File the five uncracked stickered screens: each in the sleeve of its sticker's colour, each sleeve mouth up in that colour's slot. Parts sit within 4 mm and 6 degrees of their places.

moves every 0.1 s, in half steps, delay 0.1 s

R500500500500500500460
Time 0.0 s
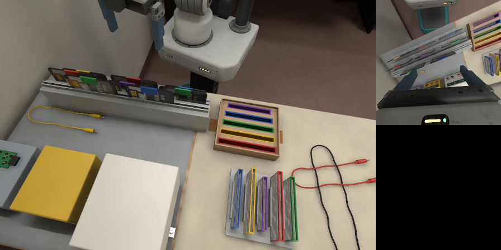C560 R470583350500600500588500453110e504505434

R506510503500504500460
R517526506500512500460
R526538508500524500460
R530542508500534500460
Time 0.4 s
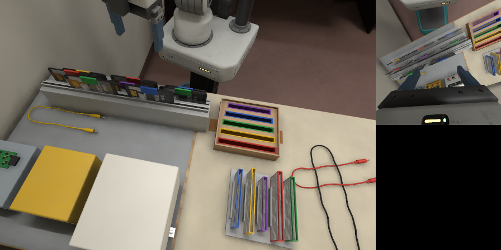C560 R473586351500600500586500448090e504505435

R528540509500540500460
R528540512500540500460
R526540513500540500460
R526540513500542500460
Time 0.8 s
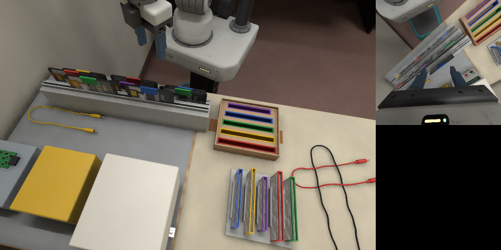C560 R478595353500600500568500427054e505505436

R528540512500542500500
R529540513499540498500
R529540513499540498500
R528540512500542500500
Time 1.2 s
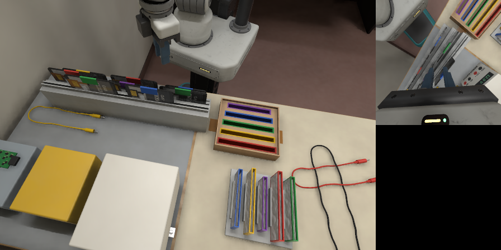C560 R484603355500600500545500410019e505505436

R527540510500542500500
R526540508500540500500
R527538510500540500500
R528538509500540500500
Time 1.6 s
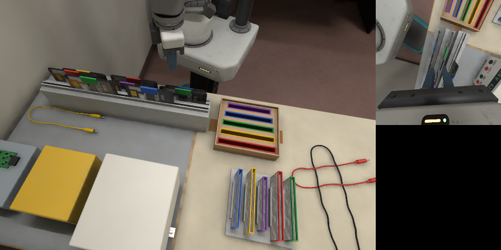C560 R489611357500600500520500402019e505505435

R530542508500542500500
R531544510500540500500
R529542511500532500500
R525538511499518498500
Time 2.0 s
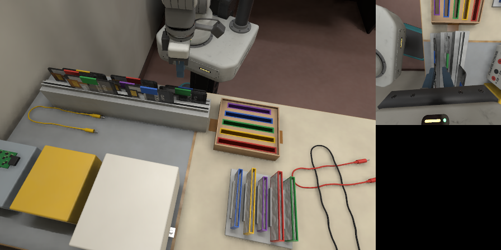C560 R496620359499600501488501401019e504505432

R518528508
R511518503
R507508500500500500500
R503504501
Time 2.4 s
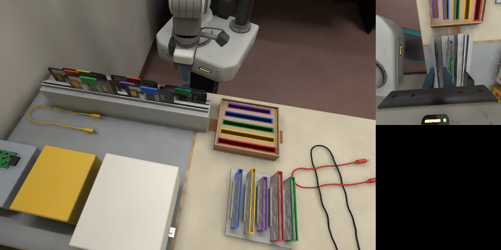C560 R499625360500600500483500401019e504505430

hold
hold
hold
R499522505
R497546511500502500500
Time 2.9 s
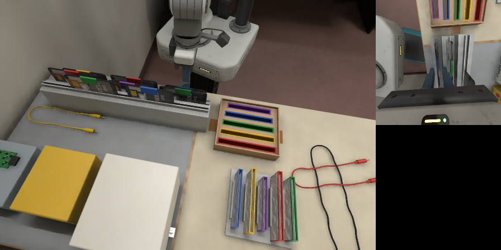C560 R499626361500600500483500401019e504506429

R496568509
R497572506
R498558504
R499536503
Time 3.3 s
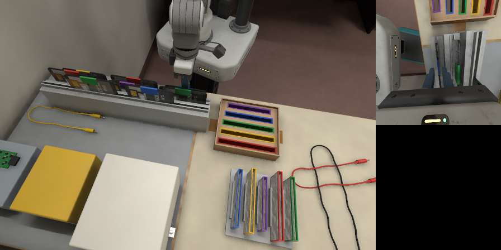C560 R499638362500600501482501402019e503507419

R499516503498500501500
hold
R500500500
hold
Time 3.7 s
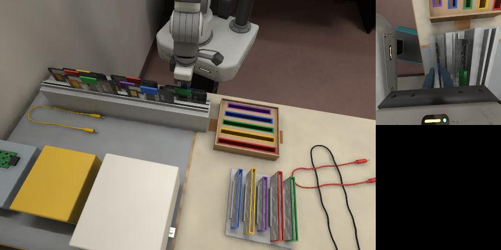C560 R499643363499600500482500402019e503508414

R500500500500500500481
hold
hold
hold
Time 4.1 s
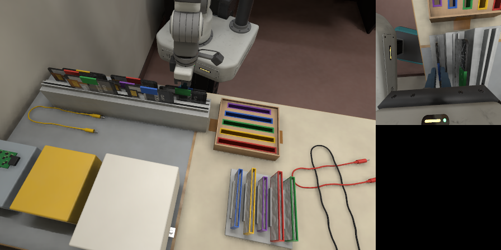C560 R499643363499600500482500402007e503508414

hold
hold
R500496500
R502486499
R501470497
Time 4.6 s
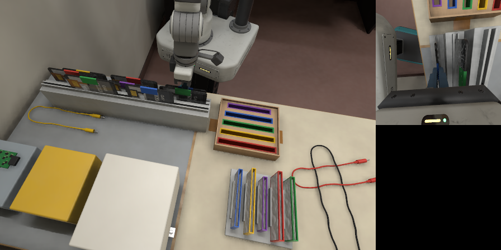C560 R499643363499600500482500402003e503507415

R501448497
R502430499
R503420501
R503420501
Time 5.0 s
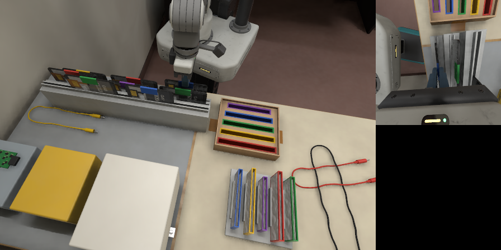C560 R499633362499600500482500402005e504506424

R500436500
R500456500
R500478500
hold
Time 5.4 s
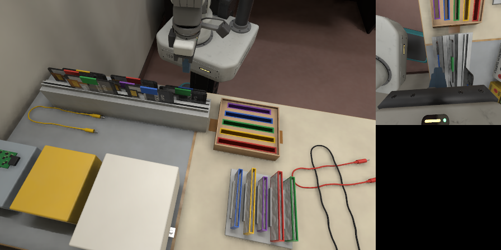C560 R499620362499600500482500402000e505505436

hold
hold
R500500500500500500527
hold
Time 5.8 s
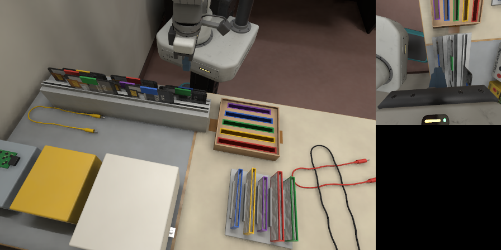C560 R499619362499600500482500402000e505505437

hold
hold
hold
hold
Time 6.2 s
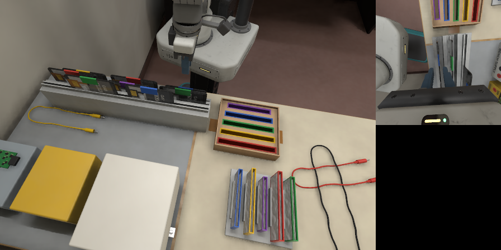C560 R499619362499600500482500402027e505505437

hold
hold
R499520498
R499542498
R499566498
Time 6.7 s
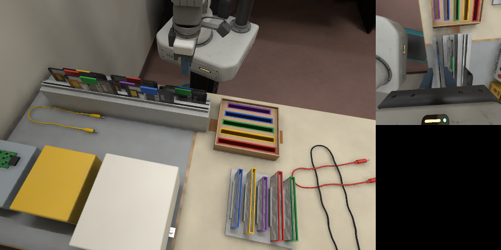C560 R499621362499600500482500402027e505505436

R499580498
R500580500
R499570498
R500550500
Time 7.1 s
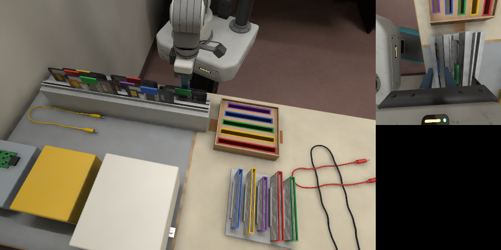C560 R499637362499600500482500402027e504506422

R498532501
R498514501
hold
hold
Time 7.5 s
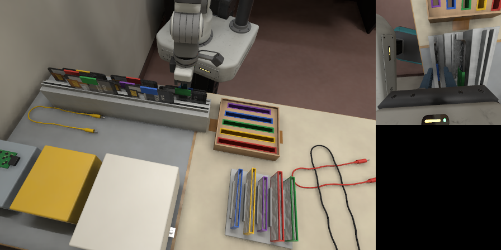C560 R499643362499600500482500402027e503508414

R500498500500498500473
hold
R500500500500500500500
hold
hold
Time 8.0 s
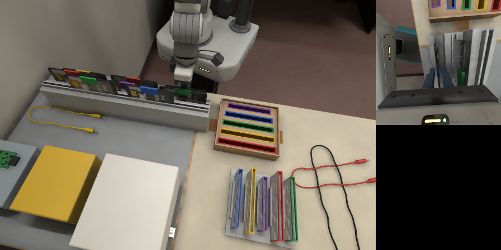C560 R499643362499600500483500402014e503508414

hold
hold
hold
R500498500
R501486502
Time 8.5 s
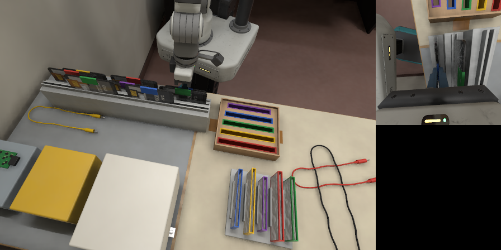C560 R499643362499600500483500402003e503508414

R500470504
R500448504
R499430503
R499418498
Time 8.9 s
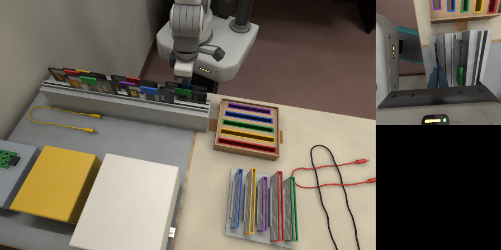C560 R499637363499600500483500402003e504506420

R500418496
R500436496
R501456497
R500478500
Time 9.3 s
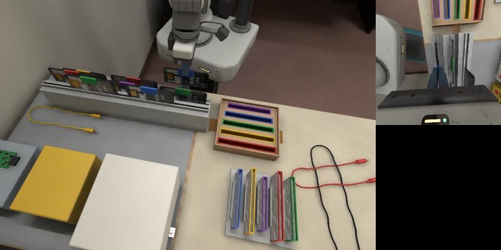C560 R499622362499600500483500402003e505505434

R500492500
hold
hold
hold
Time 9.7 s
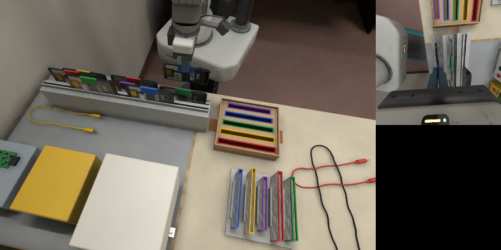C560 R499619362499600500483500402003e505505436

R511482496500496500500
R525464488500492500500
R538454474500480500500
R544456461500468500500
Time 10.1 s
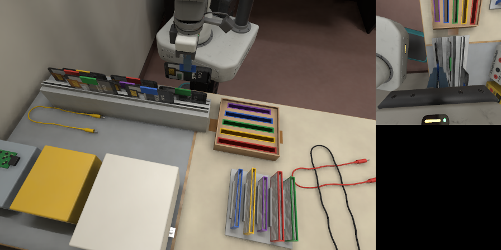C560 R501615361499600500485500401003e505505438

R542468445502462499500
R538480439502460499500
R533492433499460498500
R528502433499460498500
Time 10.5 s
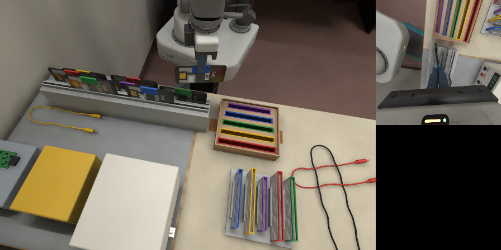C560 R509609351499600501510501400003e505505431

R523510431499460498500
R520514431500458500500
R520516431498460501500
R520518431498460501500
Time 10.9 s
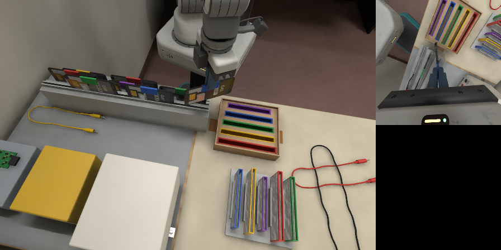C560 R514610337500600500538500407003e507507418

R520518431499460498500
R519518429499460498500
R522516430500460500500
R525516432500460500500
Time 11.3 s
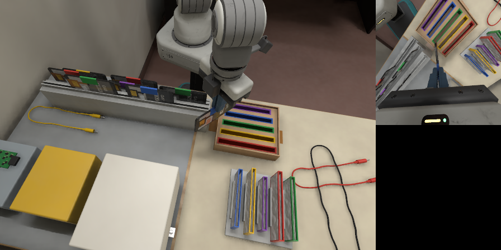C560 R518613325500600500560500420003e509511403

R524516430500460500500
R523518431497460499500
R523516431497460499500
R523516431500460500500
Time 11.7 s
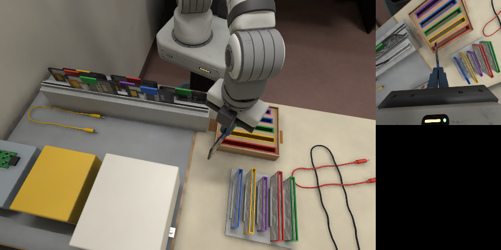C560 R523617308500600500582500443003e512516390

R522516430500460500500
R520518426500460500500
R523518420499464498500
R527522415497470499500
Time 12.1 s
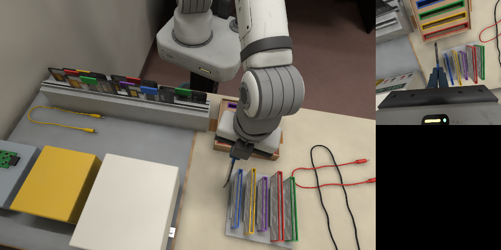C560 R528621294500600500595500468003e514524377

R526524425498482501500
R519520445
R508516470
R501514490499500498500
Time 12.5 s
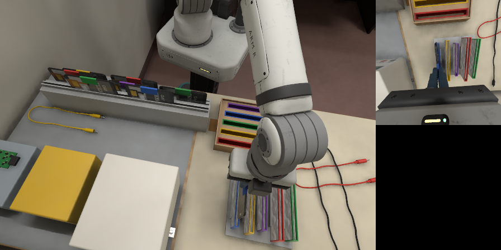C560 R533625279499600500598501482003e518535365

R497512499
R498506501
hold
hold
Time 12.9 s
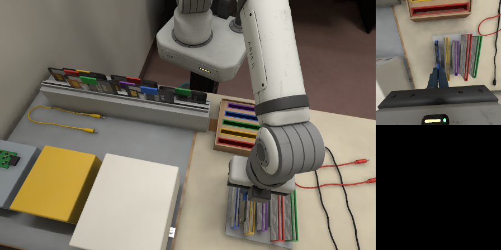C560 R533628278500600500598500482003e518537363

hold
R498502501
R498506501500502500500
R498516501
R500526500
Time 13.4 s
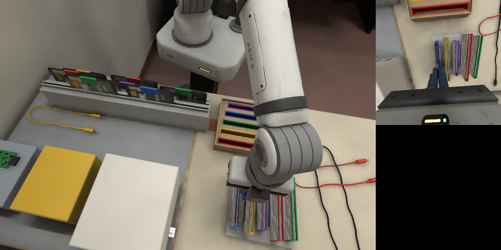C560 R533629278500600500598500482003e518537363

R500536500
R500542500
R498544501
R498542501
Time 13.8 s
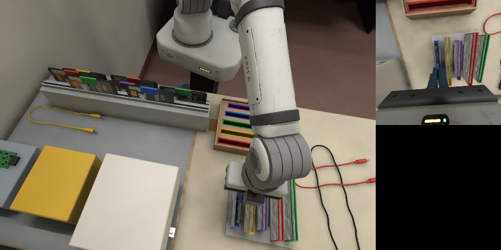C560 R533636278500600500598500482003e518539361

R498534501
R500524500
R500510500
hold
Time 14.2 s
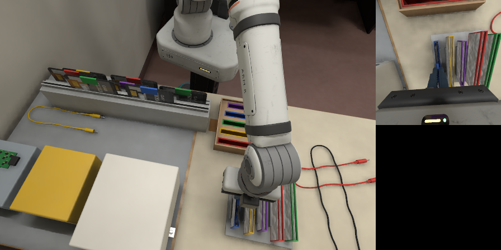C560 R532642278500600500598500482003e518542359

R501500502
hold
R501500502500500500520
R500500500
hold
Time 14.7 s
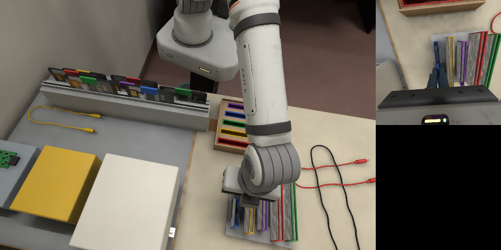C560 R532643278500600499598500482005e518542359

hold
R500502500
R500514500
R500524500
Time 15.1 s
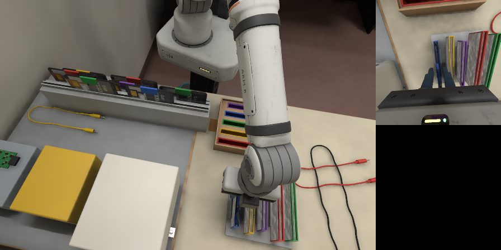C560 R532643278500600499598500482023e518542359

R500520500
hold
hold
hold
R500500500500500500477
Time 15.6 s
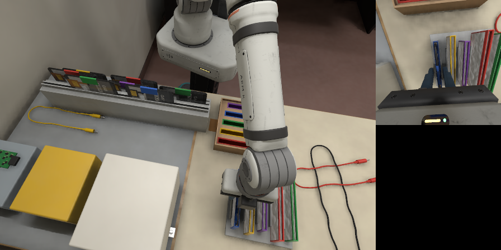C560 R532646278500600499598500482023e518543358

hold
hold
hold
hold
hold
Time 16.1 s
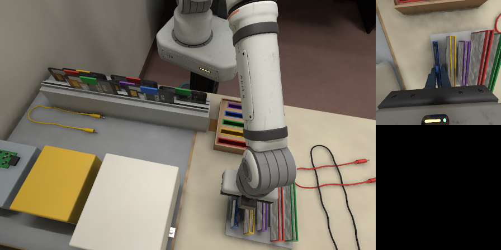C560 R532646278500600499598500482010e518543358

R500496500
R500480500
R500462500
R501450502
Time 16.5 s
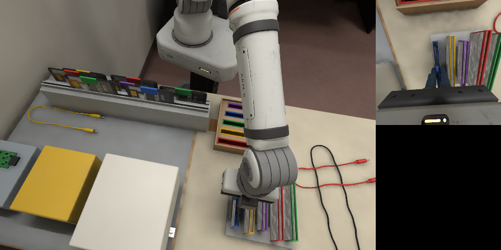C560 R532645277500600499598500482010e518543358

R501450502
R500468500
hold
hold
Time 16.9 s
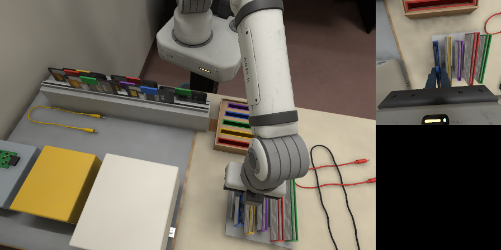C560 R532636278500600499598500482010e518539361

hold
R504482514500506500500
R506468527500512500500
R509458536499522503500
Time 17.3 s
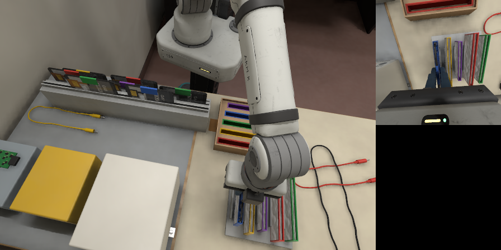C560 R533634279500600499598500479010e518539362

R510462541499532503500
R512470541499538503500
R512476544499540503500
R514482548499538503500
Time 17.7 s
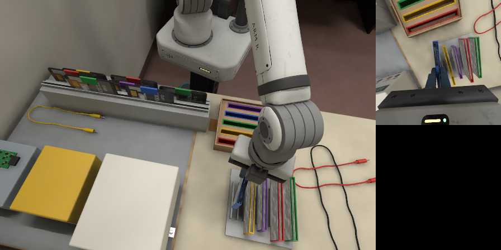C560 R535627287498600499591501458010e518531369

R514486548498538501500
R513492550498540501500
R513496550499540503500
R514500552499538503500
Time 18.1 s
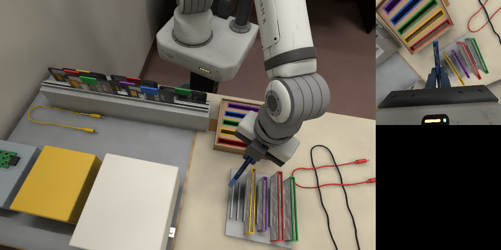C560 R537625296497600498578501437010e519525377

R514502552499538503500
R516506551499538503500
R514510548499540503500
R514510548498540501500
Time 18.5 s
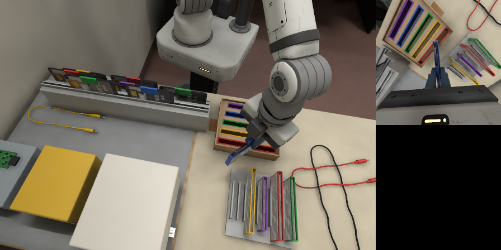C560 R541626308494600498555502416010e520521384

R512510549498538501500
R513510550498538501500
R513512550499538503500
R513512550499538503500
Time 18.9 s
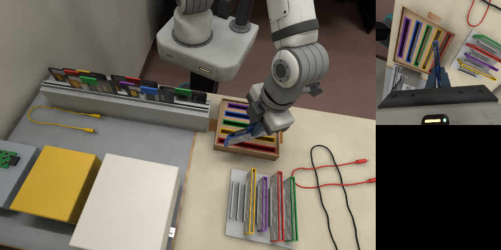C560 R543629318493600499529501404010e521518389

R512510549499538503500
R515510549498540501500
R516510551498540501500
R519510556499538503500
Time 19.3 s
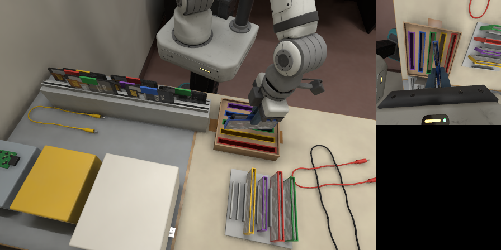C560 R546631328491600500502500400010e522516394

R518514559501534502500
R518520554500522500500
R514524548
R505522529
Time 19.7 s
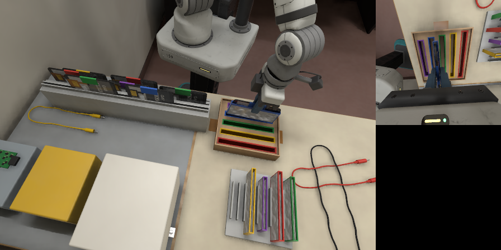C560 R550634339490600502482500402010e523514399

R502514511
R500508500
R500502500
hold
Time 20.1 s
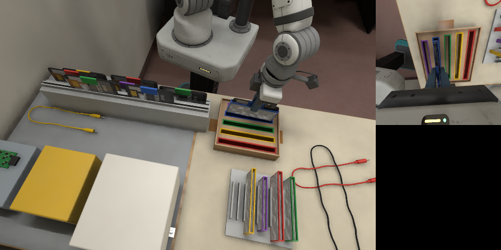C560 R550637341490600502482500402010e524514399

hold
R501504502500502500500
R503510501
R501516502
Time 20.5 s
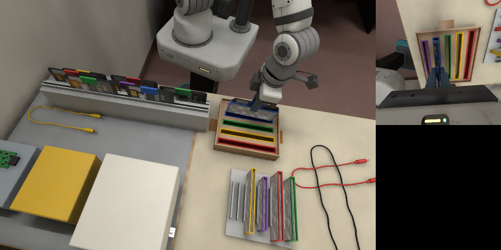C560 R550638342490600502481500402010e524514399

R500518500
R504516500
R508514498499500498500
R503518498499500494500
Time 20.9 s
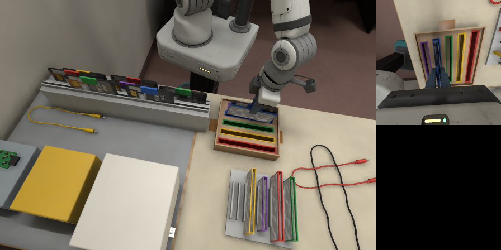C560 R551641342490600502481500402010e525515397

R497524499497500488500
R496528500497500488500
R494526501497502490500
R494516501499502494500
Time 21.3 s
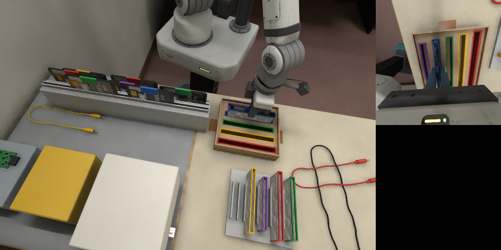C560 R550645342497600501481500402010e525516395

hold
hold
hold
R500502500499500498514
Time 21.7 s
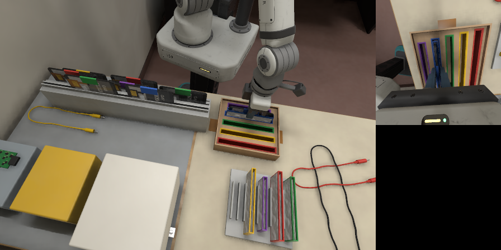C560 R549647342499600500481500402010e524516394

R500502500500500500509
hold
hold
hold
hold
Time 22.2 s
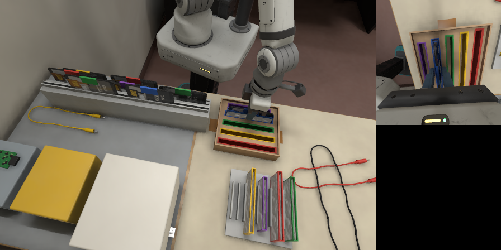C560 R549648342499600500481500402019e525517394

R500488500
R501468502
R497440502
R489414504
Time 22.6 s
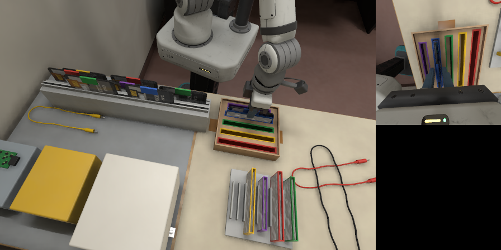C560 R550643342499600500481500402019e524515396

R470402508
R445408516500498500500
R420430525
R400458535
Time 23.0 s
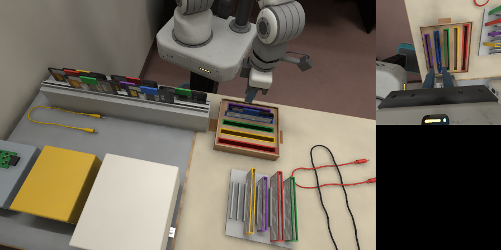C560 R544627343499600500481500402019e516509409

R392484537
R390500538
R391510535
R391514535
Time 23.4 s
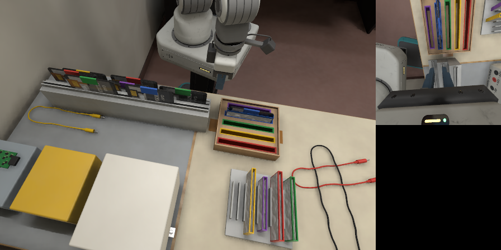C560 R520622351500600500481500402019e507506422

R390516538
R387514540
R387514540
R388514537
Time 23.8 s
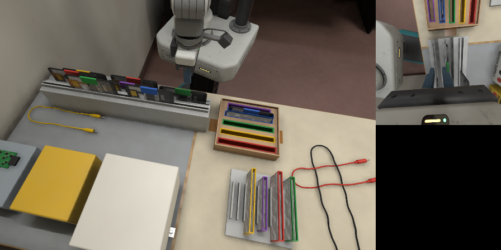C560 R498624359500600500481500402019e504506428

R388514535
R387514536
R387514536501498502500
R387516536
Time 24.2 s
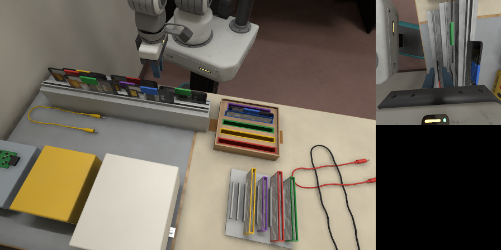C560 R475627366500600500481500402019e502506429

R387518536
R387518536
R386514534
R384512528
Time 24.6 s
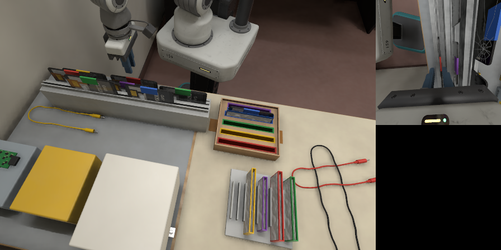C560 R455630372500600500482500402019e496506424

R383508521
R382504515
R383502510
R391504508
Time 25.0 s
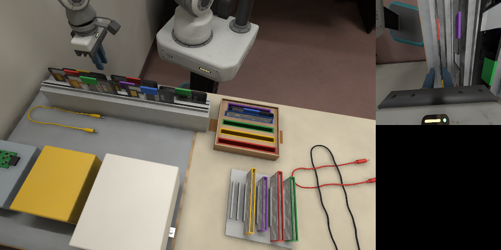C560 R432631376500600500482500402019e484509419

R412506504
R444504503
R470500501
R487498501
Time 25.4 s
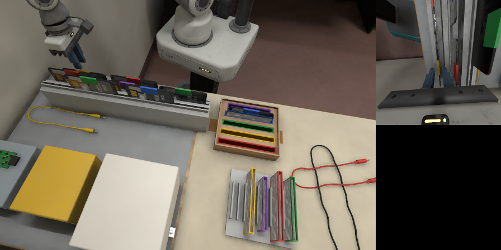C560 R414632377500600500482500402019e473512415

hold
hold
hold
R501514502
R502528503
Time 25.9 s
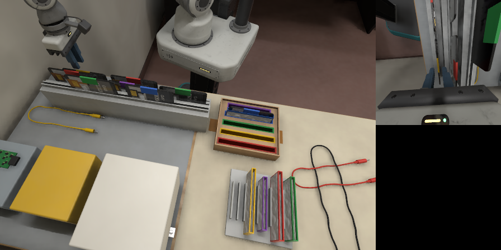C560 R413631377499600500482500402019e473513415

R500538504
R498536501
R500530500
R500522500
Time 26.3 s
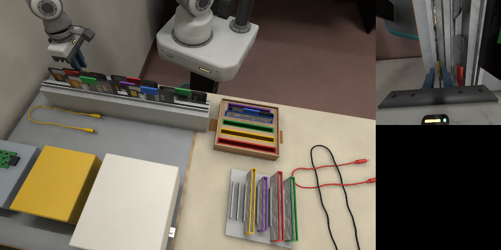C560 R413639378500600500482500402019e469515413

R500512500
hold
R500500500
hold
R501498502500500500481
R500500500
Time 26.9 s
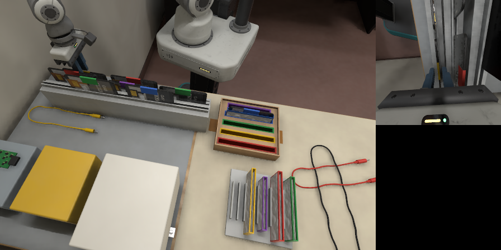C560 R413641378499600500482500402019e467516412

R500500500
hold
hold
hold
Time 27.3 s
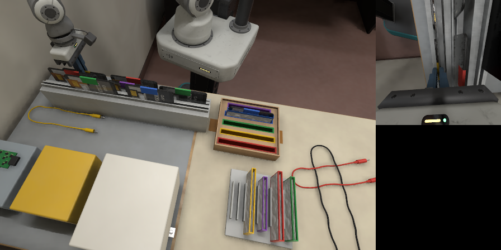C560 R413641378499600500482500402004e467516412

R500496500
R500482500
R502464499
R500438500
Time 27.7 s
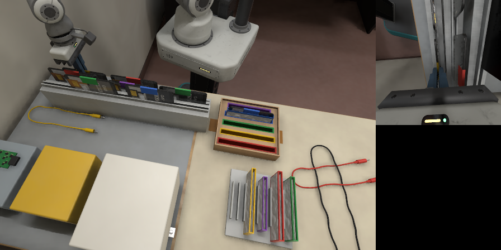C560 R413640378500600500482500402003e468515412

R498418501
R498422501
R503444501
R502472499
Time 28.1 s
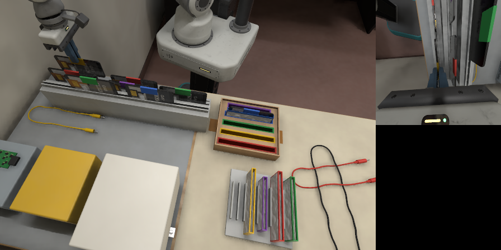C560 R413626378499600500482500402003e476511417

hold
hold
hold
R507480496
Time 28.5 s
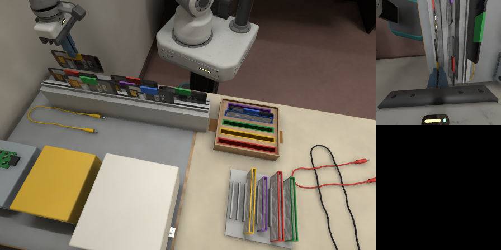C560 R413622378499600500482500402003e477511418

R513456490
R525426479
R536412470
R549410458
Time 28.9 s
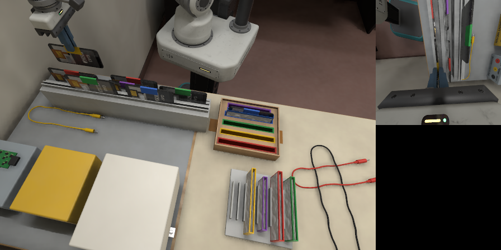C560 R416612375499600500482500402003e482509420

R561422449
R573444439
R581464432499498498500
R588484428499492498500
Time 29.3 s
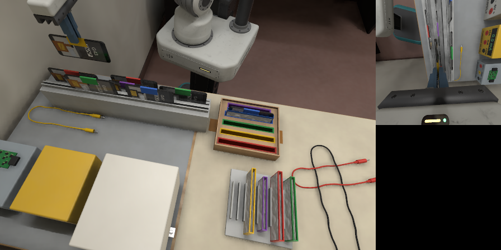C560 R430598364499600500482500402003e492507424

R589500426499484498500
R591508426499474498500
R591512426499466498500
R592512428499460498500
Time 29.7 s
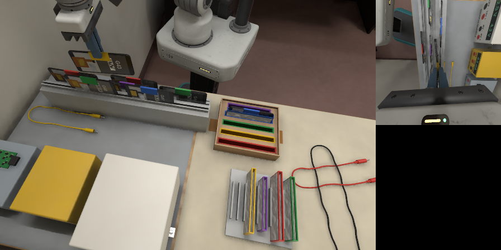C560 R448597350499600500496500400003e496507422

R591514429499460498500
R590514432500460500500
R590512432500460500500
R588510428499460498500
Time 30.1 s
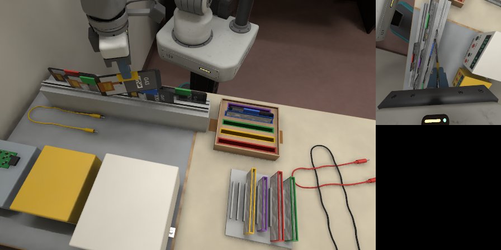C560 R466600336499600500523501403003e497507417

R586512425499460498500
R588510424499458498500
R589508426499458498500
R588508428499460498500
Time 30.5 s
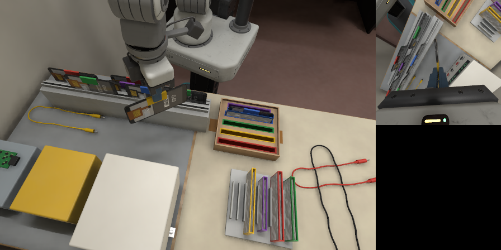C560 R484601321499600500550501413003e499509407

R586510429499460498500
R588514428499460498500
R589516430499460498500
R589514430500460500500
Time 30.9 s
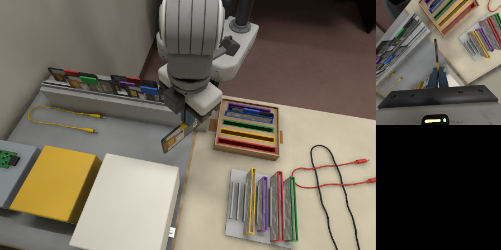C560 R502603307500600500572500430003e503514396

R586510429498460501500
R586510429497460499500
R588512428499460498500
R588518428499460498500
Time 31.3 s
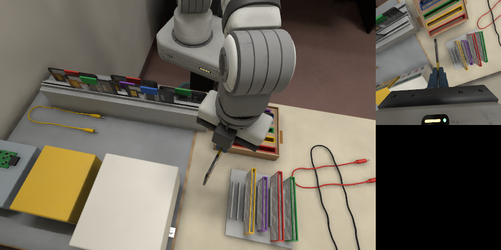C560 R518605294499600500587500450003e510520383

R587528431500462500500
R576548440500468500500
R562568451499474498500
R538572466499484498500
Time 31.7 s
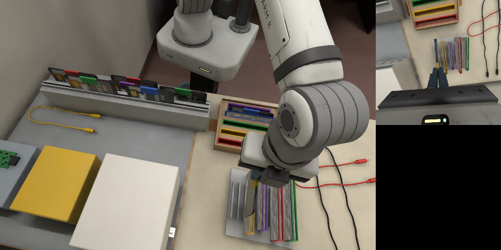C560 R536613279499600500597501477003e518532369

R521560481
R508538493
R502522499
R498512501
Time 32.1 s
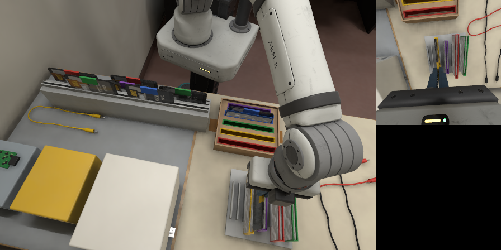C560 R541624276500600500598500482003e521539362

R498508501
hold
hold
hold
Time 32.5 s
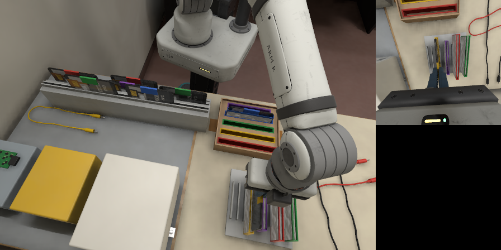C560 R541626276500600500598500481003e521539362

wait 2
R500502500
R502506499
R502514499
R500522500
R500534500
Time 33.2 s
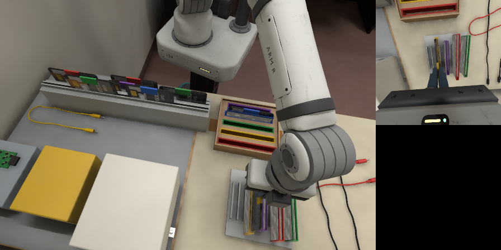C560 R541627275500600500598500481003e521540362

R500546500
R500552500
R498550501
R498536501
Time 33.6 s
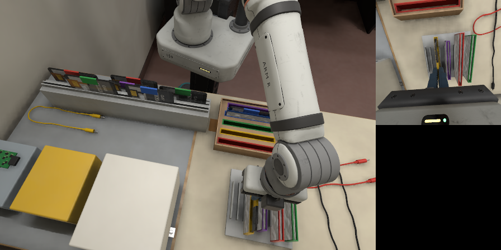C560 R541636275500600500598500481003e522542359

R500522500
R502508499
hold
R500502500
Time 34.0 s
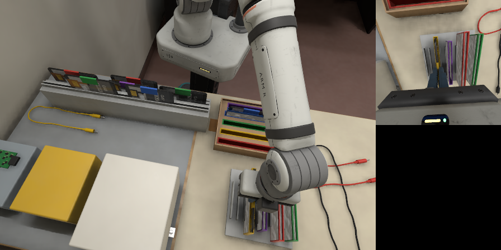C560 R541641275500600500598500481003e522544358

hold
R500502500500498500520
hold
R500502500500500500500
hold
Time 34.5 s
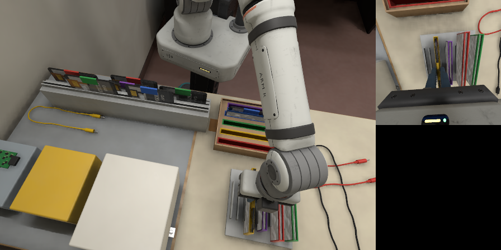C560 R541641275500600500598500482014e522544358

R500500500
R500512500
R501524497
R500522500
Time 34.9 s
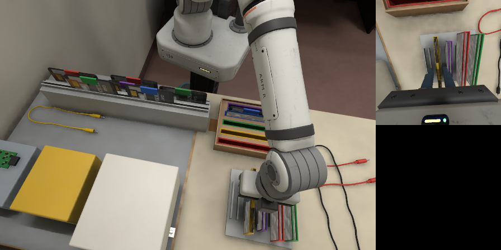C560 R541641275500600499598500482023e522545358

hold
hold
R500498500
R500500500500500500477
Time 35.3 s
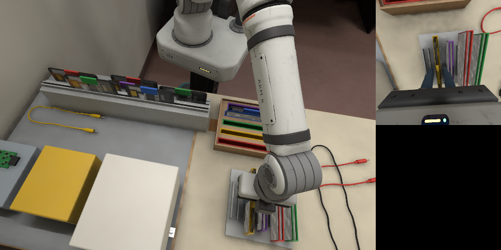C560 R541645275500600500598500482023e523546357

R500500500
hold
hold
hold
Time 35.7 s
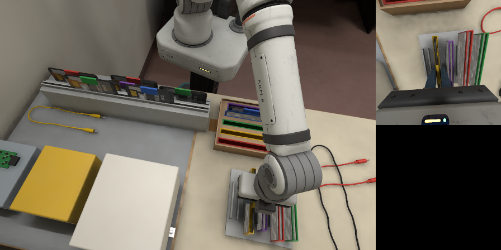C560 R541645275500600499598500482011e523546357

hold
R500496500
R500482500
R501464502
R499450503
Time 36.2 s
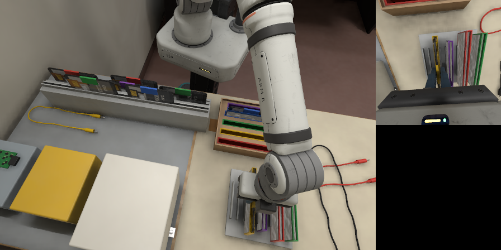C560 R541643275500600499598500482010e522545357

R499448503
R498466501
hold
hold
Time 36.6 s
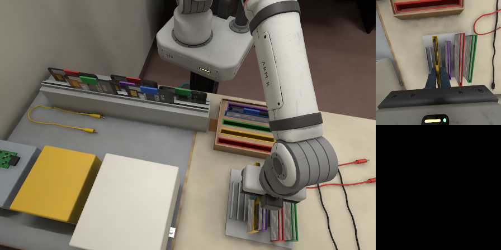C560 R540635276500600499598500482010e522542360

hold
R504494519500508500500
R508490537498518501500
R508488546498528501500
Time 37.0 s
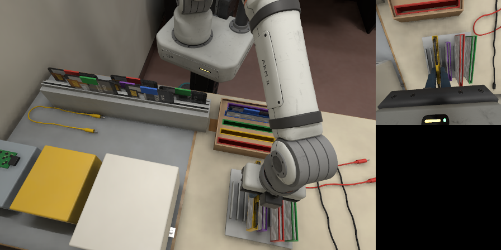C560 R541634278500600500598500478010e522541361

R504490544499536503500
R504492539501540502500
R504492539499540503500
R505492541499540503500
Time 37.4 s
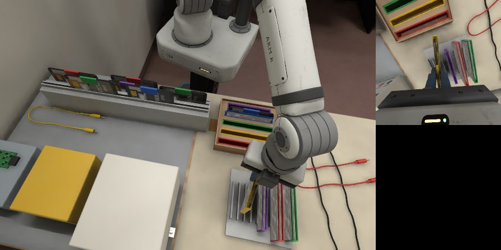C560 R542633286499600499589501454010e522534367

R505492541499540503500
R506492538498542501500
R504492539498542501500
R501494538499540503500
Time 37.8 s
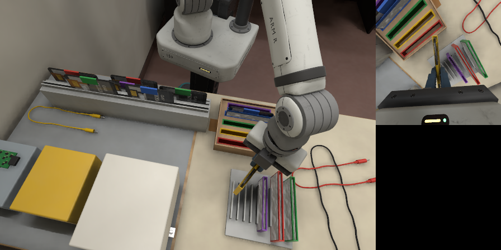C560 R543631295497600498572501431010e523529373

R501492538499540503500
R504492539499540503500
R506492538498540501500
R507494540499540503500
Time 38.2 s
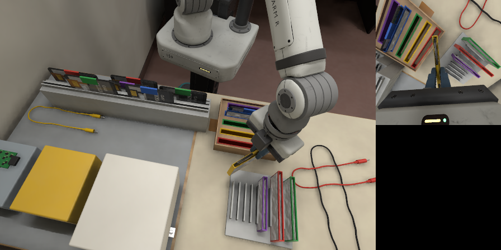C560 R544630303494600499549502413010e523525379

R505492541499542503500
R504494544499542503500
R503496542498540501500
R503500542498540501500
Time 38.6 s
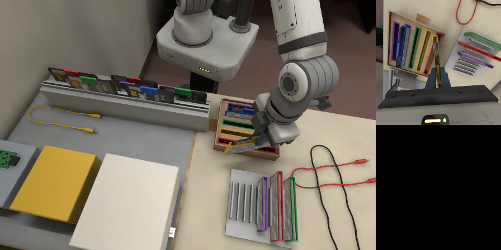C560 R545629311492600499522501402010e523521384

R505502541499540503500
R505506541499540503500
R503512542501538502500
R502524543500530500500
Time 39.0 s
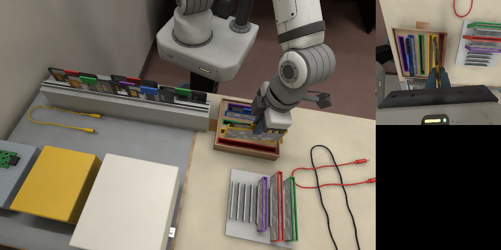C560 R546630319491600501494500400010e523519389

R502536540500520500500
R503530526500510500500
R502518508
R500506500
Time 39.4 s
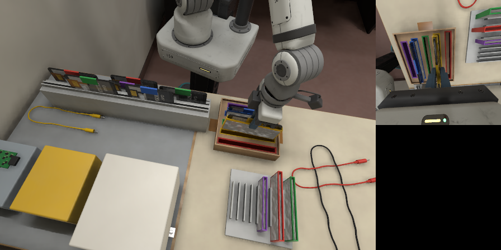C560 R546635326491600502481500402010e523518390

hold
hold
R501504497
R500510496
R501514497
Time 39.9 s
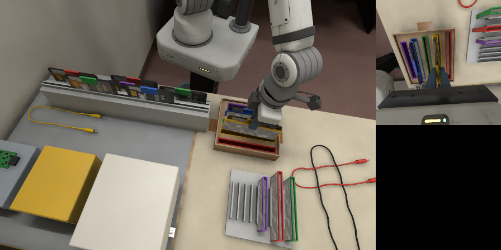C560 R546636326491600502481500402010e524518390

R502516499498500501500
R506516499
R508514498499500498500
R503518498499500494500
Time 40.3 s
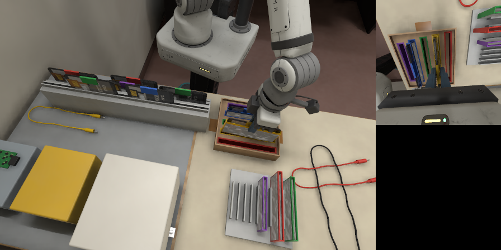C560 R547639325491600502481500402010e525520388

R500524500498500489500
R497530499497500488500
R496528498498500489500
R497518499499500494500
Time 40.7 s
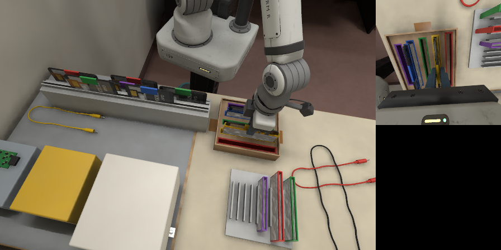C560 R546644325496600501481500402010e524520386

R499508498
hold
hold
R499504498499500498515
R499504498499500498509
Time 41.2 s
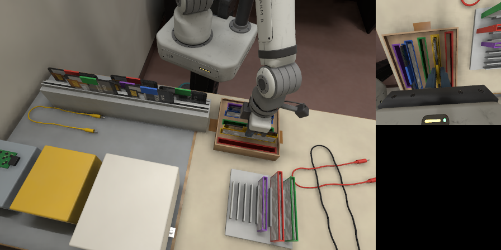C560 R546646325499600501481500402010e523521385

hold
hold
R500500500
hold
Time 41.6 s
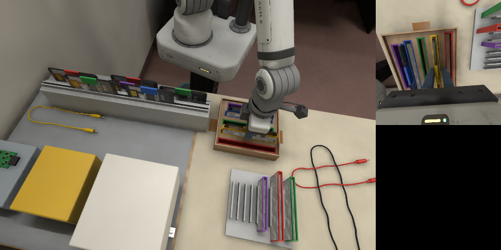C560 R546647325500600500481500402019e523521385

R500490500
R498472501
R495442503
R490416506
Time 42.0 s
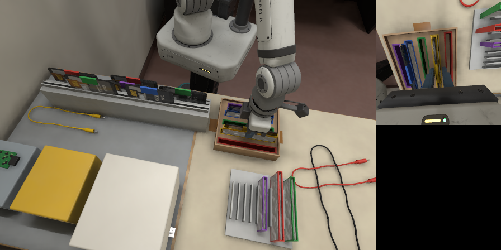C560 R546644325500600500481500402019e523520386

R475404512
R452408521
R429430534
R415456545
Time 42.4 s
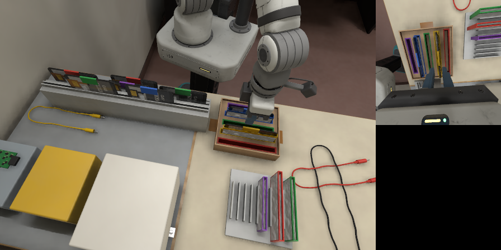C560 R541627327500600500481500402019e517513398

R408478556
R408492560
R409502562
R409508562
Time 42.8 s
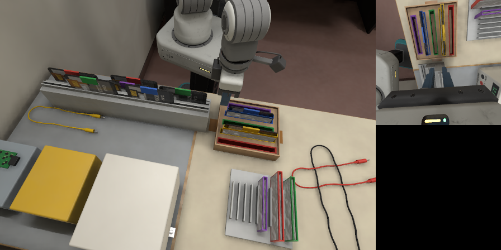C560 R523620337500600500481500402019e509508412

R407510563501498502500
R407508563
R406508561
R403510556
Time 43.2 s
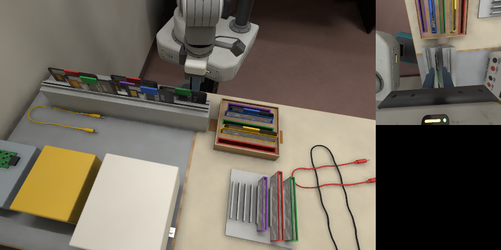C560 R506622348500600500482500402019e505506423

R400510546
R392508533
R388504518
R387502505
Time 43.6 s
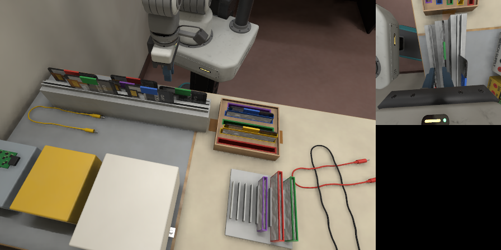C560 R484623359501600500482500402019e503506428

R391500496
R397500493
R415502494
R445502497
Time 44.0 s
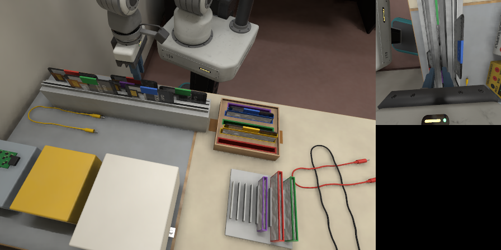C560 R462623359501600500482500402019e497507422

R471502498
hold
R495500499
hold
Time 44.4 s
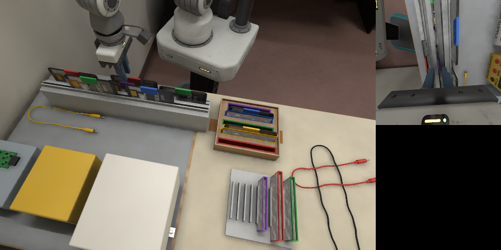C560 R454623359500600500482500402019e494507419

hold
hold
R501516502
R501530502500498500500
R500540500
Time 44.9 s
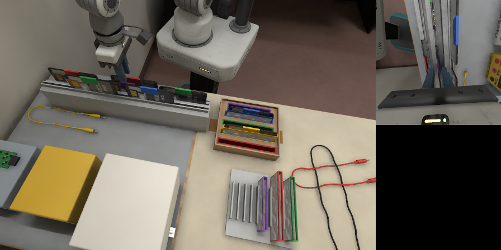C560 R454624359500600500482500402019e494507419

R500540500
R500534500
R500524500
R499512498
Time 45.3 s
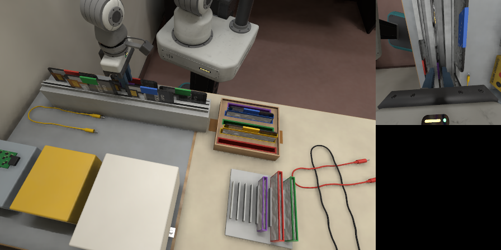C560 R454632359500600500483500401019e490509414

hold
hold
hold
R498500501500500500481
hold
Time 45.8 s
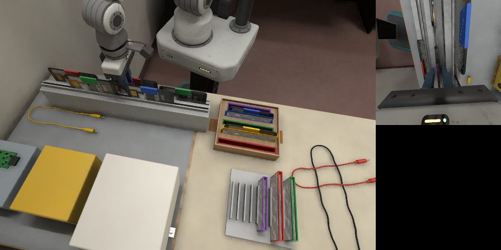C560 R454634359500600500483500401019e490509413

R500500500
hold
hold
hold
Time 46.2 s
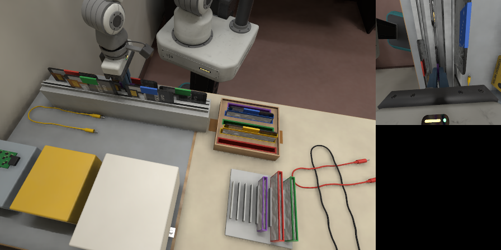C560 R454634359500600500483500401004e490509413

R501492502
R499478503
R499454503
R498432504
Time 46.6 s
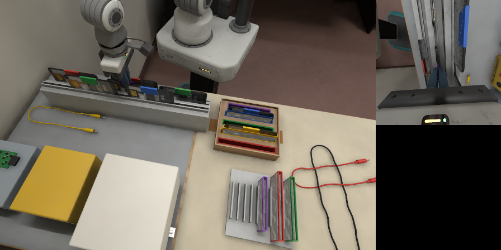C560 R454632359500600500483500401003e491509414

R499416503
R501412502
R500420500
R500440500
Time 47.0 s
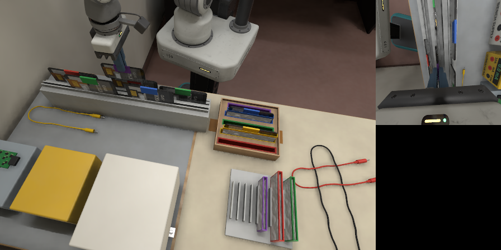C560 R454614359500600500483500401003e497506423

R500464500
R500484500
hold
hold
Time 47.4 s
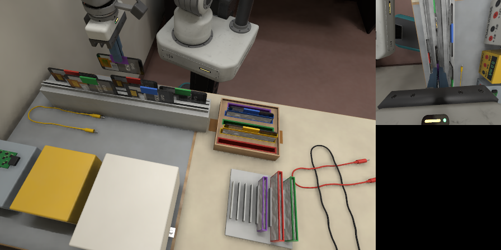C560 R454608360500600500483500401003e499506427

hold
R516486500
R537470500498496501500
R562454492498486501500
R580452482500474500500
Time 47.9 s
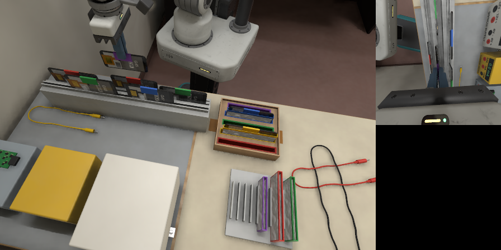C560 R459604359499600500485499401003e501506430

R587464466502466499500
R586480453502462499500
R582500441501462497500
R577514433499460498500
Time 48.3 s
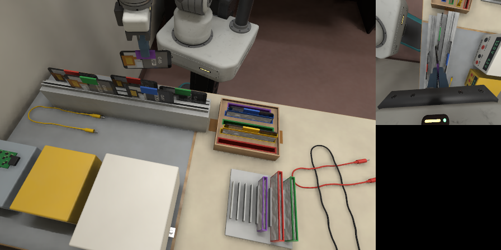C560 R474598354499600500505500400003e504505434

R572526428499460498500
R569530428499460498500
R566532427499460498500
R566530427499460498500
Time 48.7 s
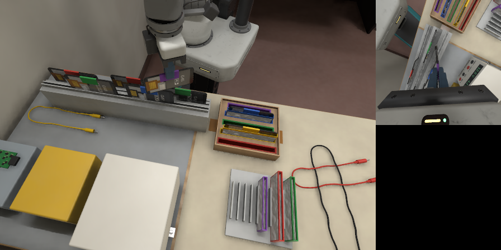C560 R490602338499600500535500406003e503506423

R567532429500460500500
R569532428500460500500
R568532426499460498500
R565532425499460498500
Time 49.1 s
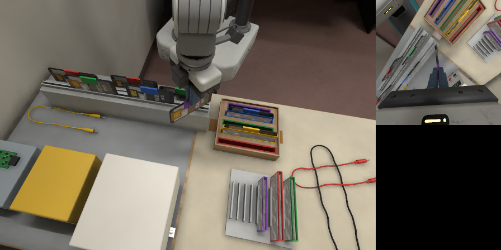C560 R504609324499600500560501420003e504509409

R565532425499460498500
R567532424500460500500
R567532424500460500500
R565532425499460498500
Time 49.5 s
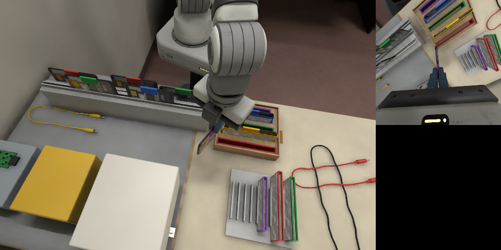C560 R517615308499600500580501440003e509515393

R565530425499460498500
R568530426497460499500
R568532426498462501500
R568532426499464498500
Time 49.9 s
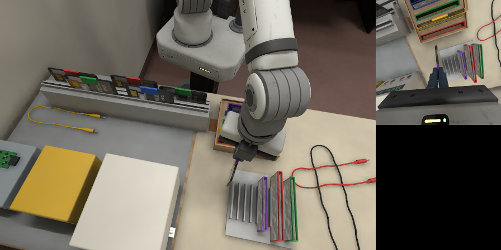C560 R529620295500600500592500461003e515524378

R567532424499472498500
R568530426499482498500
R557526442
R540522458
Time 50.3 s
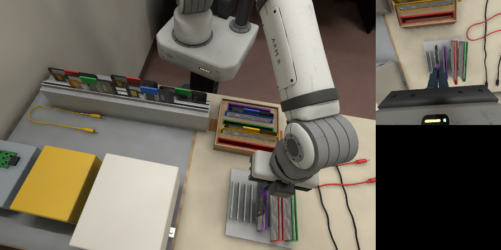C560 R545628278500600500598500481003e522537365

R520518479
R508514493
R500510500
R498506501
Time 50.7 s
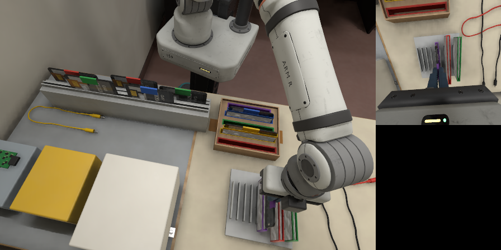C560 R549631274500600500598500481003e526543359

R498504501
hold
hold
hold
R503500501
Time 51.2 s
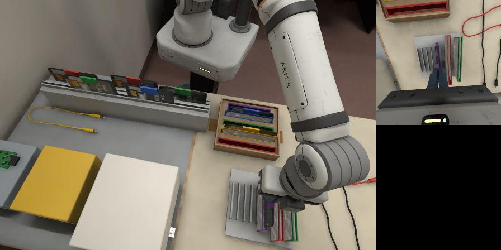C560 R549632274501600500598499481003e526544359

R504504502
R504512502
R501520502
R500528500
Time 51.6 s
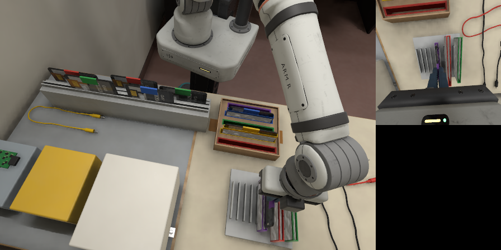C560 R549634275500600500598499481003e526544359

R497534499
R497536499
R497536499
R499528498
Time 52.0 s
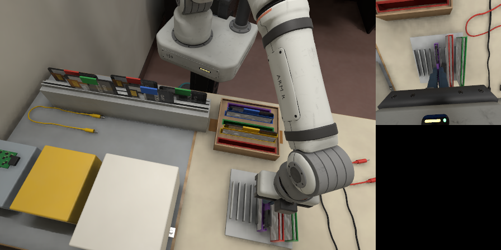C560 R549640275500600500598499481003e526546357

R500520500
R500510500
hold
hold
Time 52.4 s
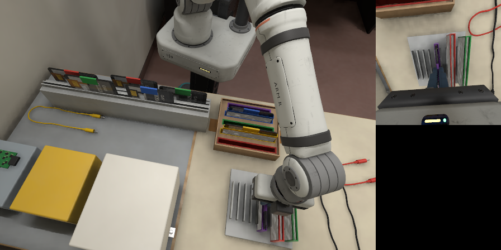C560 R549644274500600500598499481003e526548356

hold
R500500500500498500520
hold
hold
hold
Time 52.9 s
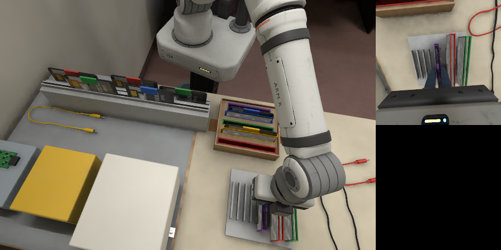C560 R549644274501600500598499482017e526548356

hold
hold
R501506502
R501516502
R501518502
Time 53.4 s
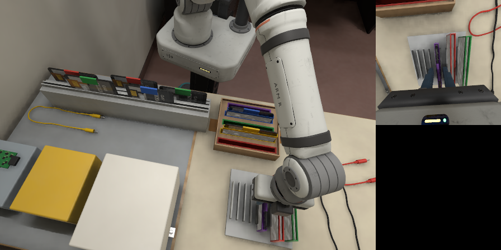C560 R549645274501600500598499482023e527548356

R498510501
R498502501
hold
hold
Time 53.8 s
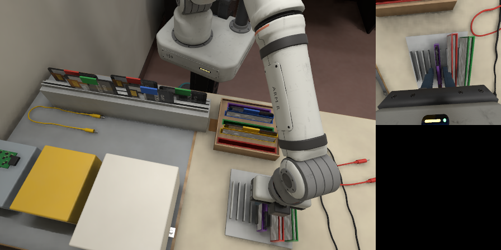C560 R549647275500600500598499482023e527549355

R500500500500500500477
R500498500
hold
hold
hold
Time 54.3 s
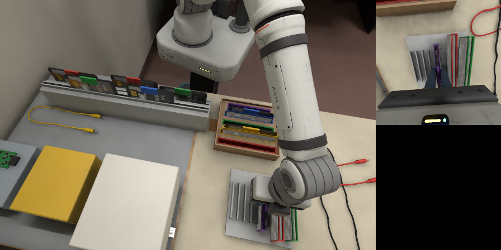C560 R549647275501600500598499482011e527549355

hold
R500490500
R502474499
R501456502
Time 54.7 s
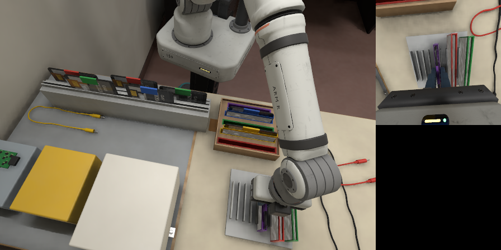C560 R549646274501600500598499482010e527549356

R501450502
R499458503
R500478500
hold
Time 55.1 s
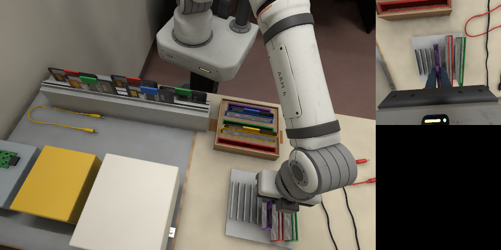C560 R549637275501600500598499482010e526545358

R500500500
hold
R500490507498502501500
R498474517498506501500
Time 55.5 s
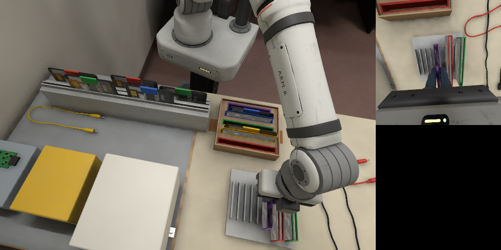C560 R549637275500600500598499482010e526545358

R500462537498514501500
R500458556501526502500
R502464568499534503500
R504472571499538503500
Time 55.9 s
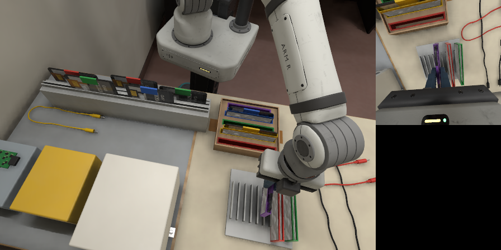C560 R549631281500600499596500473010e525538364

R504478574499540503500
R504482574499540503500
R503484572499540503500
R504482571499540503500
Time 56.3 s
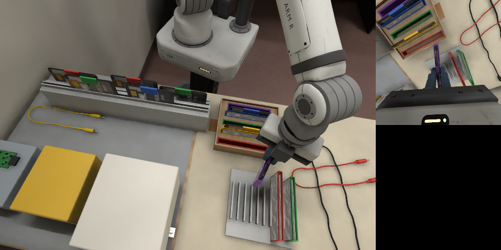C560 R550626298497600498583501444010e525527376

R503482570499540503500
R502482571499540503500
R501484573499540503500
R503484572499540503500
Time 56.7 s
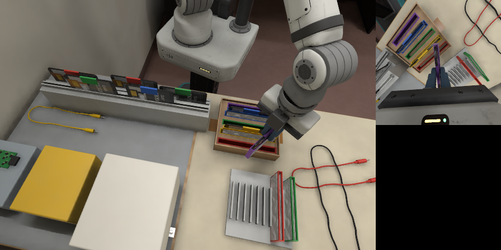C560 R550623311495600498567502425010e524520387

R505484573499538503500
R504482571499538503500
R504482571498540501500
R503482570498540501500
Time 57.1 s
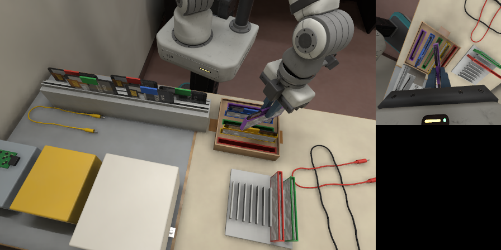C560 R551619327492600498540502408010e522514398

R502486571499540503500
R502490571499540503500
R501506566499540503500
R501526557499540503500
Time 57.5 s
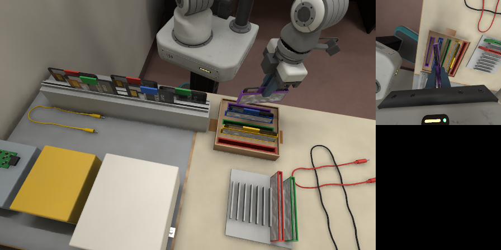C560 R551617342491600499513501401010e519510409

R501550541501538502500
R502570524501536502500
R503578512498530501500
R501574506498518501500
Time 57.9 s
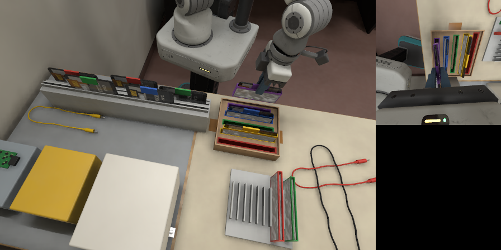C560 R552628349489599502486501401010e520510410

R499556503
R499532503
R500514500
hold
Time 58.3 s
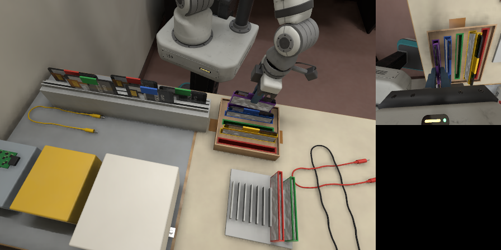C560 R552638350489599502481500402010e524513403

hold
hold
R501504502
R502508503
R504514502
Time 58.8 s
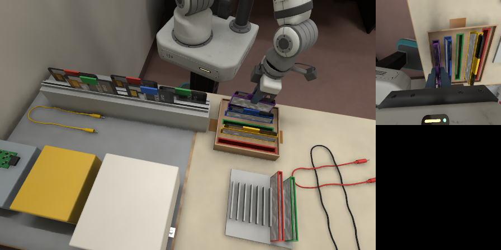C560 R552639350489599502481500402010e525513403

R503516501
R503516498
R505514497499500498500
R503518501498500492500
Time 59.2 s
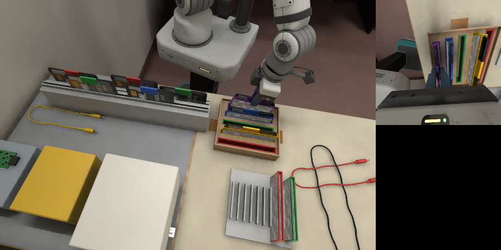C560 R553642350489599502481500402010e526514401

R498522501497500488500
R496528500498500485500
R495528499497500488500
R496518500498500492500
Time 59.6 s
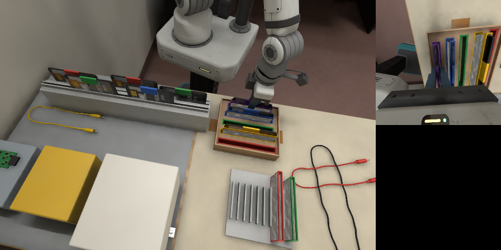C560 R552647350497600501481500402010e526515399

hold
hold
hold
R498504501500500500514
R498504501500500500509
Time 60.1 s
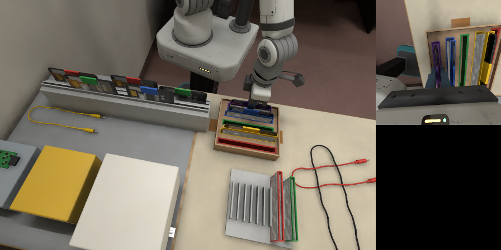C560 R551648350499600500481500402010e525515398

hold
hold
R500498500
hold
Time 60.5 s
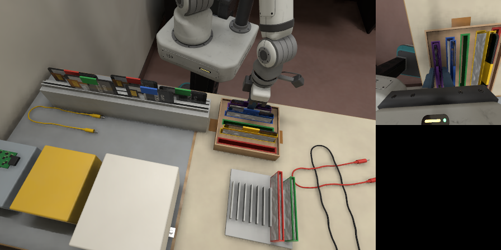C560 R551649350499600500481500402019e525515398

R500488500
R500468500
R496438500
R486412504
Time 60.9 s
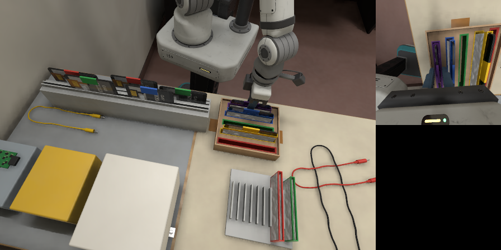C560 R551646350499600500481500402019e524514400

R465402507
R442406508
R420428509
R403452512
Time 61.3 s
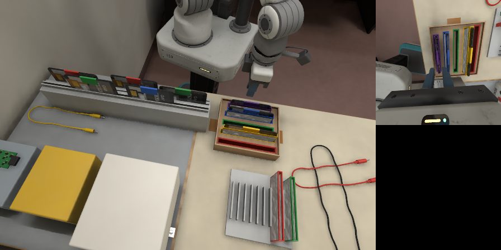C560 R545628351499600499481499402019e515508414

R391474515
R387488517
R387496517
R386502515
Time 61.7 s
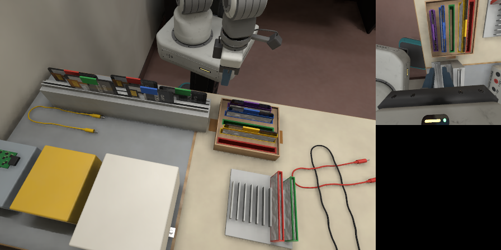C560 R524621354500600499481499402019e507506426

R383502514
R383500514501498502500
R383500514
R386502515
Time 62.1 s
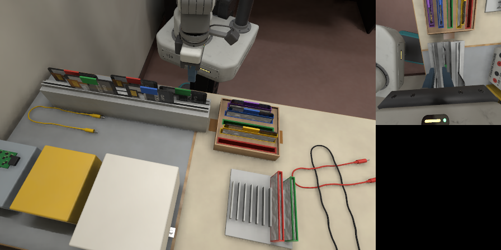C560 R504620356500600500481500402019e504505430

R386502515
R386500515
R384500516
R382500515
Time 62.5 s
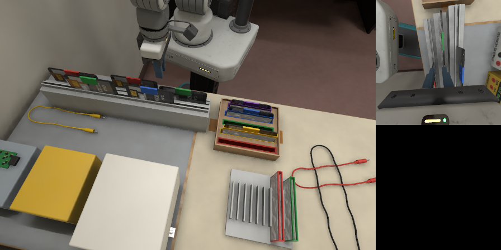C560 R478620359500600500482500402019e502506429

R382500515
R381498514
R382498513
R381500511
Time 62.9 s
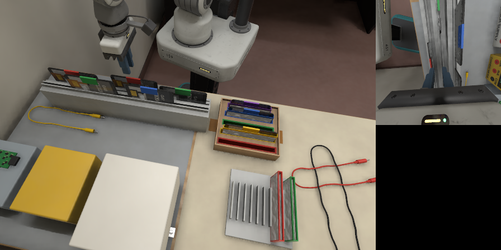C560 R454620362500600500482500402019e497506424

R380500512
R378500513
R383500514
R392502514
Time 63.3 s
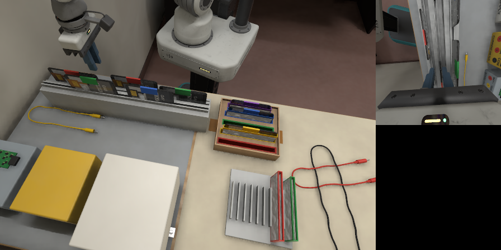C560 R430619365500600500482500402019e486509417

R414502511
R444502507
R471500503
R488500500
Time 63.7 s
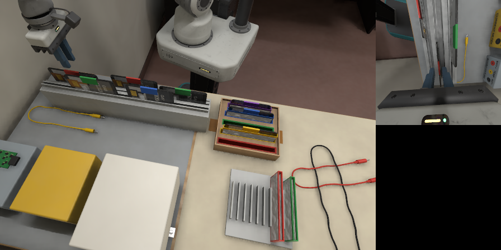C560 R413619367500600500482500402019e476512414

hold
hold
R500500500
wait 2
R500516500
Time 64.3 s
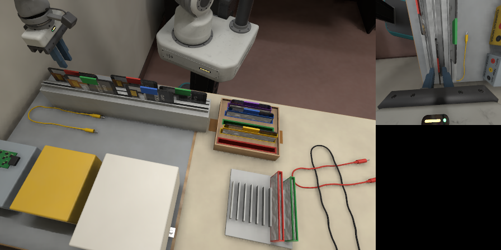C560 R411619367499600500482500402019e475512413

R501532502
R501544502
R500544500
R500536500
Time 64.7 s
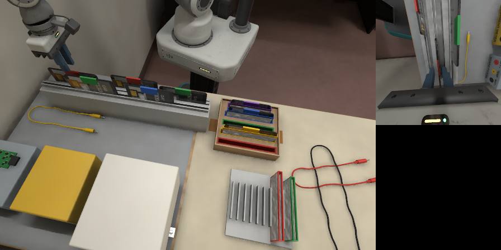C560 R411625367499600500482500402019e473513412

R501524502
R501512502
hold
R500500500
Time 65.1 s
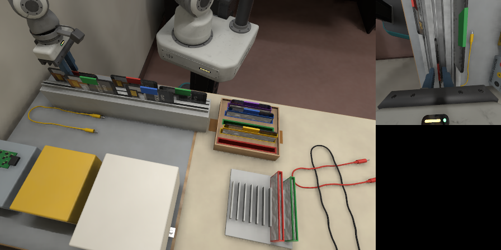C560 R411630367499600500482500402019e471515410

hold
R500500500500500500481
hold
hold
hold
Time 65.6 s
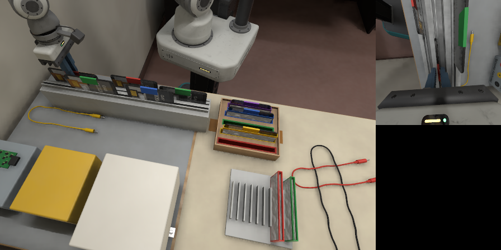C560 R411630367499600500482500402006e470515410

hold
hold
R500496500
R502482499
R502462499
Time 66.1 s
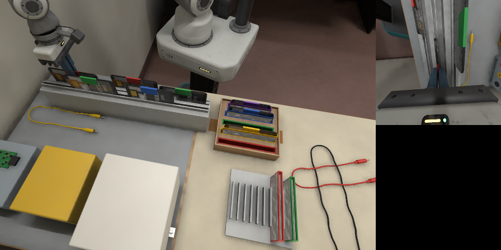C560 R411630367499600500482500402003e470515410

R501436497
R499420498
R499426498
R500446500
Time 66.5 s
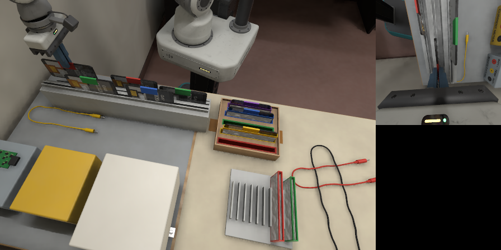C560 R411619366499600500482500402003e475512414

R499472498
hold
hold
hold
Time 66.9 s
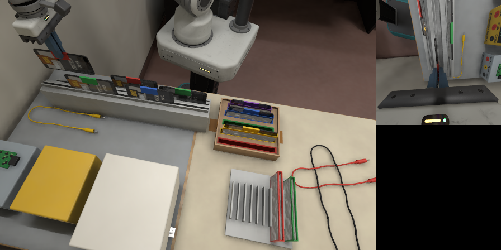C560 R411612366499600500482500402003e478511415

R510482494
R525464483
R551446468
R570442457
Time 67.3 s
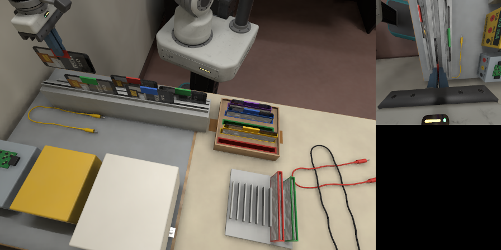C560 R415607364499600500482500402003e480510416

R583450447
R590464443
R592482440499496498500
R596494438499492498500
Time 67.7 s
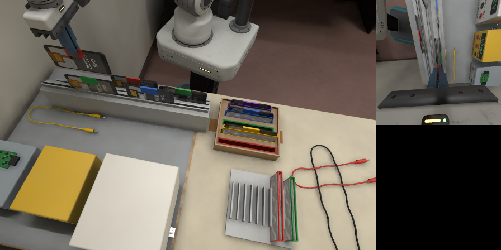C560 R429599355499600500482500402003e489508418

R597504437499484498500
R596508435499474498500
R596508435499466498500
R596508435499464498500
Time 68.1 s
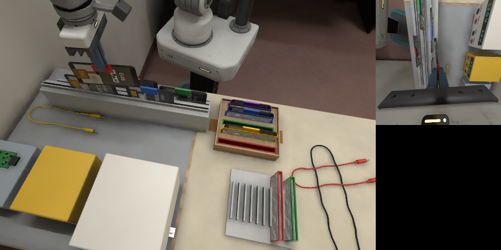C560 R451599341499600500496500400003e494508417

R596508435500462500500
R596508438500462500500
R596508438499460498500
R596506438499460498500
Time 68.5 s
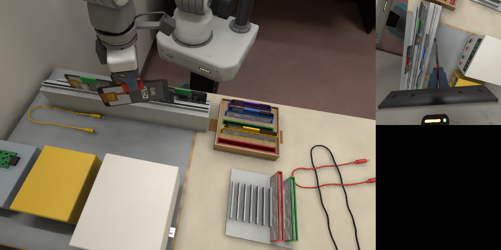C560 R471600328499600500522501402003e497509411

R597506437499462498500
R599506436499462498500
R598506438499462498500
R597508439500460500500
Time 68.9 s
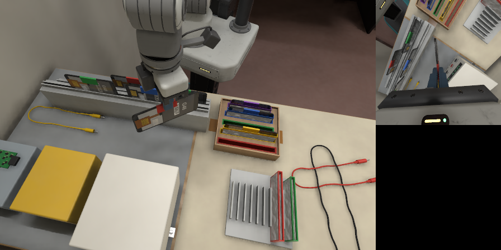C560 R488601317499600500544500410003e500511403

R595508440500462500500
R594508439499462498500
R593508437499462498500
R595508436499462498500
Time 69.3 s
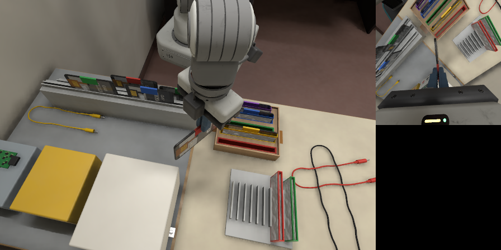C560 R510603304499600500569500428003e506515393

R597508437500462500500
R599506436500462500500
R598506438499462498500
R596508438499462498500
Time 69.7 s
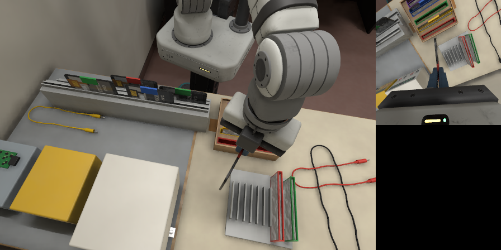C560 R530604291499600500586501449003e514522381

R594516439499462498500
R593526441500464500500
R583550447500470500500
R569568455499476498500
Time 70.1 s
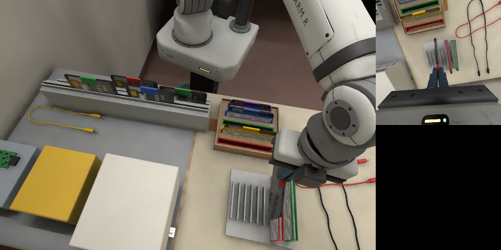C560 R549608278500600500596500473003e523534368

R546570471499486498500
R527558487
R510538497
R501522502
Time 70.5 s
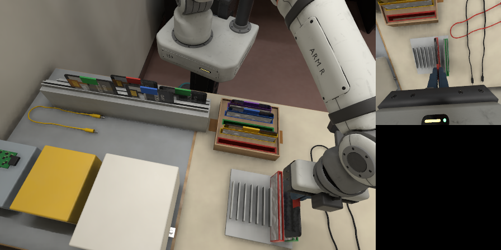C560 R558622273500600500598500482003e530544360

R498512501
R498508501
hold
hold
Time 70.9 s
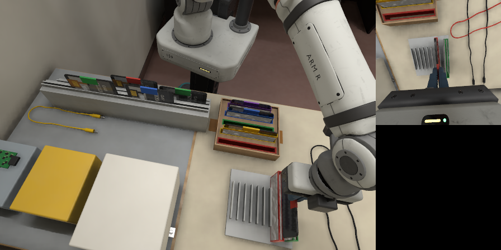C560 R558624273500600500598500481003e530545359

hold
R494496501
R491496501
R492496502
hold
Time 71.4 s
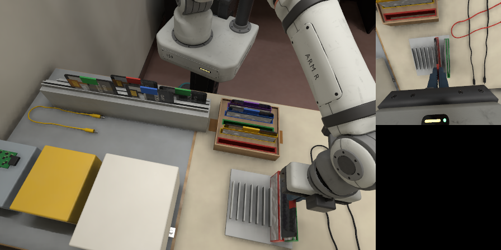C560 R557624273500600500598500481003e529545359

R500500500
R500502500
hold
hold
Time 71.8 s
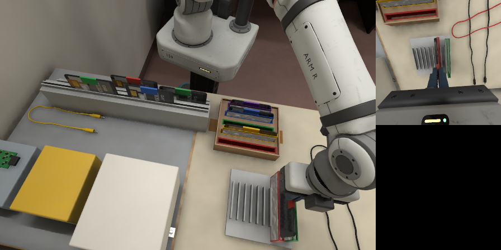C560 R556624273500600500598500481003e529545360

hold
hold
R504496500
R506494499
R506498499
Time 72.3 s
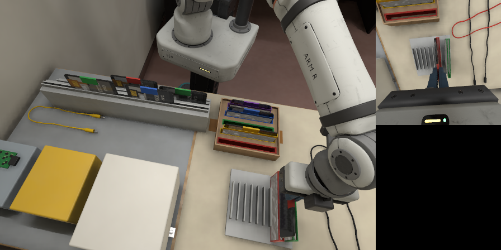C560 R557624274500600500598500481003e529545360

hold
R500502500
hold
hold
R501504502
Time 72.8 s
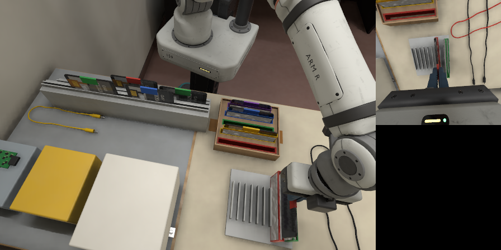C560 R557624273500600500598500481003e530545359

R503510501
R503518501500498500500
R502526499
R500536500
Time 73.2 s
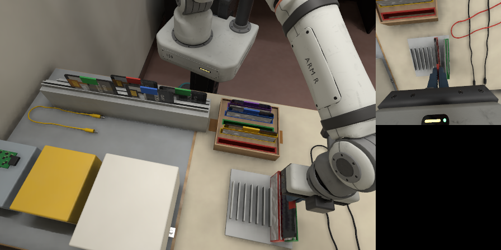C560 R558627273500600500598500482003e530546359

R501544502
R501552502
R501554502
R500542500
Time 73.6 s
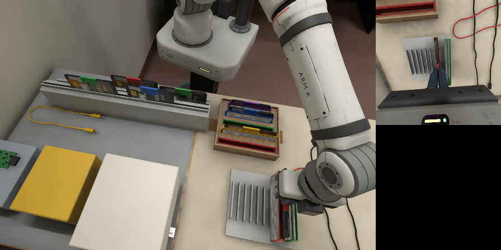C560 R558636273500600500598500482003e530548357

R499524498
R500510500
hold
hold
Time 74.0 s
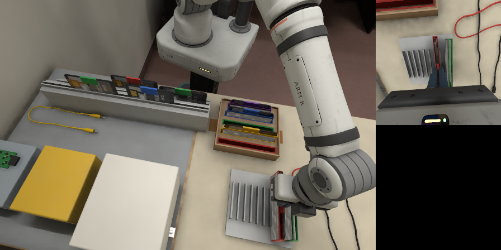C560 R558641273500600499598500482003e531550356

hold
R500502500500500500520
hold
hold
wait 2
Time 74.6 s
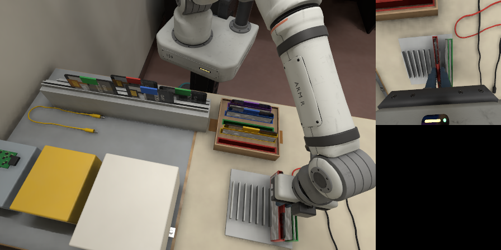C560 R558641273500600499598500482014e531550356

hold
R500506500
R500520500
R498524501
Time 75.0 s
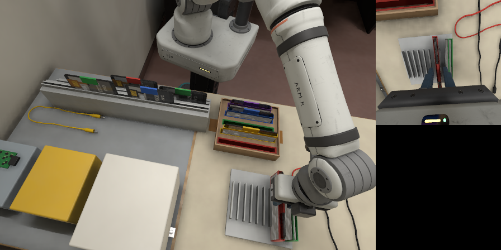C560 R558641273500600499598500482023e531550356

hold
R500502500
hold
hold
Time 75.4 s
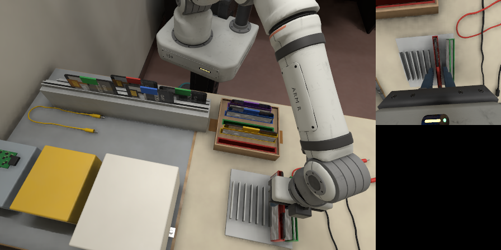C560 R558645273500600499598500482023e531551355

R500498500500500500477
hold
hold
hold
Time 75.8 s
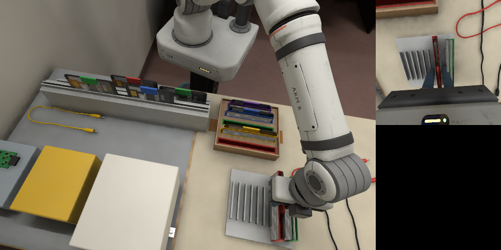C560 R558645273500600499598500482015e531551355

hold
hold
R500490500
R500474500
R500458500
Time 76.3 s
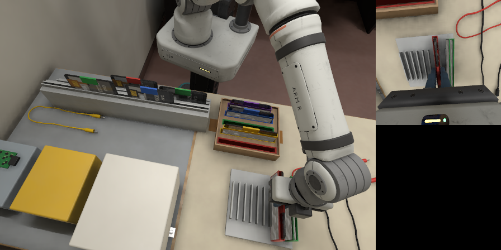C560 R558644273500600499598500482010e531551355

R500448500
R500458500
R500476500
hold
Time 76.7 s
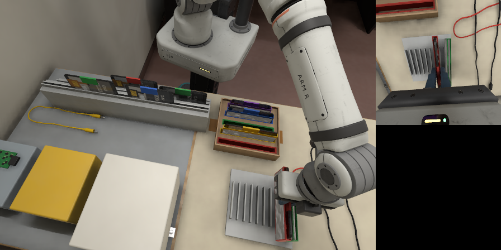C560 R558635273500600499598500482010e530548357

R500500500
hold
R497498511500506500500
R493494527500514500500
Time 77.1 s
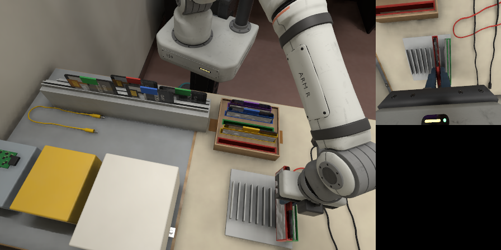C560 R558635273500600499598500482010e530548357

R490488538498524501500
R490488538498532501500
R490490534499538503500
R490492534501540502500
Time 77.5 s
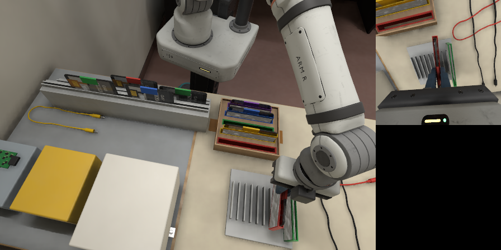C560 R556633279500600498595500467010e529541362

R491490536499540503500
R491488536499540503500
R491490536499540503500
R490492534498540501500
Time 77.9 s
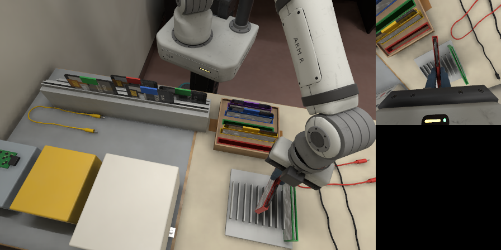C560 R554632286498600498584501445010e528536367

R490492534498540501500
R489490537499540503500
R490490534499542503500
R490490534499542503500
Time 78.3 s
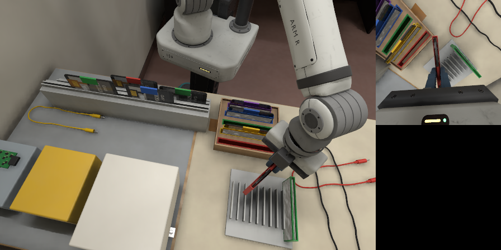C560 R552630294496600498562501421010e527530373

R490492534499540503500
R491494536499540503500
R491496536499540503500
R491496536498540501500
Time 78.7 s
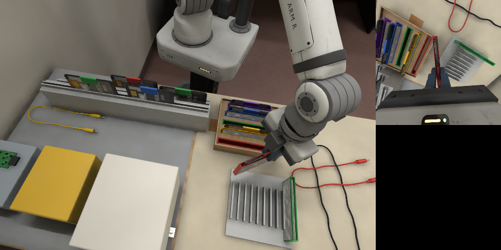C560 R550629301494600499536502407010e526526378

R491498536498540501500
R489500537499540503500
R488504535499540503500
R488508535499540503500
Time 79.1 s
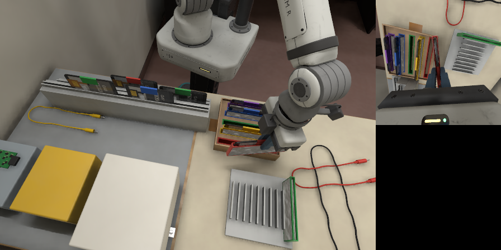C560 R548628307493600500512501401010e524523382

R489516537498534501500
R492528537500526500500
R495532531500516500500
R497524515
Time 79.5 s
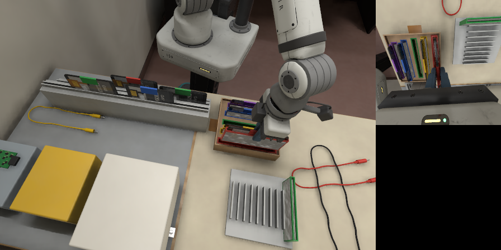C560 R546632315491600501484500401010e523521385

R499514505
hold
hold
hold
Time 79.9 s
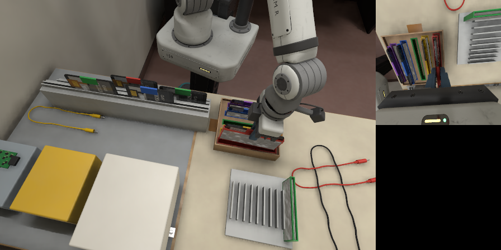C560 R545636317491600502481500402010e524521385

R501502497
R502506496
R503514498
R504518500
R504516500
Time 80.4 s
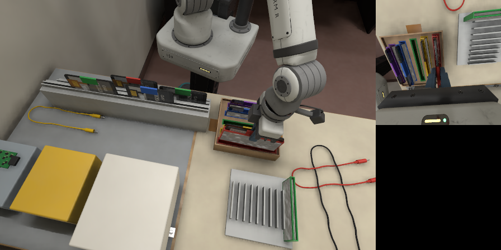C560 R546637317491600502481500402010e524522384

R504514500499500498500
R502516499499500494500
R497522499497500490500
R496528500498500489500
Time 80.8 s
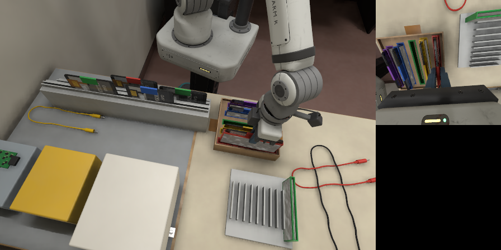C560 R546640317493600501481500402010e525523382

R494528501499500491500
R496518500500500496500
R498506501499500498500
hold
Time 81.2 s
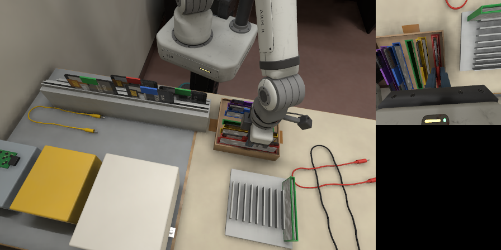C560 R545645317499600500481500402010e523524381

hold
R500500500500500500514
R498500501500500500509
hold
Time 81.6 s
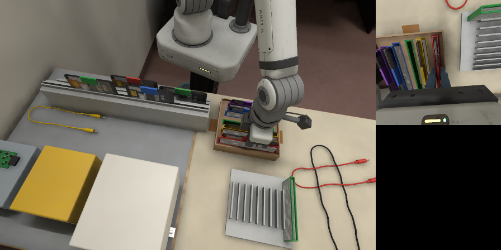C560 R545645317499600500481500402010e523524381

R500498500
R500496500
R499478498
R496456500
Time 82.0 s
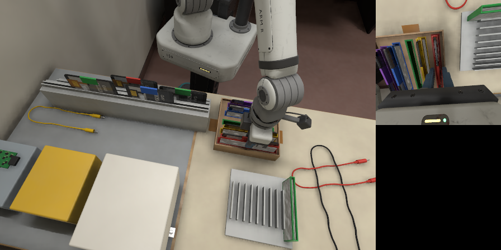C560 R545645317499600500481500402019e523523381

R483428503
R467414510
R438424520
R411446530
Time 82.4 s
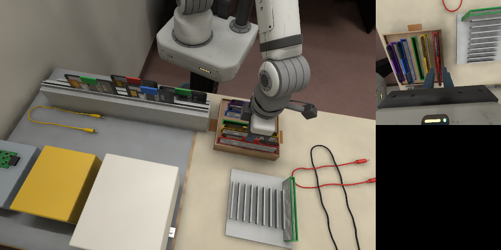C560 R543635317499600500481500402019e519518388

R397464534
R393470532
R392474533
R393474534
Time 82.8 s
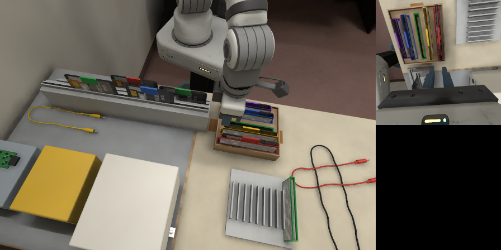C560 R522623323500600500481500402019e510512399

R394476536
R393476534501498502500
R393474534
R395472533
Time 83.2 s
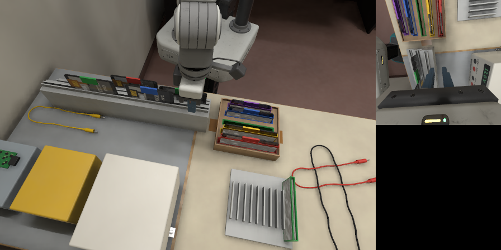C560 R501618330500600500482500402019e504509408

R396474535
R393476534
R392476533
R392474533
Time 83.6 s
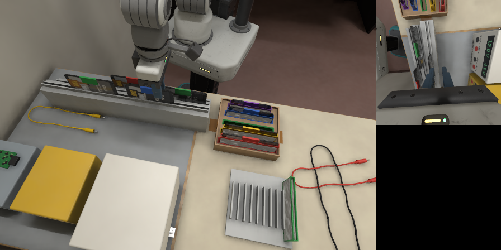C560 R479613337500600500482500402019e499508414

R390474534
R389478536
R388488537
R389498536
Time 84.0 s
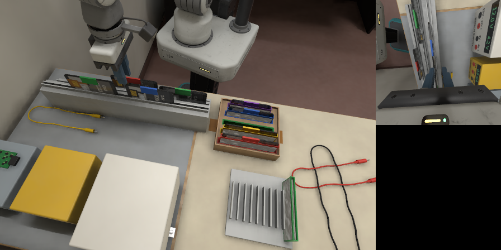C560 R457608344500600500482500402019e495507417

R396510532
R408518525
R434518517
R459512510
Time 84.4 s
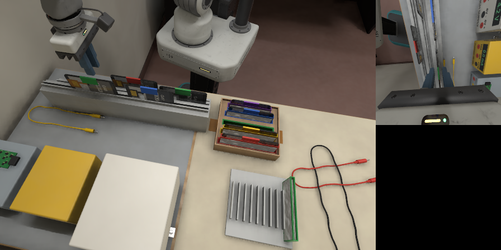C560 R436609351500600500482500402019e488509415

R482506506
R492502502
hold
hold
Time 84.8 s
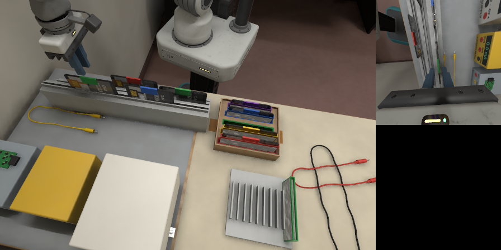C560 R431611352499600500482500402019e486510414

hold
R498514501
R497528502500498500500
R498538504
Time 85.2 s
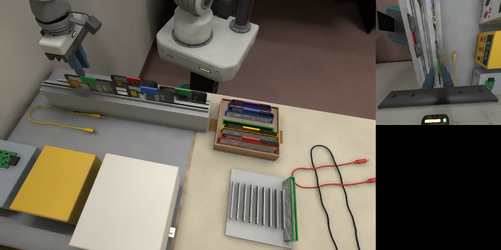C560 R431612352499600500482500402019e485510413

R499538503
R501532502
R500524500
hold
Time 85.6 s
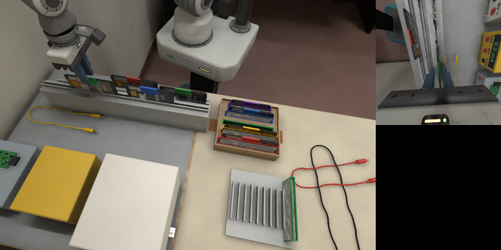C560 R430620352499600500483500401019e483511411

hold
hold
R498500501
R498500501500500500481
R500500500
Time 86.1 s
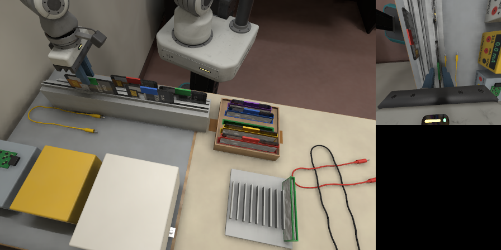C560 R430620352499600500483500401019e482511410

hold
hold
hold
hold
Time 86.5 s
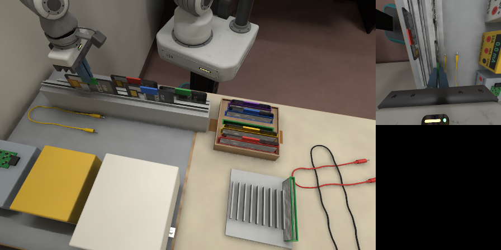C560 R430621352499600500483500401004e482511410

R500498500
R500488500
R499476498
R499460498
R502450499
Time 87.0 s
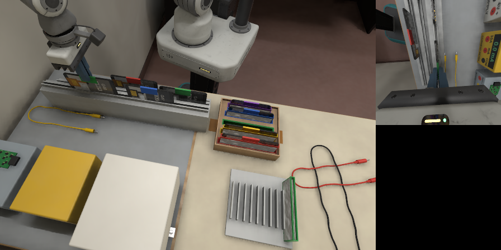C560 R430618352499600500483500401003e483511411

R502454499
R502464499
R500482500
hold
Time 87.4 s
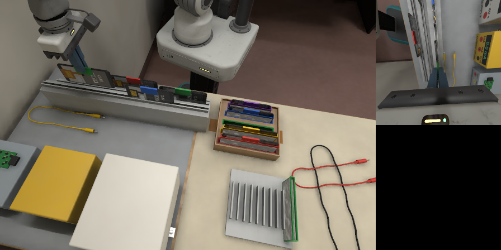C560 R430610352499600500483500401003e486510414

hold
hold
R510482494
R525466483500498500500
R549450469500492500500
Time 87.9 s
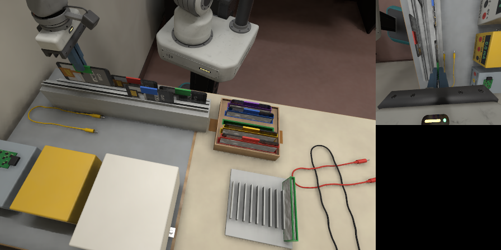C560 R431608352499600500483500401003e486509414

R568448458500484500500
R582454450499476498500
R590470448499470498500
R592488444499468498500
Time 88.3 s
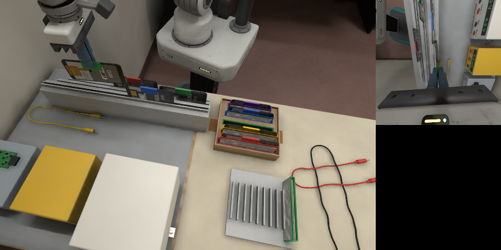C560 R443598344499600500493500400003e492508416

R596500442500466500500
R596506442500466500500
R597508444499466498500
R597510444499466498500
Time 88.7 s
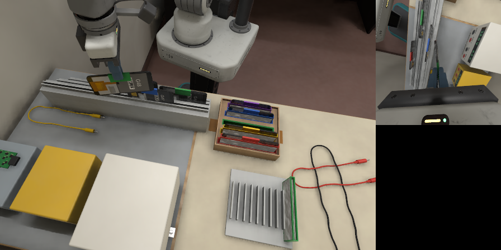C560 R463597333499600500516500401003e496508414

R597512444501466497500
R598512441501466497500
R599512440499466498500
R599512440499466498500
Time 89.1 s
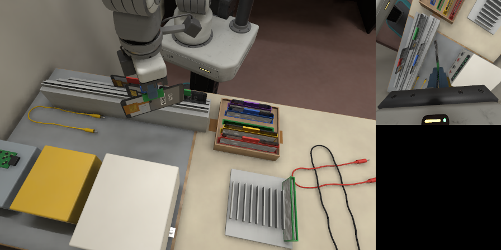C560 R480599323499600500536500407003e499510407

R599512443500466500500
R596514442500466500500
R596514442499466498500
R596512442499466498500
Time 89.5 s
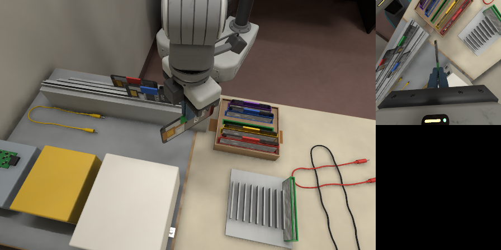C560 R500601311499600500558501418003e504513397

R599512443499466498500
R598512441499466498500
R597512439499468498500
R594510439500468500500
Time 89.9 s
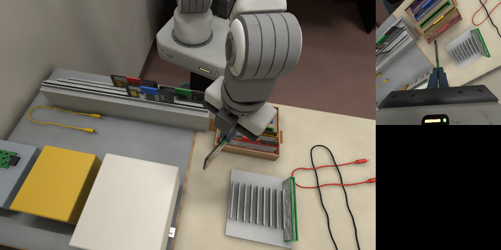C560 R520604300500600500576500435003e511519386

R594510439500466500500
R593510441499466498500
R592512444497466499500
R592518447497466499500
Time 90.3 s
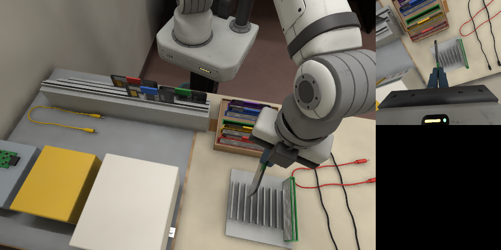C560 R542606286500600500590500457003e520528373

R590530448500468500500
R577552453500476500500
R560570460499482498500
R541568474499490498500
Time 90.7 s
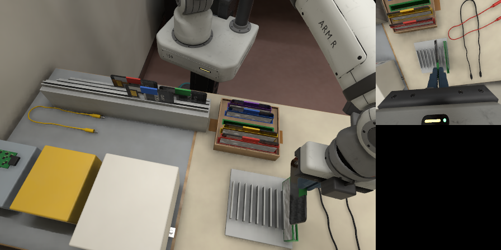C560 R559612275499600500597501477003e530542362

R523556484
R510536494
R504522500
R501512502
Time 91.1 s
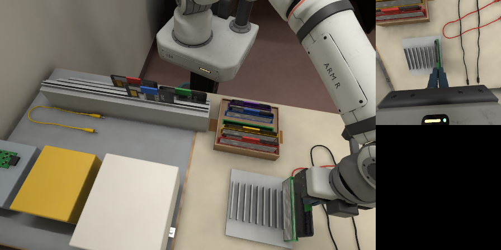C560 R566624271500600500598500481003e534550357

R500508500
R500504500
hold
hold
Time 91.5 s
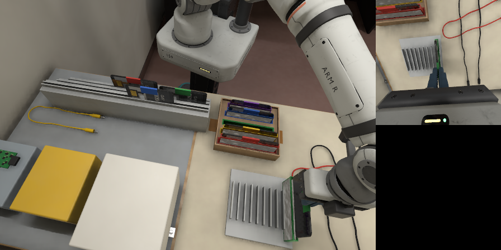C560 R566626271500600500598500481003e534551357

hold
R500502500500498500500
R502508499
R502514499
R503522501
R501532502
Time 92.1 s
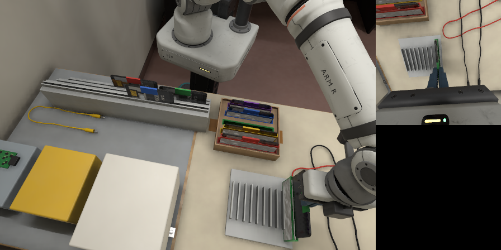C560 R566628271500600500598500482003e534551356

R501544502
R498550501
R500548500
R500536500
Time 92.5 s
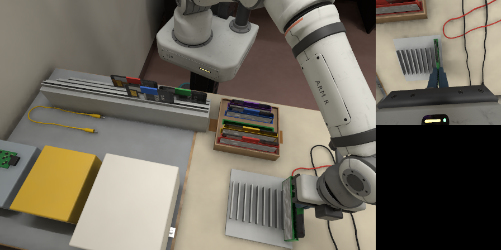C560 R566636271500600500598500482003e535553355

R500522500
R499508498
hold
hold
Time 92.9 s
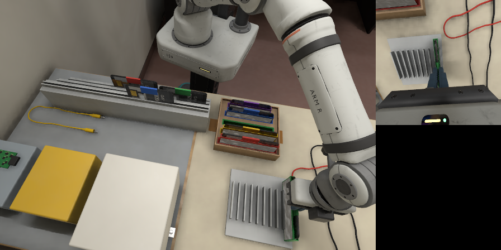C560 R566641271500600499598500482003e535555354

R498502501500500500520
hold
hold
hold
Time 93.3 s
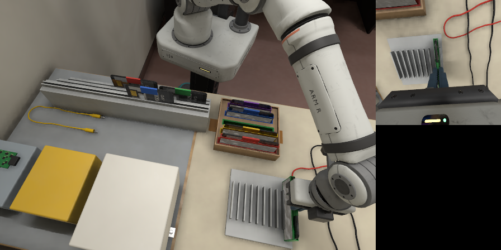C560 R566642271500600499598499482008e535555354

hold
hold
R501508502
R501522502
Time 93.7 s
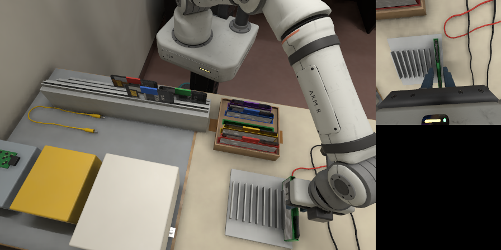C560 R566642271500600499598500482023e535555354

R501526502
R500516500
hold
hold
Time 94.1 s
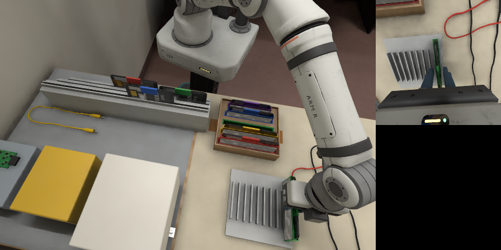C560 R566646271500600499598500482023e535556354

R500500500500500500477
hold
hold
hold
hold
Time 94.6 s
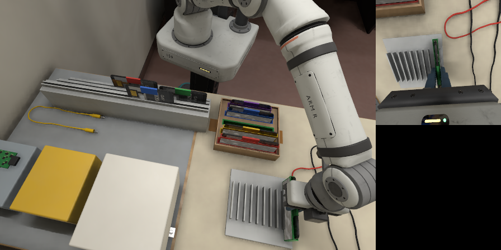C560 R566646271500600499598500482011e535556354

hold
R501496502
R498480501
R498462501
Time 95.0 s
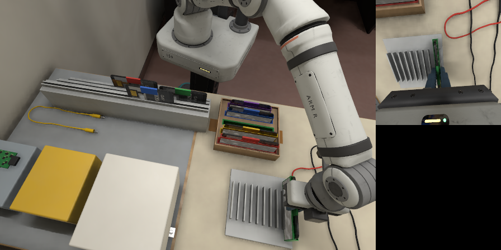C560 R566645272500600499598500482010e535556354

R497450499
R499450498
R499466498
hold
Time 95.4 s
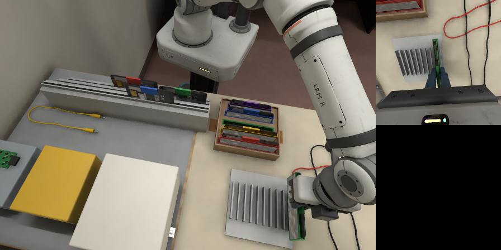C560 R566636271500600499598500482010e535553355

hold
hold
R495482512500504500500
R493466525500508500500
R488456544498520501500
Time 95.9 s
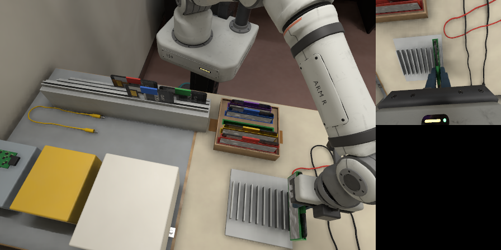C560 R565635271500600499598500482010e534552356

R486462556499532503500
R487470561499538503500
R487474561499540503500
R484480560499540503500
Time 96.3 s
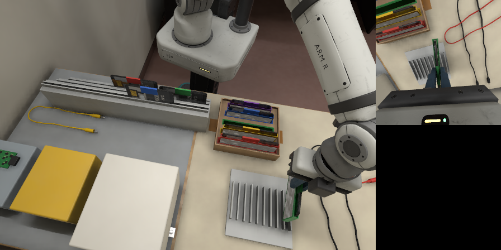C560 R563628280499600498594500466010e532540365

R481480559501540502500
R481482559501538502500
R483482558499538503500
R484482560499540503500
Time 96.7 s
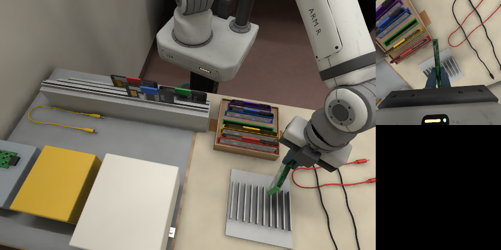C560 R559623294497600499579501438010e529530374

R484482560499540503500
R481482559499540503500
R481482559499538503500
R481482559499538503500
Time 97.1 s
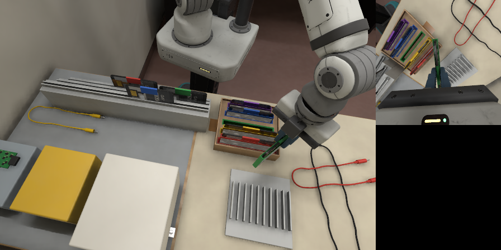C560 R556620306495600498558502419010e526522384

R483482558499540503500
R483482558498540501500
R481484559498540501500
R480490562499538503500
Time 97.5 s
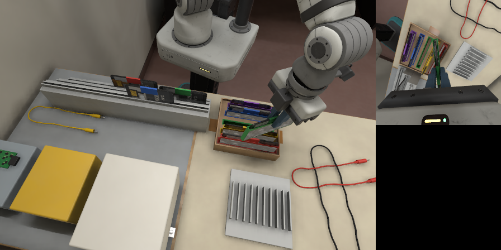C560 R552617318493600499534501406010e523516394

R482500561499538503500
R486518552499538503500
R488538539499540503500
R494558522501538502500
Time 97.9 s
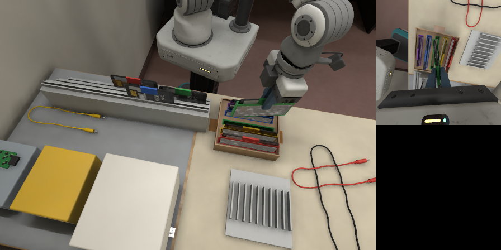C560 R549617330492600500507500400010e520512403

R499572510501536502500
R500572504498524501500
R501566502498512501500
R501544502
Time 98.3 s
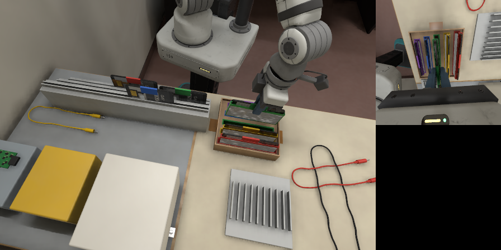C560 R548630333490600502483500401010e522514398

R501524502
hold
R500500500
hold
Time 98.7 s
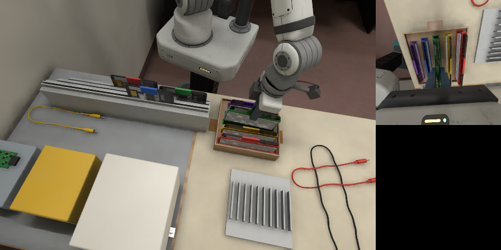C560 R548637334490600502481500402010e524516395

hold
R502502499
R504508500
R504514500
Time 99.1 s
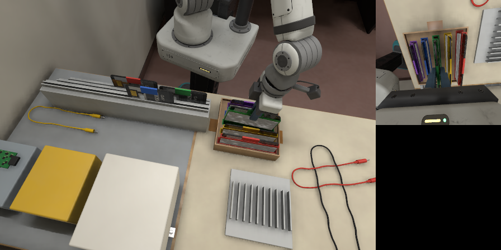C560 R548636333490600502481500402010e524516394

R503518501
R505516501
R507516500501500497500
R503518501499500494500
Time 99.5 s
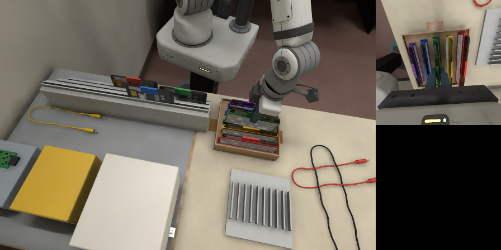C560 R549640333490600502481500402010e525517392

R498524501497500488500
R496530500496500486500
R495530499497500488500
R497520499
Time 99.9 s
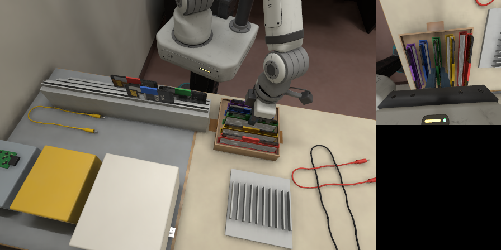C560 R548644334497600501481500402010e524518391

hold
hold
R498502501500500500515
R498502501500500500509
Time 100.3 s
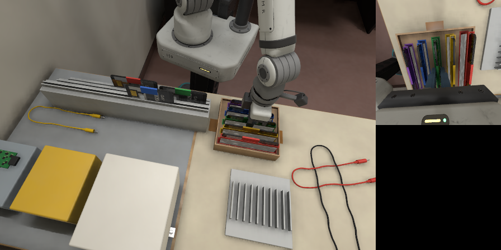C560 R548647333499600500481500402010e524519390

hold
hold
hold
R500498500
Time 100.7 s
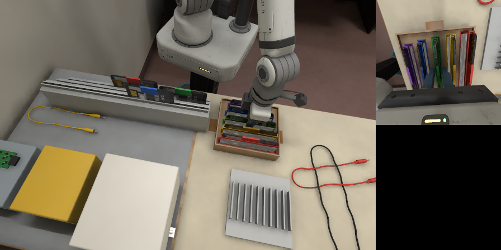C560 R548647334499600500481500402019e524519389

R500490500
R502474499
R502454499
R503438501
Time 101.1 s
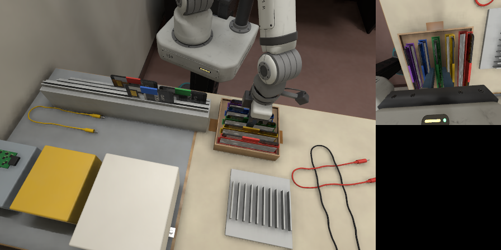C560 R548644333499600500481500402019e524518391

R501424502
R502410503
R501404502
R499412498
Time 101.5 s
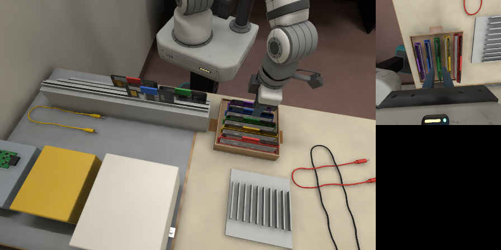C560 R549627334499600500481500402019e520513400

R498436497
R499462498
R500482500
hold
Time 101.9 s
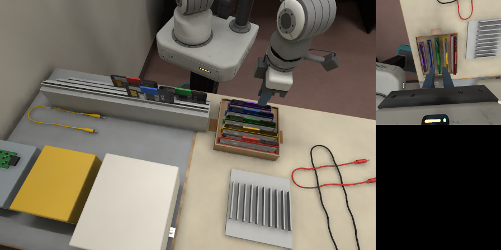C560 R548616333499600500481500402019e517510407

R500498500
hold
hold
hold
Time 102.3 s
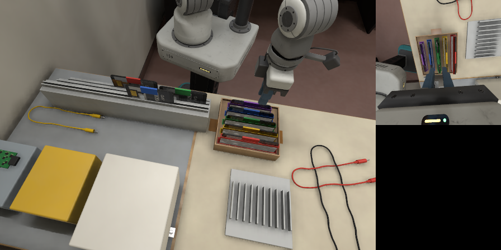C560 R548615333499600500481500402019e517510407

hold
hold
hold
hold
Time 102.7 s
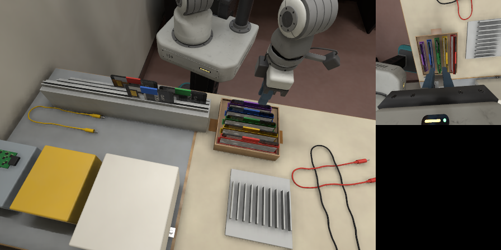C560 R548615333499600500481500402019e517510407

done
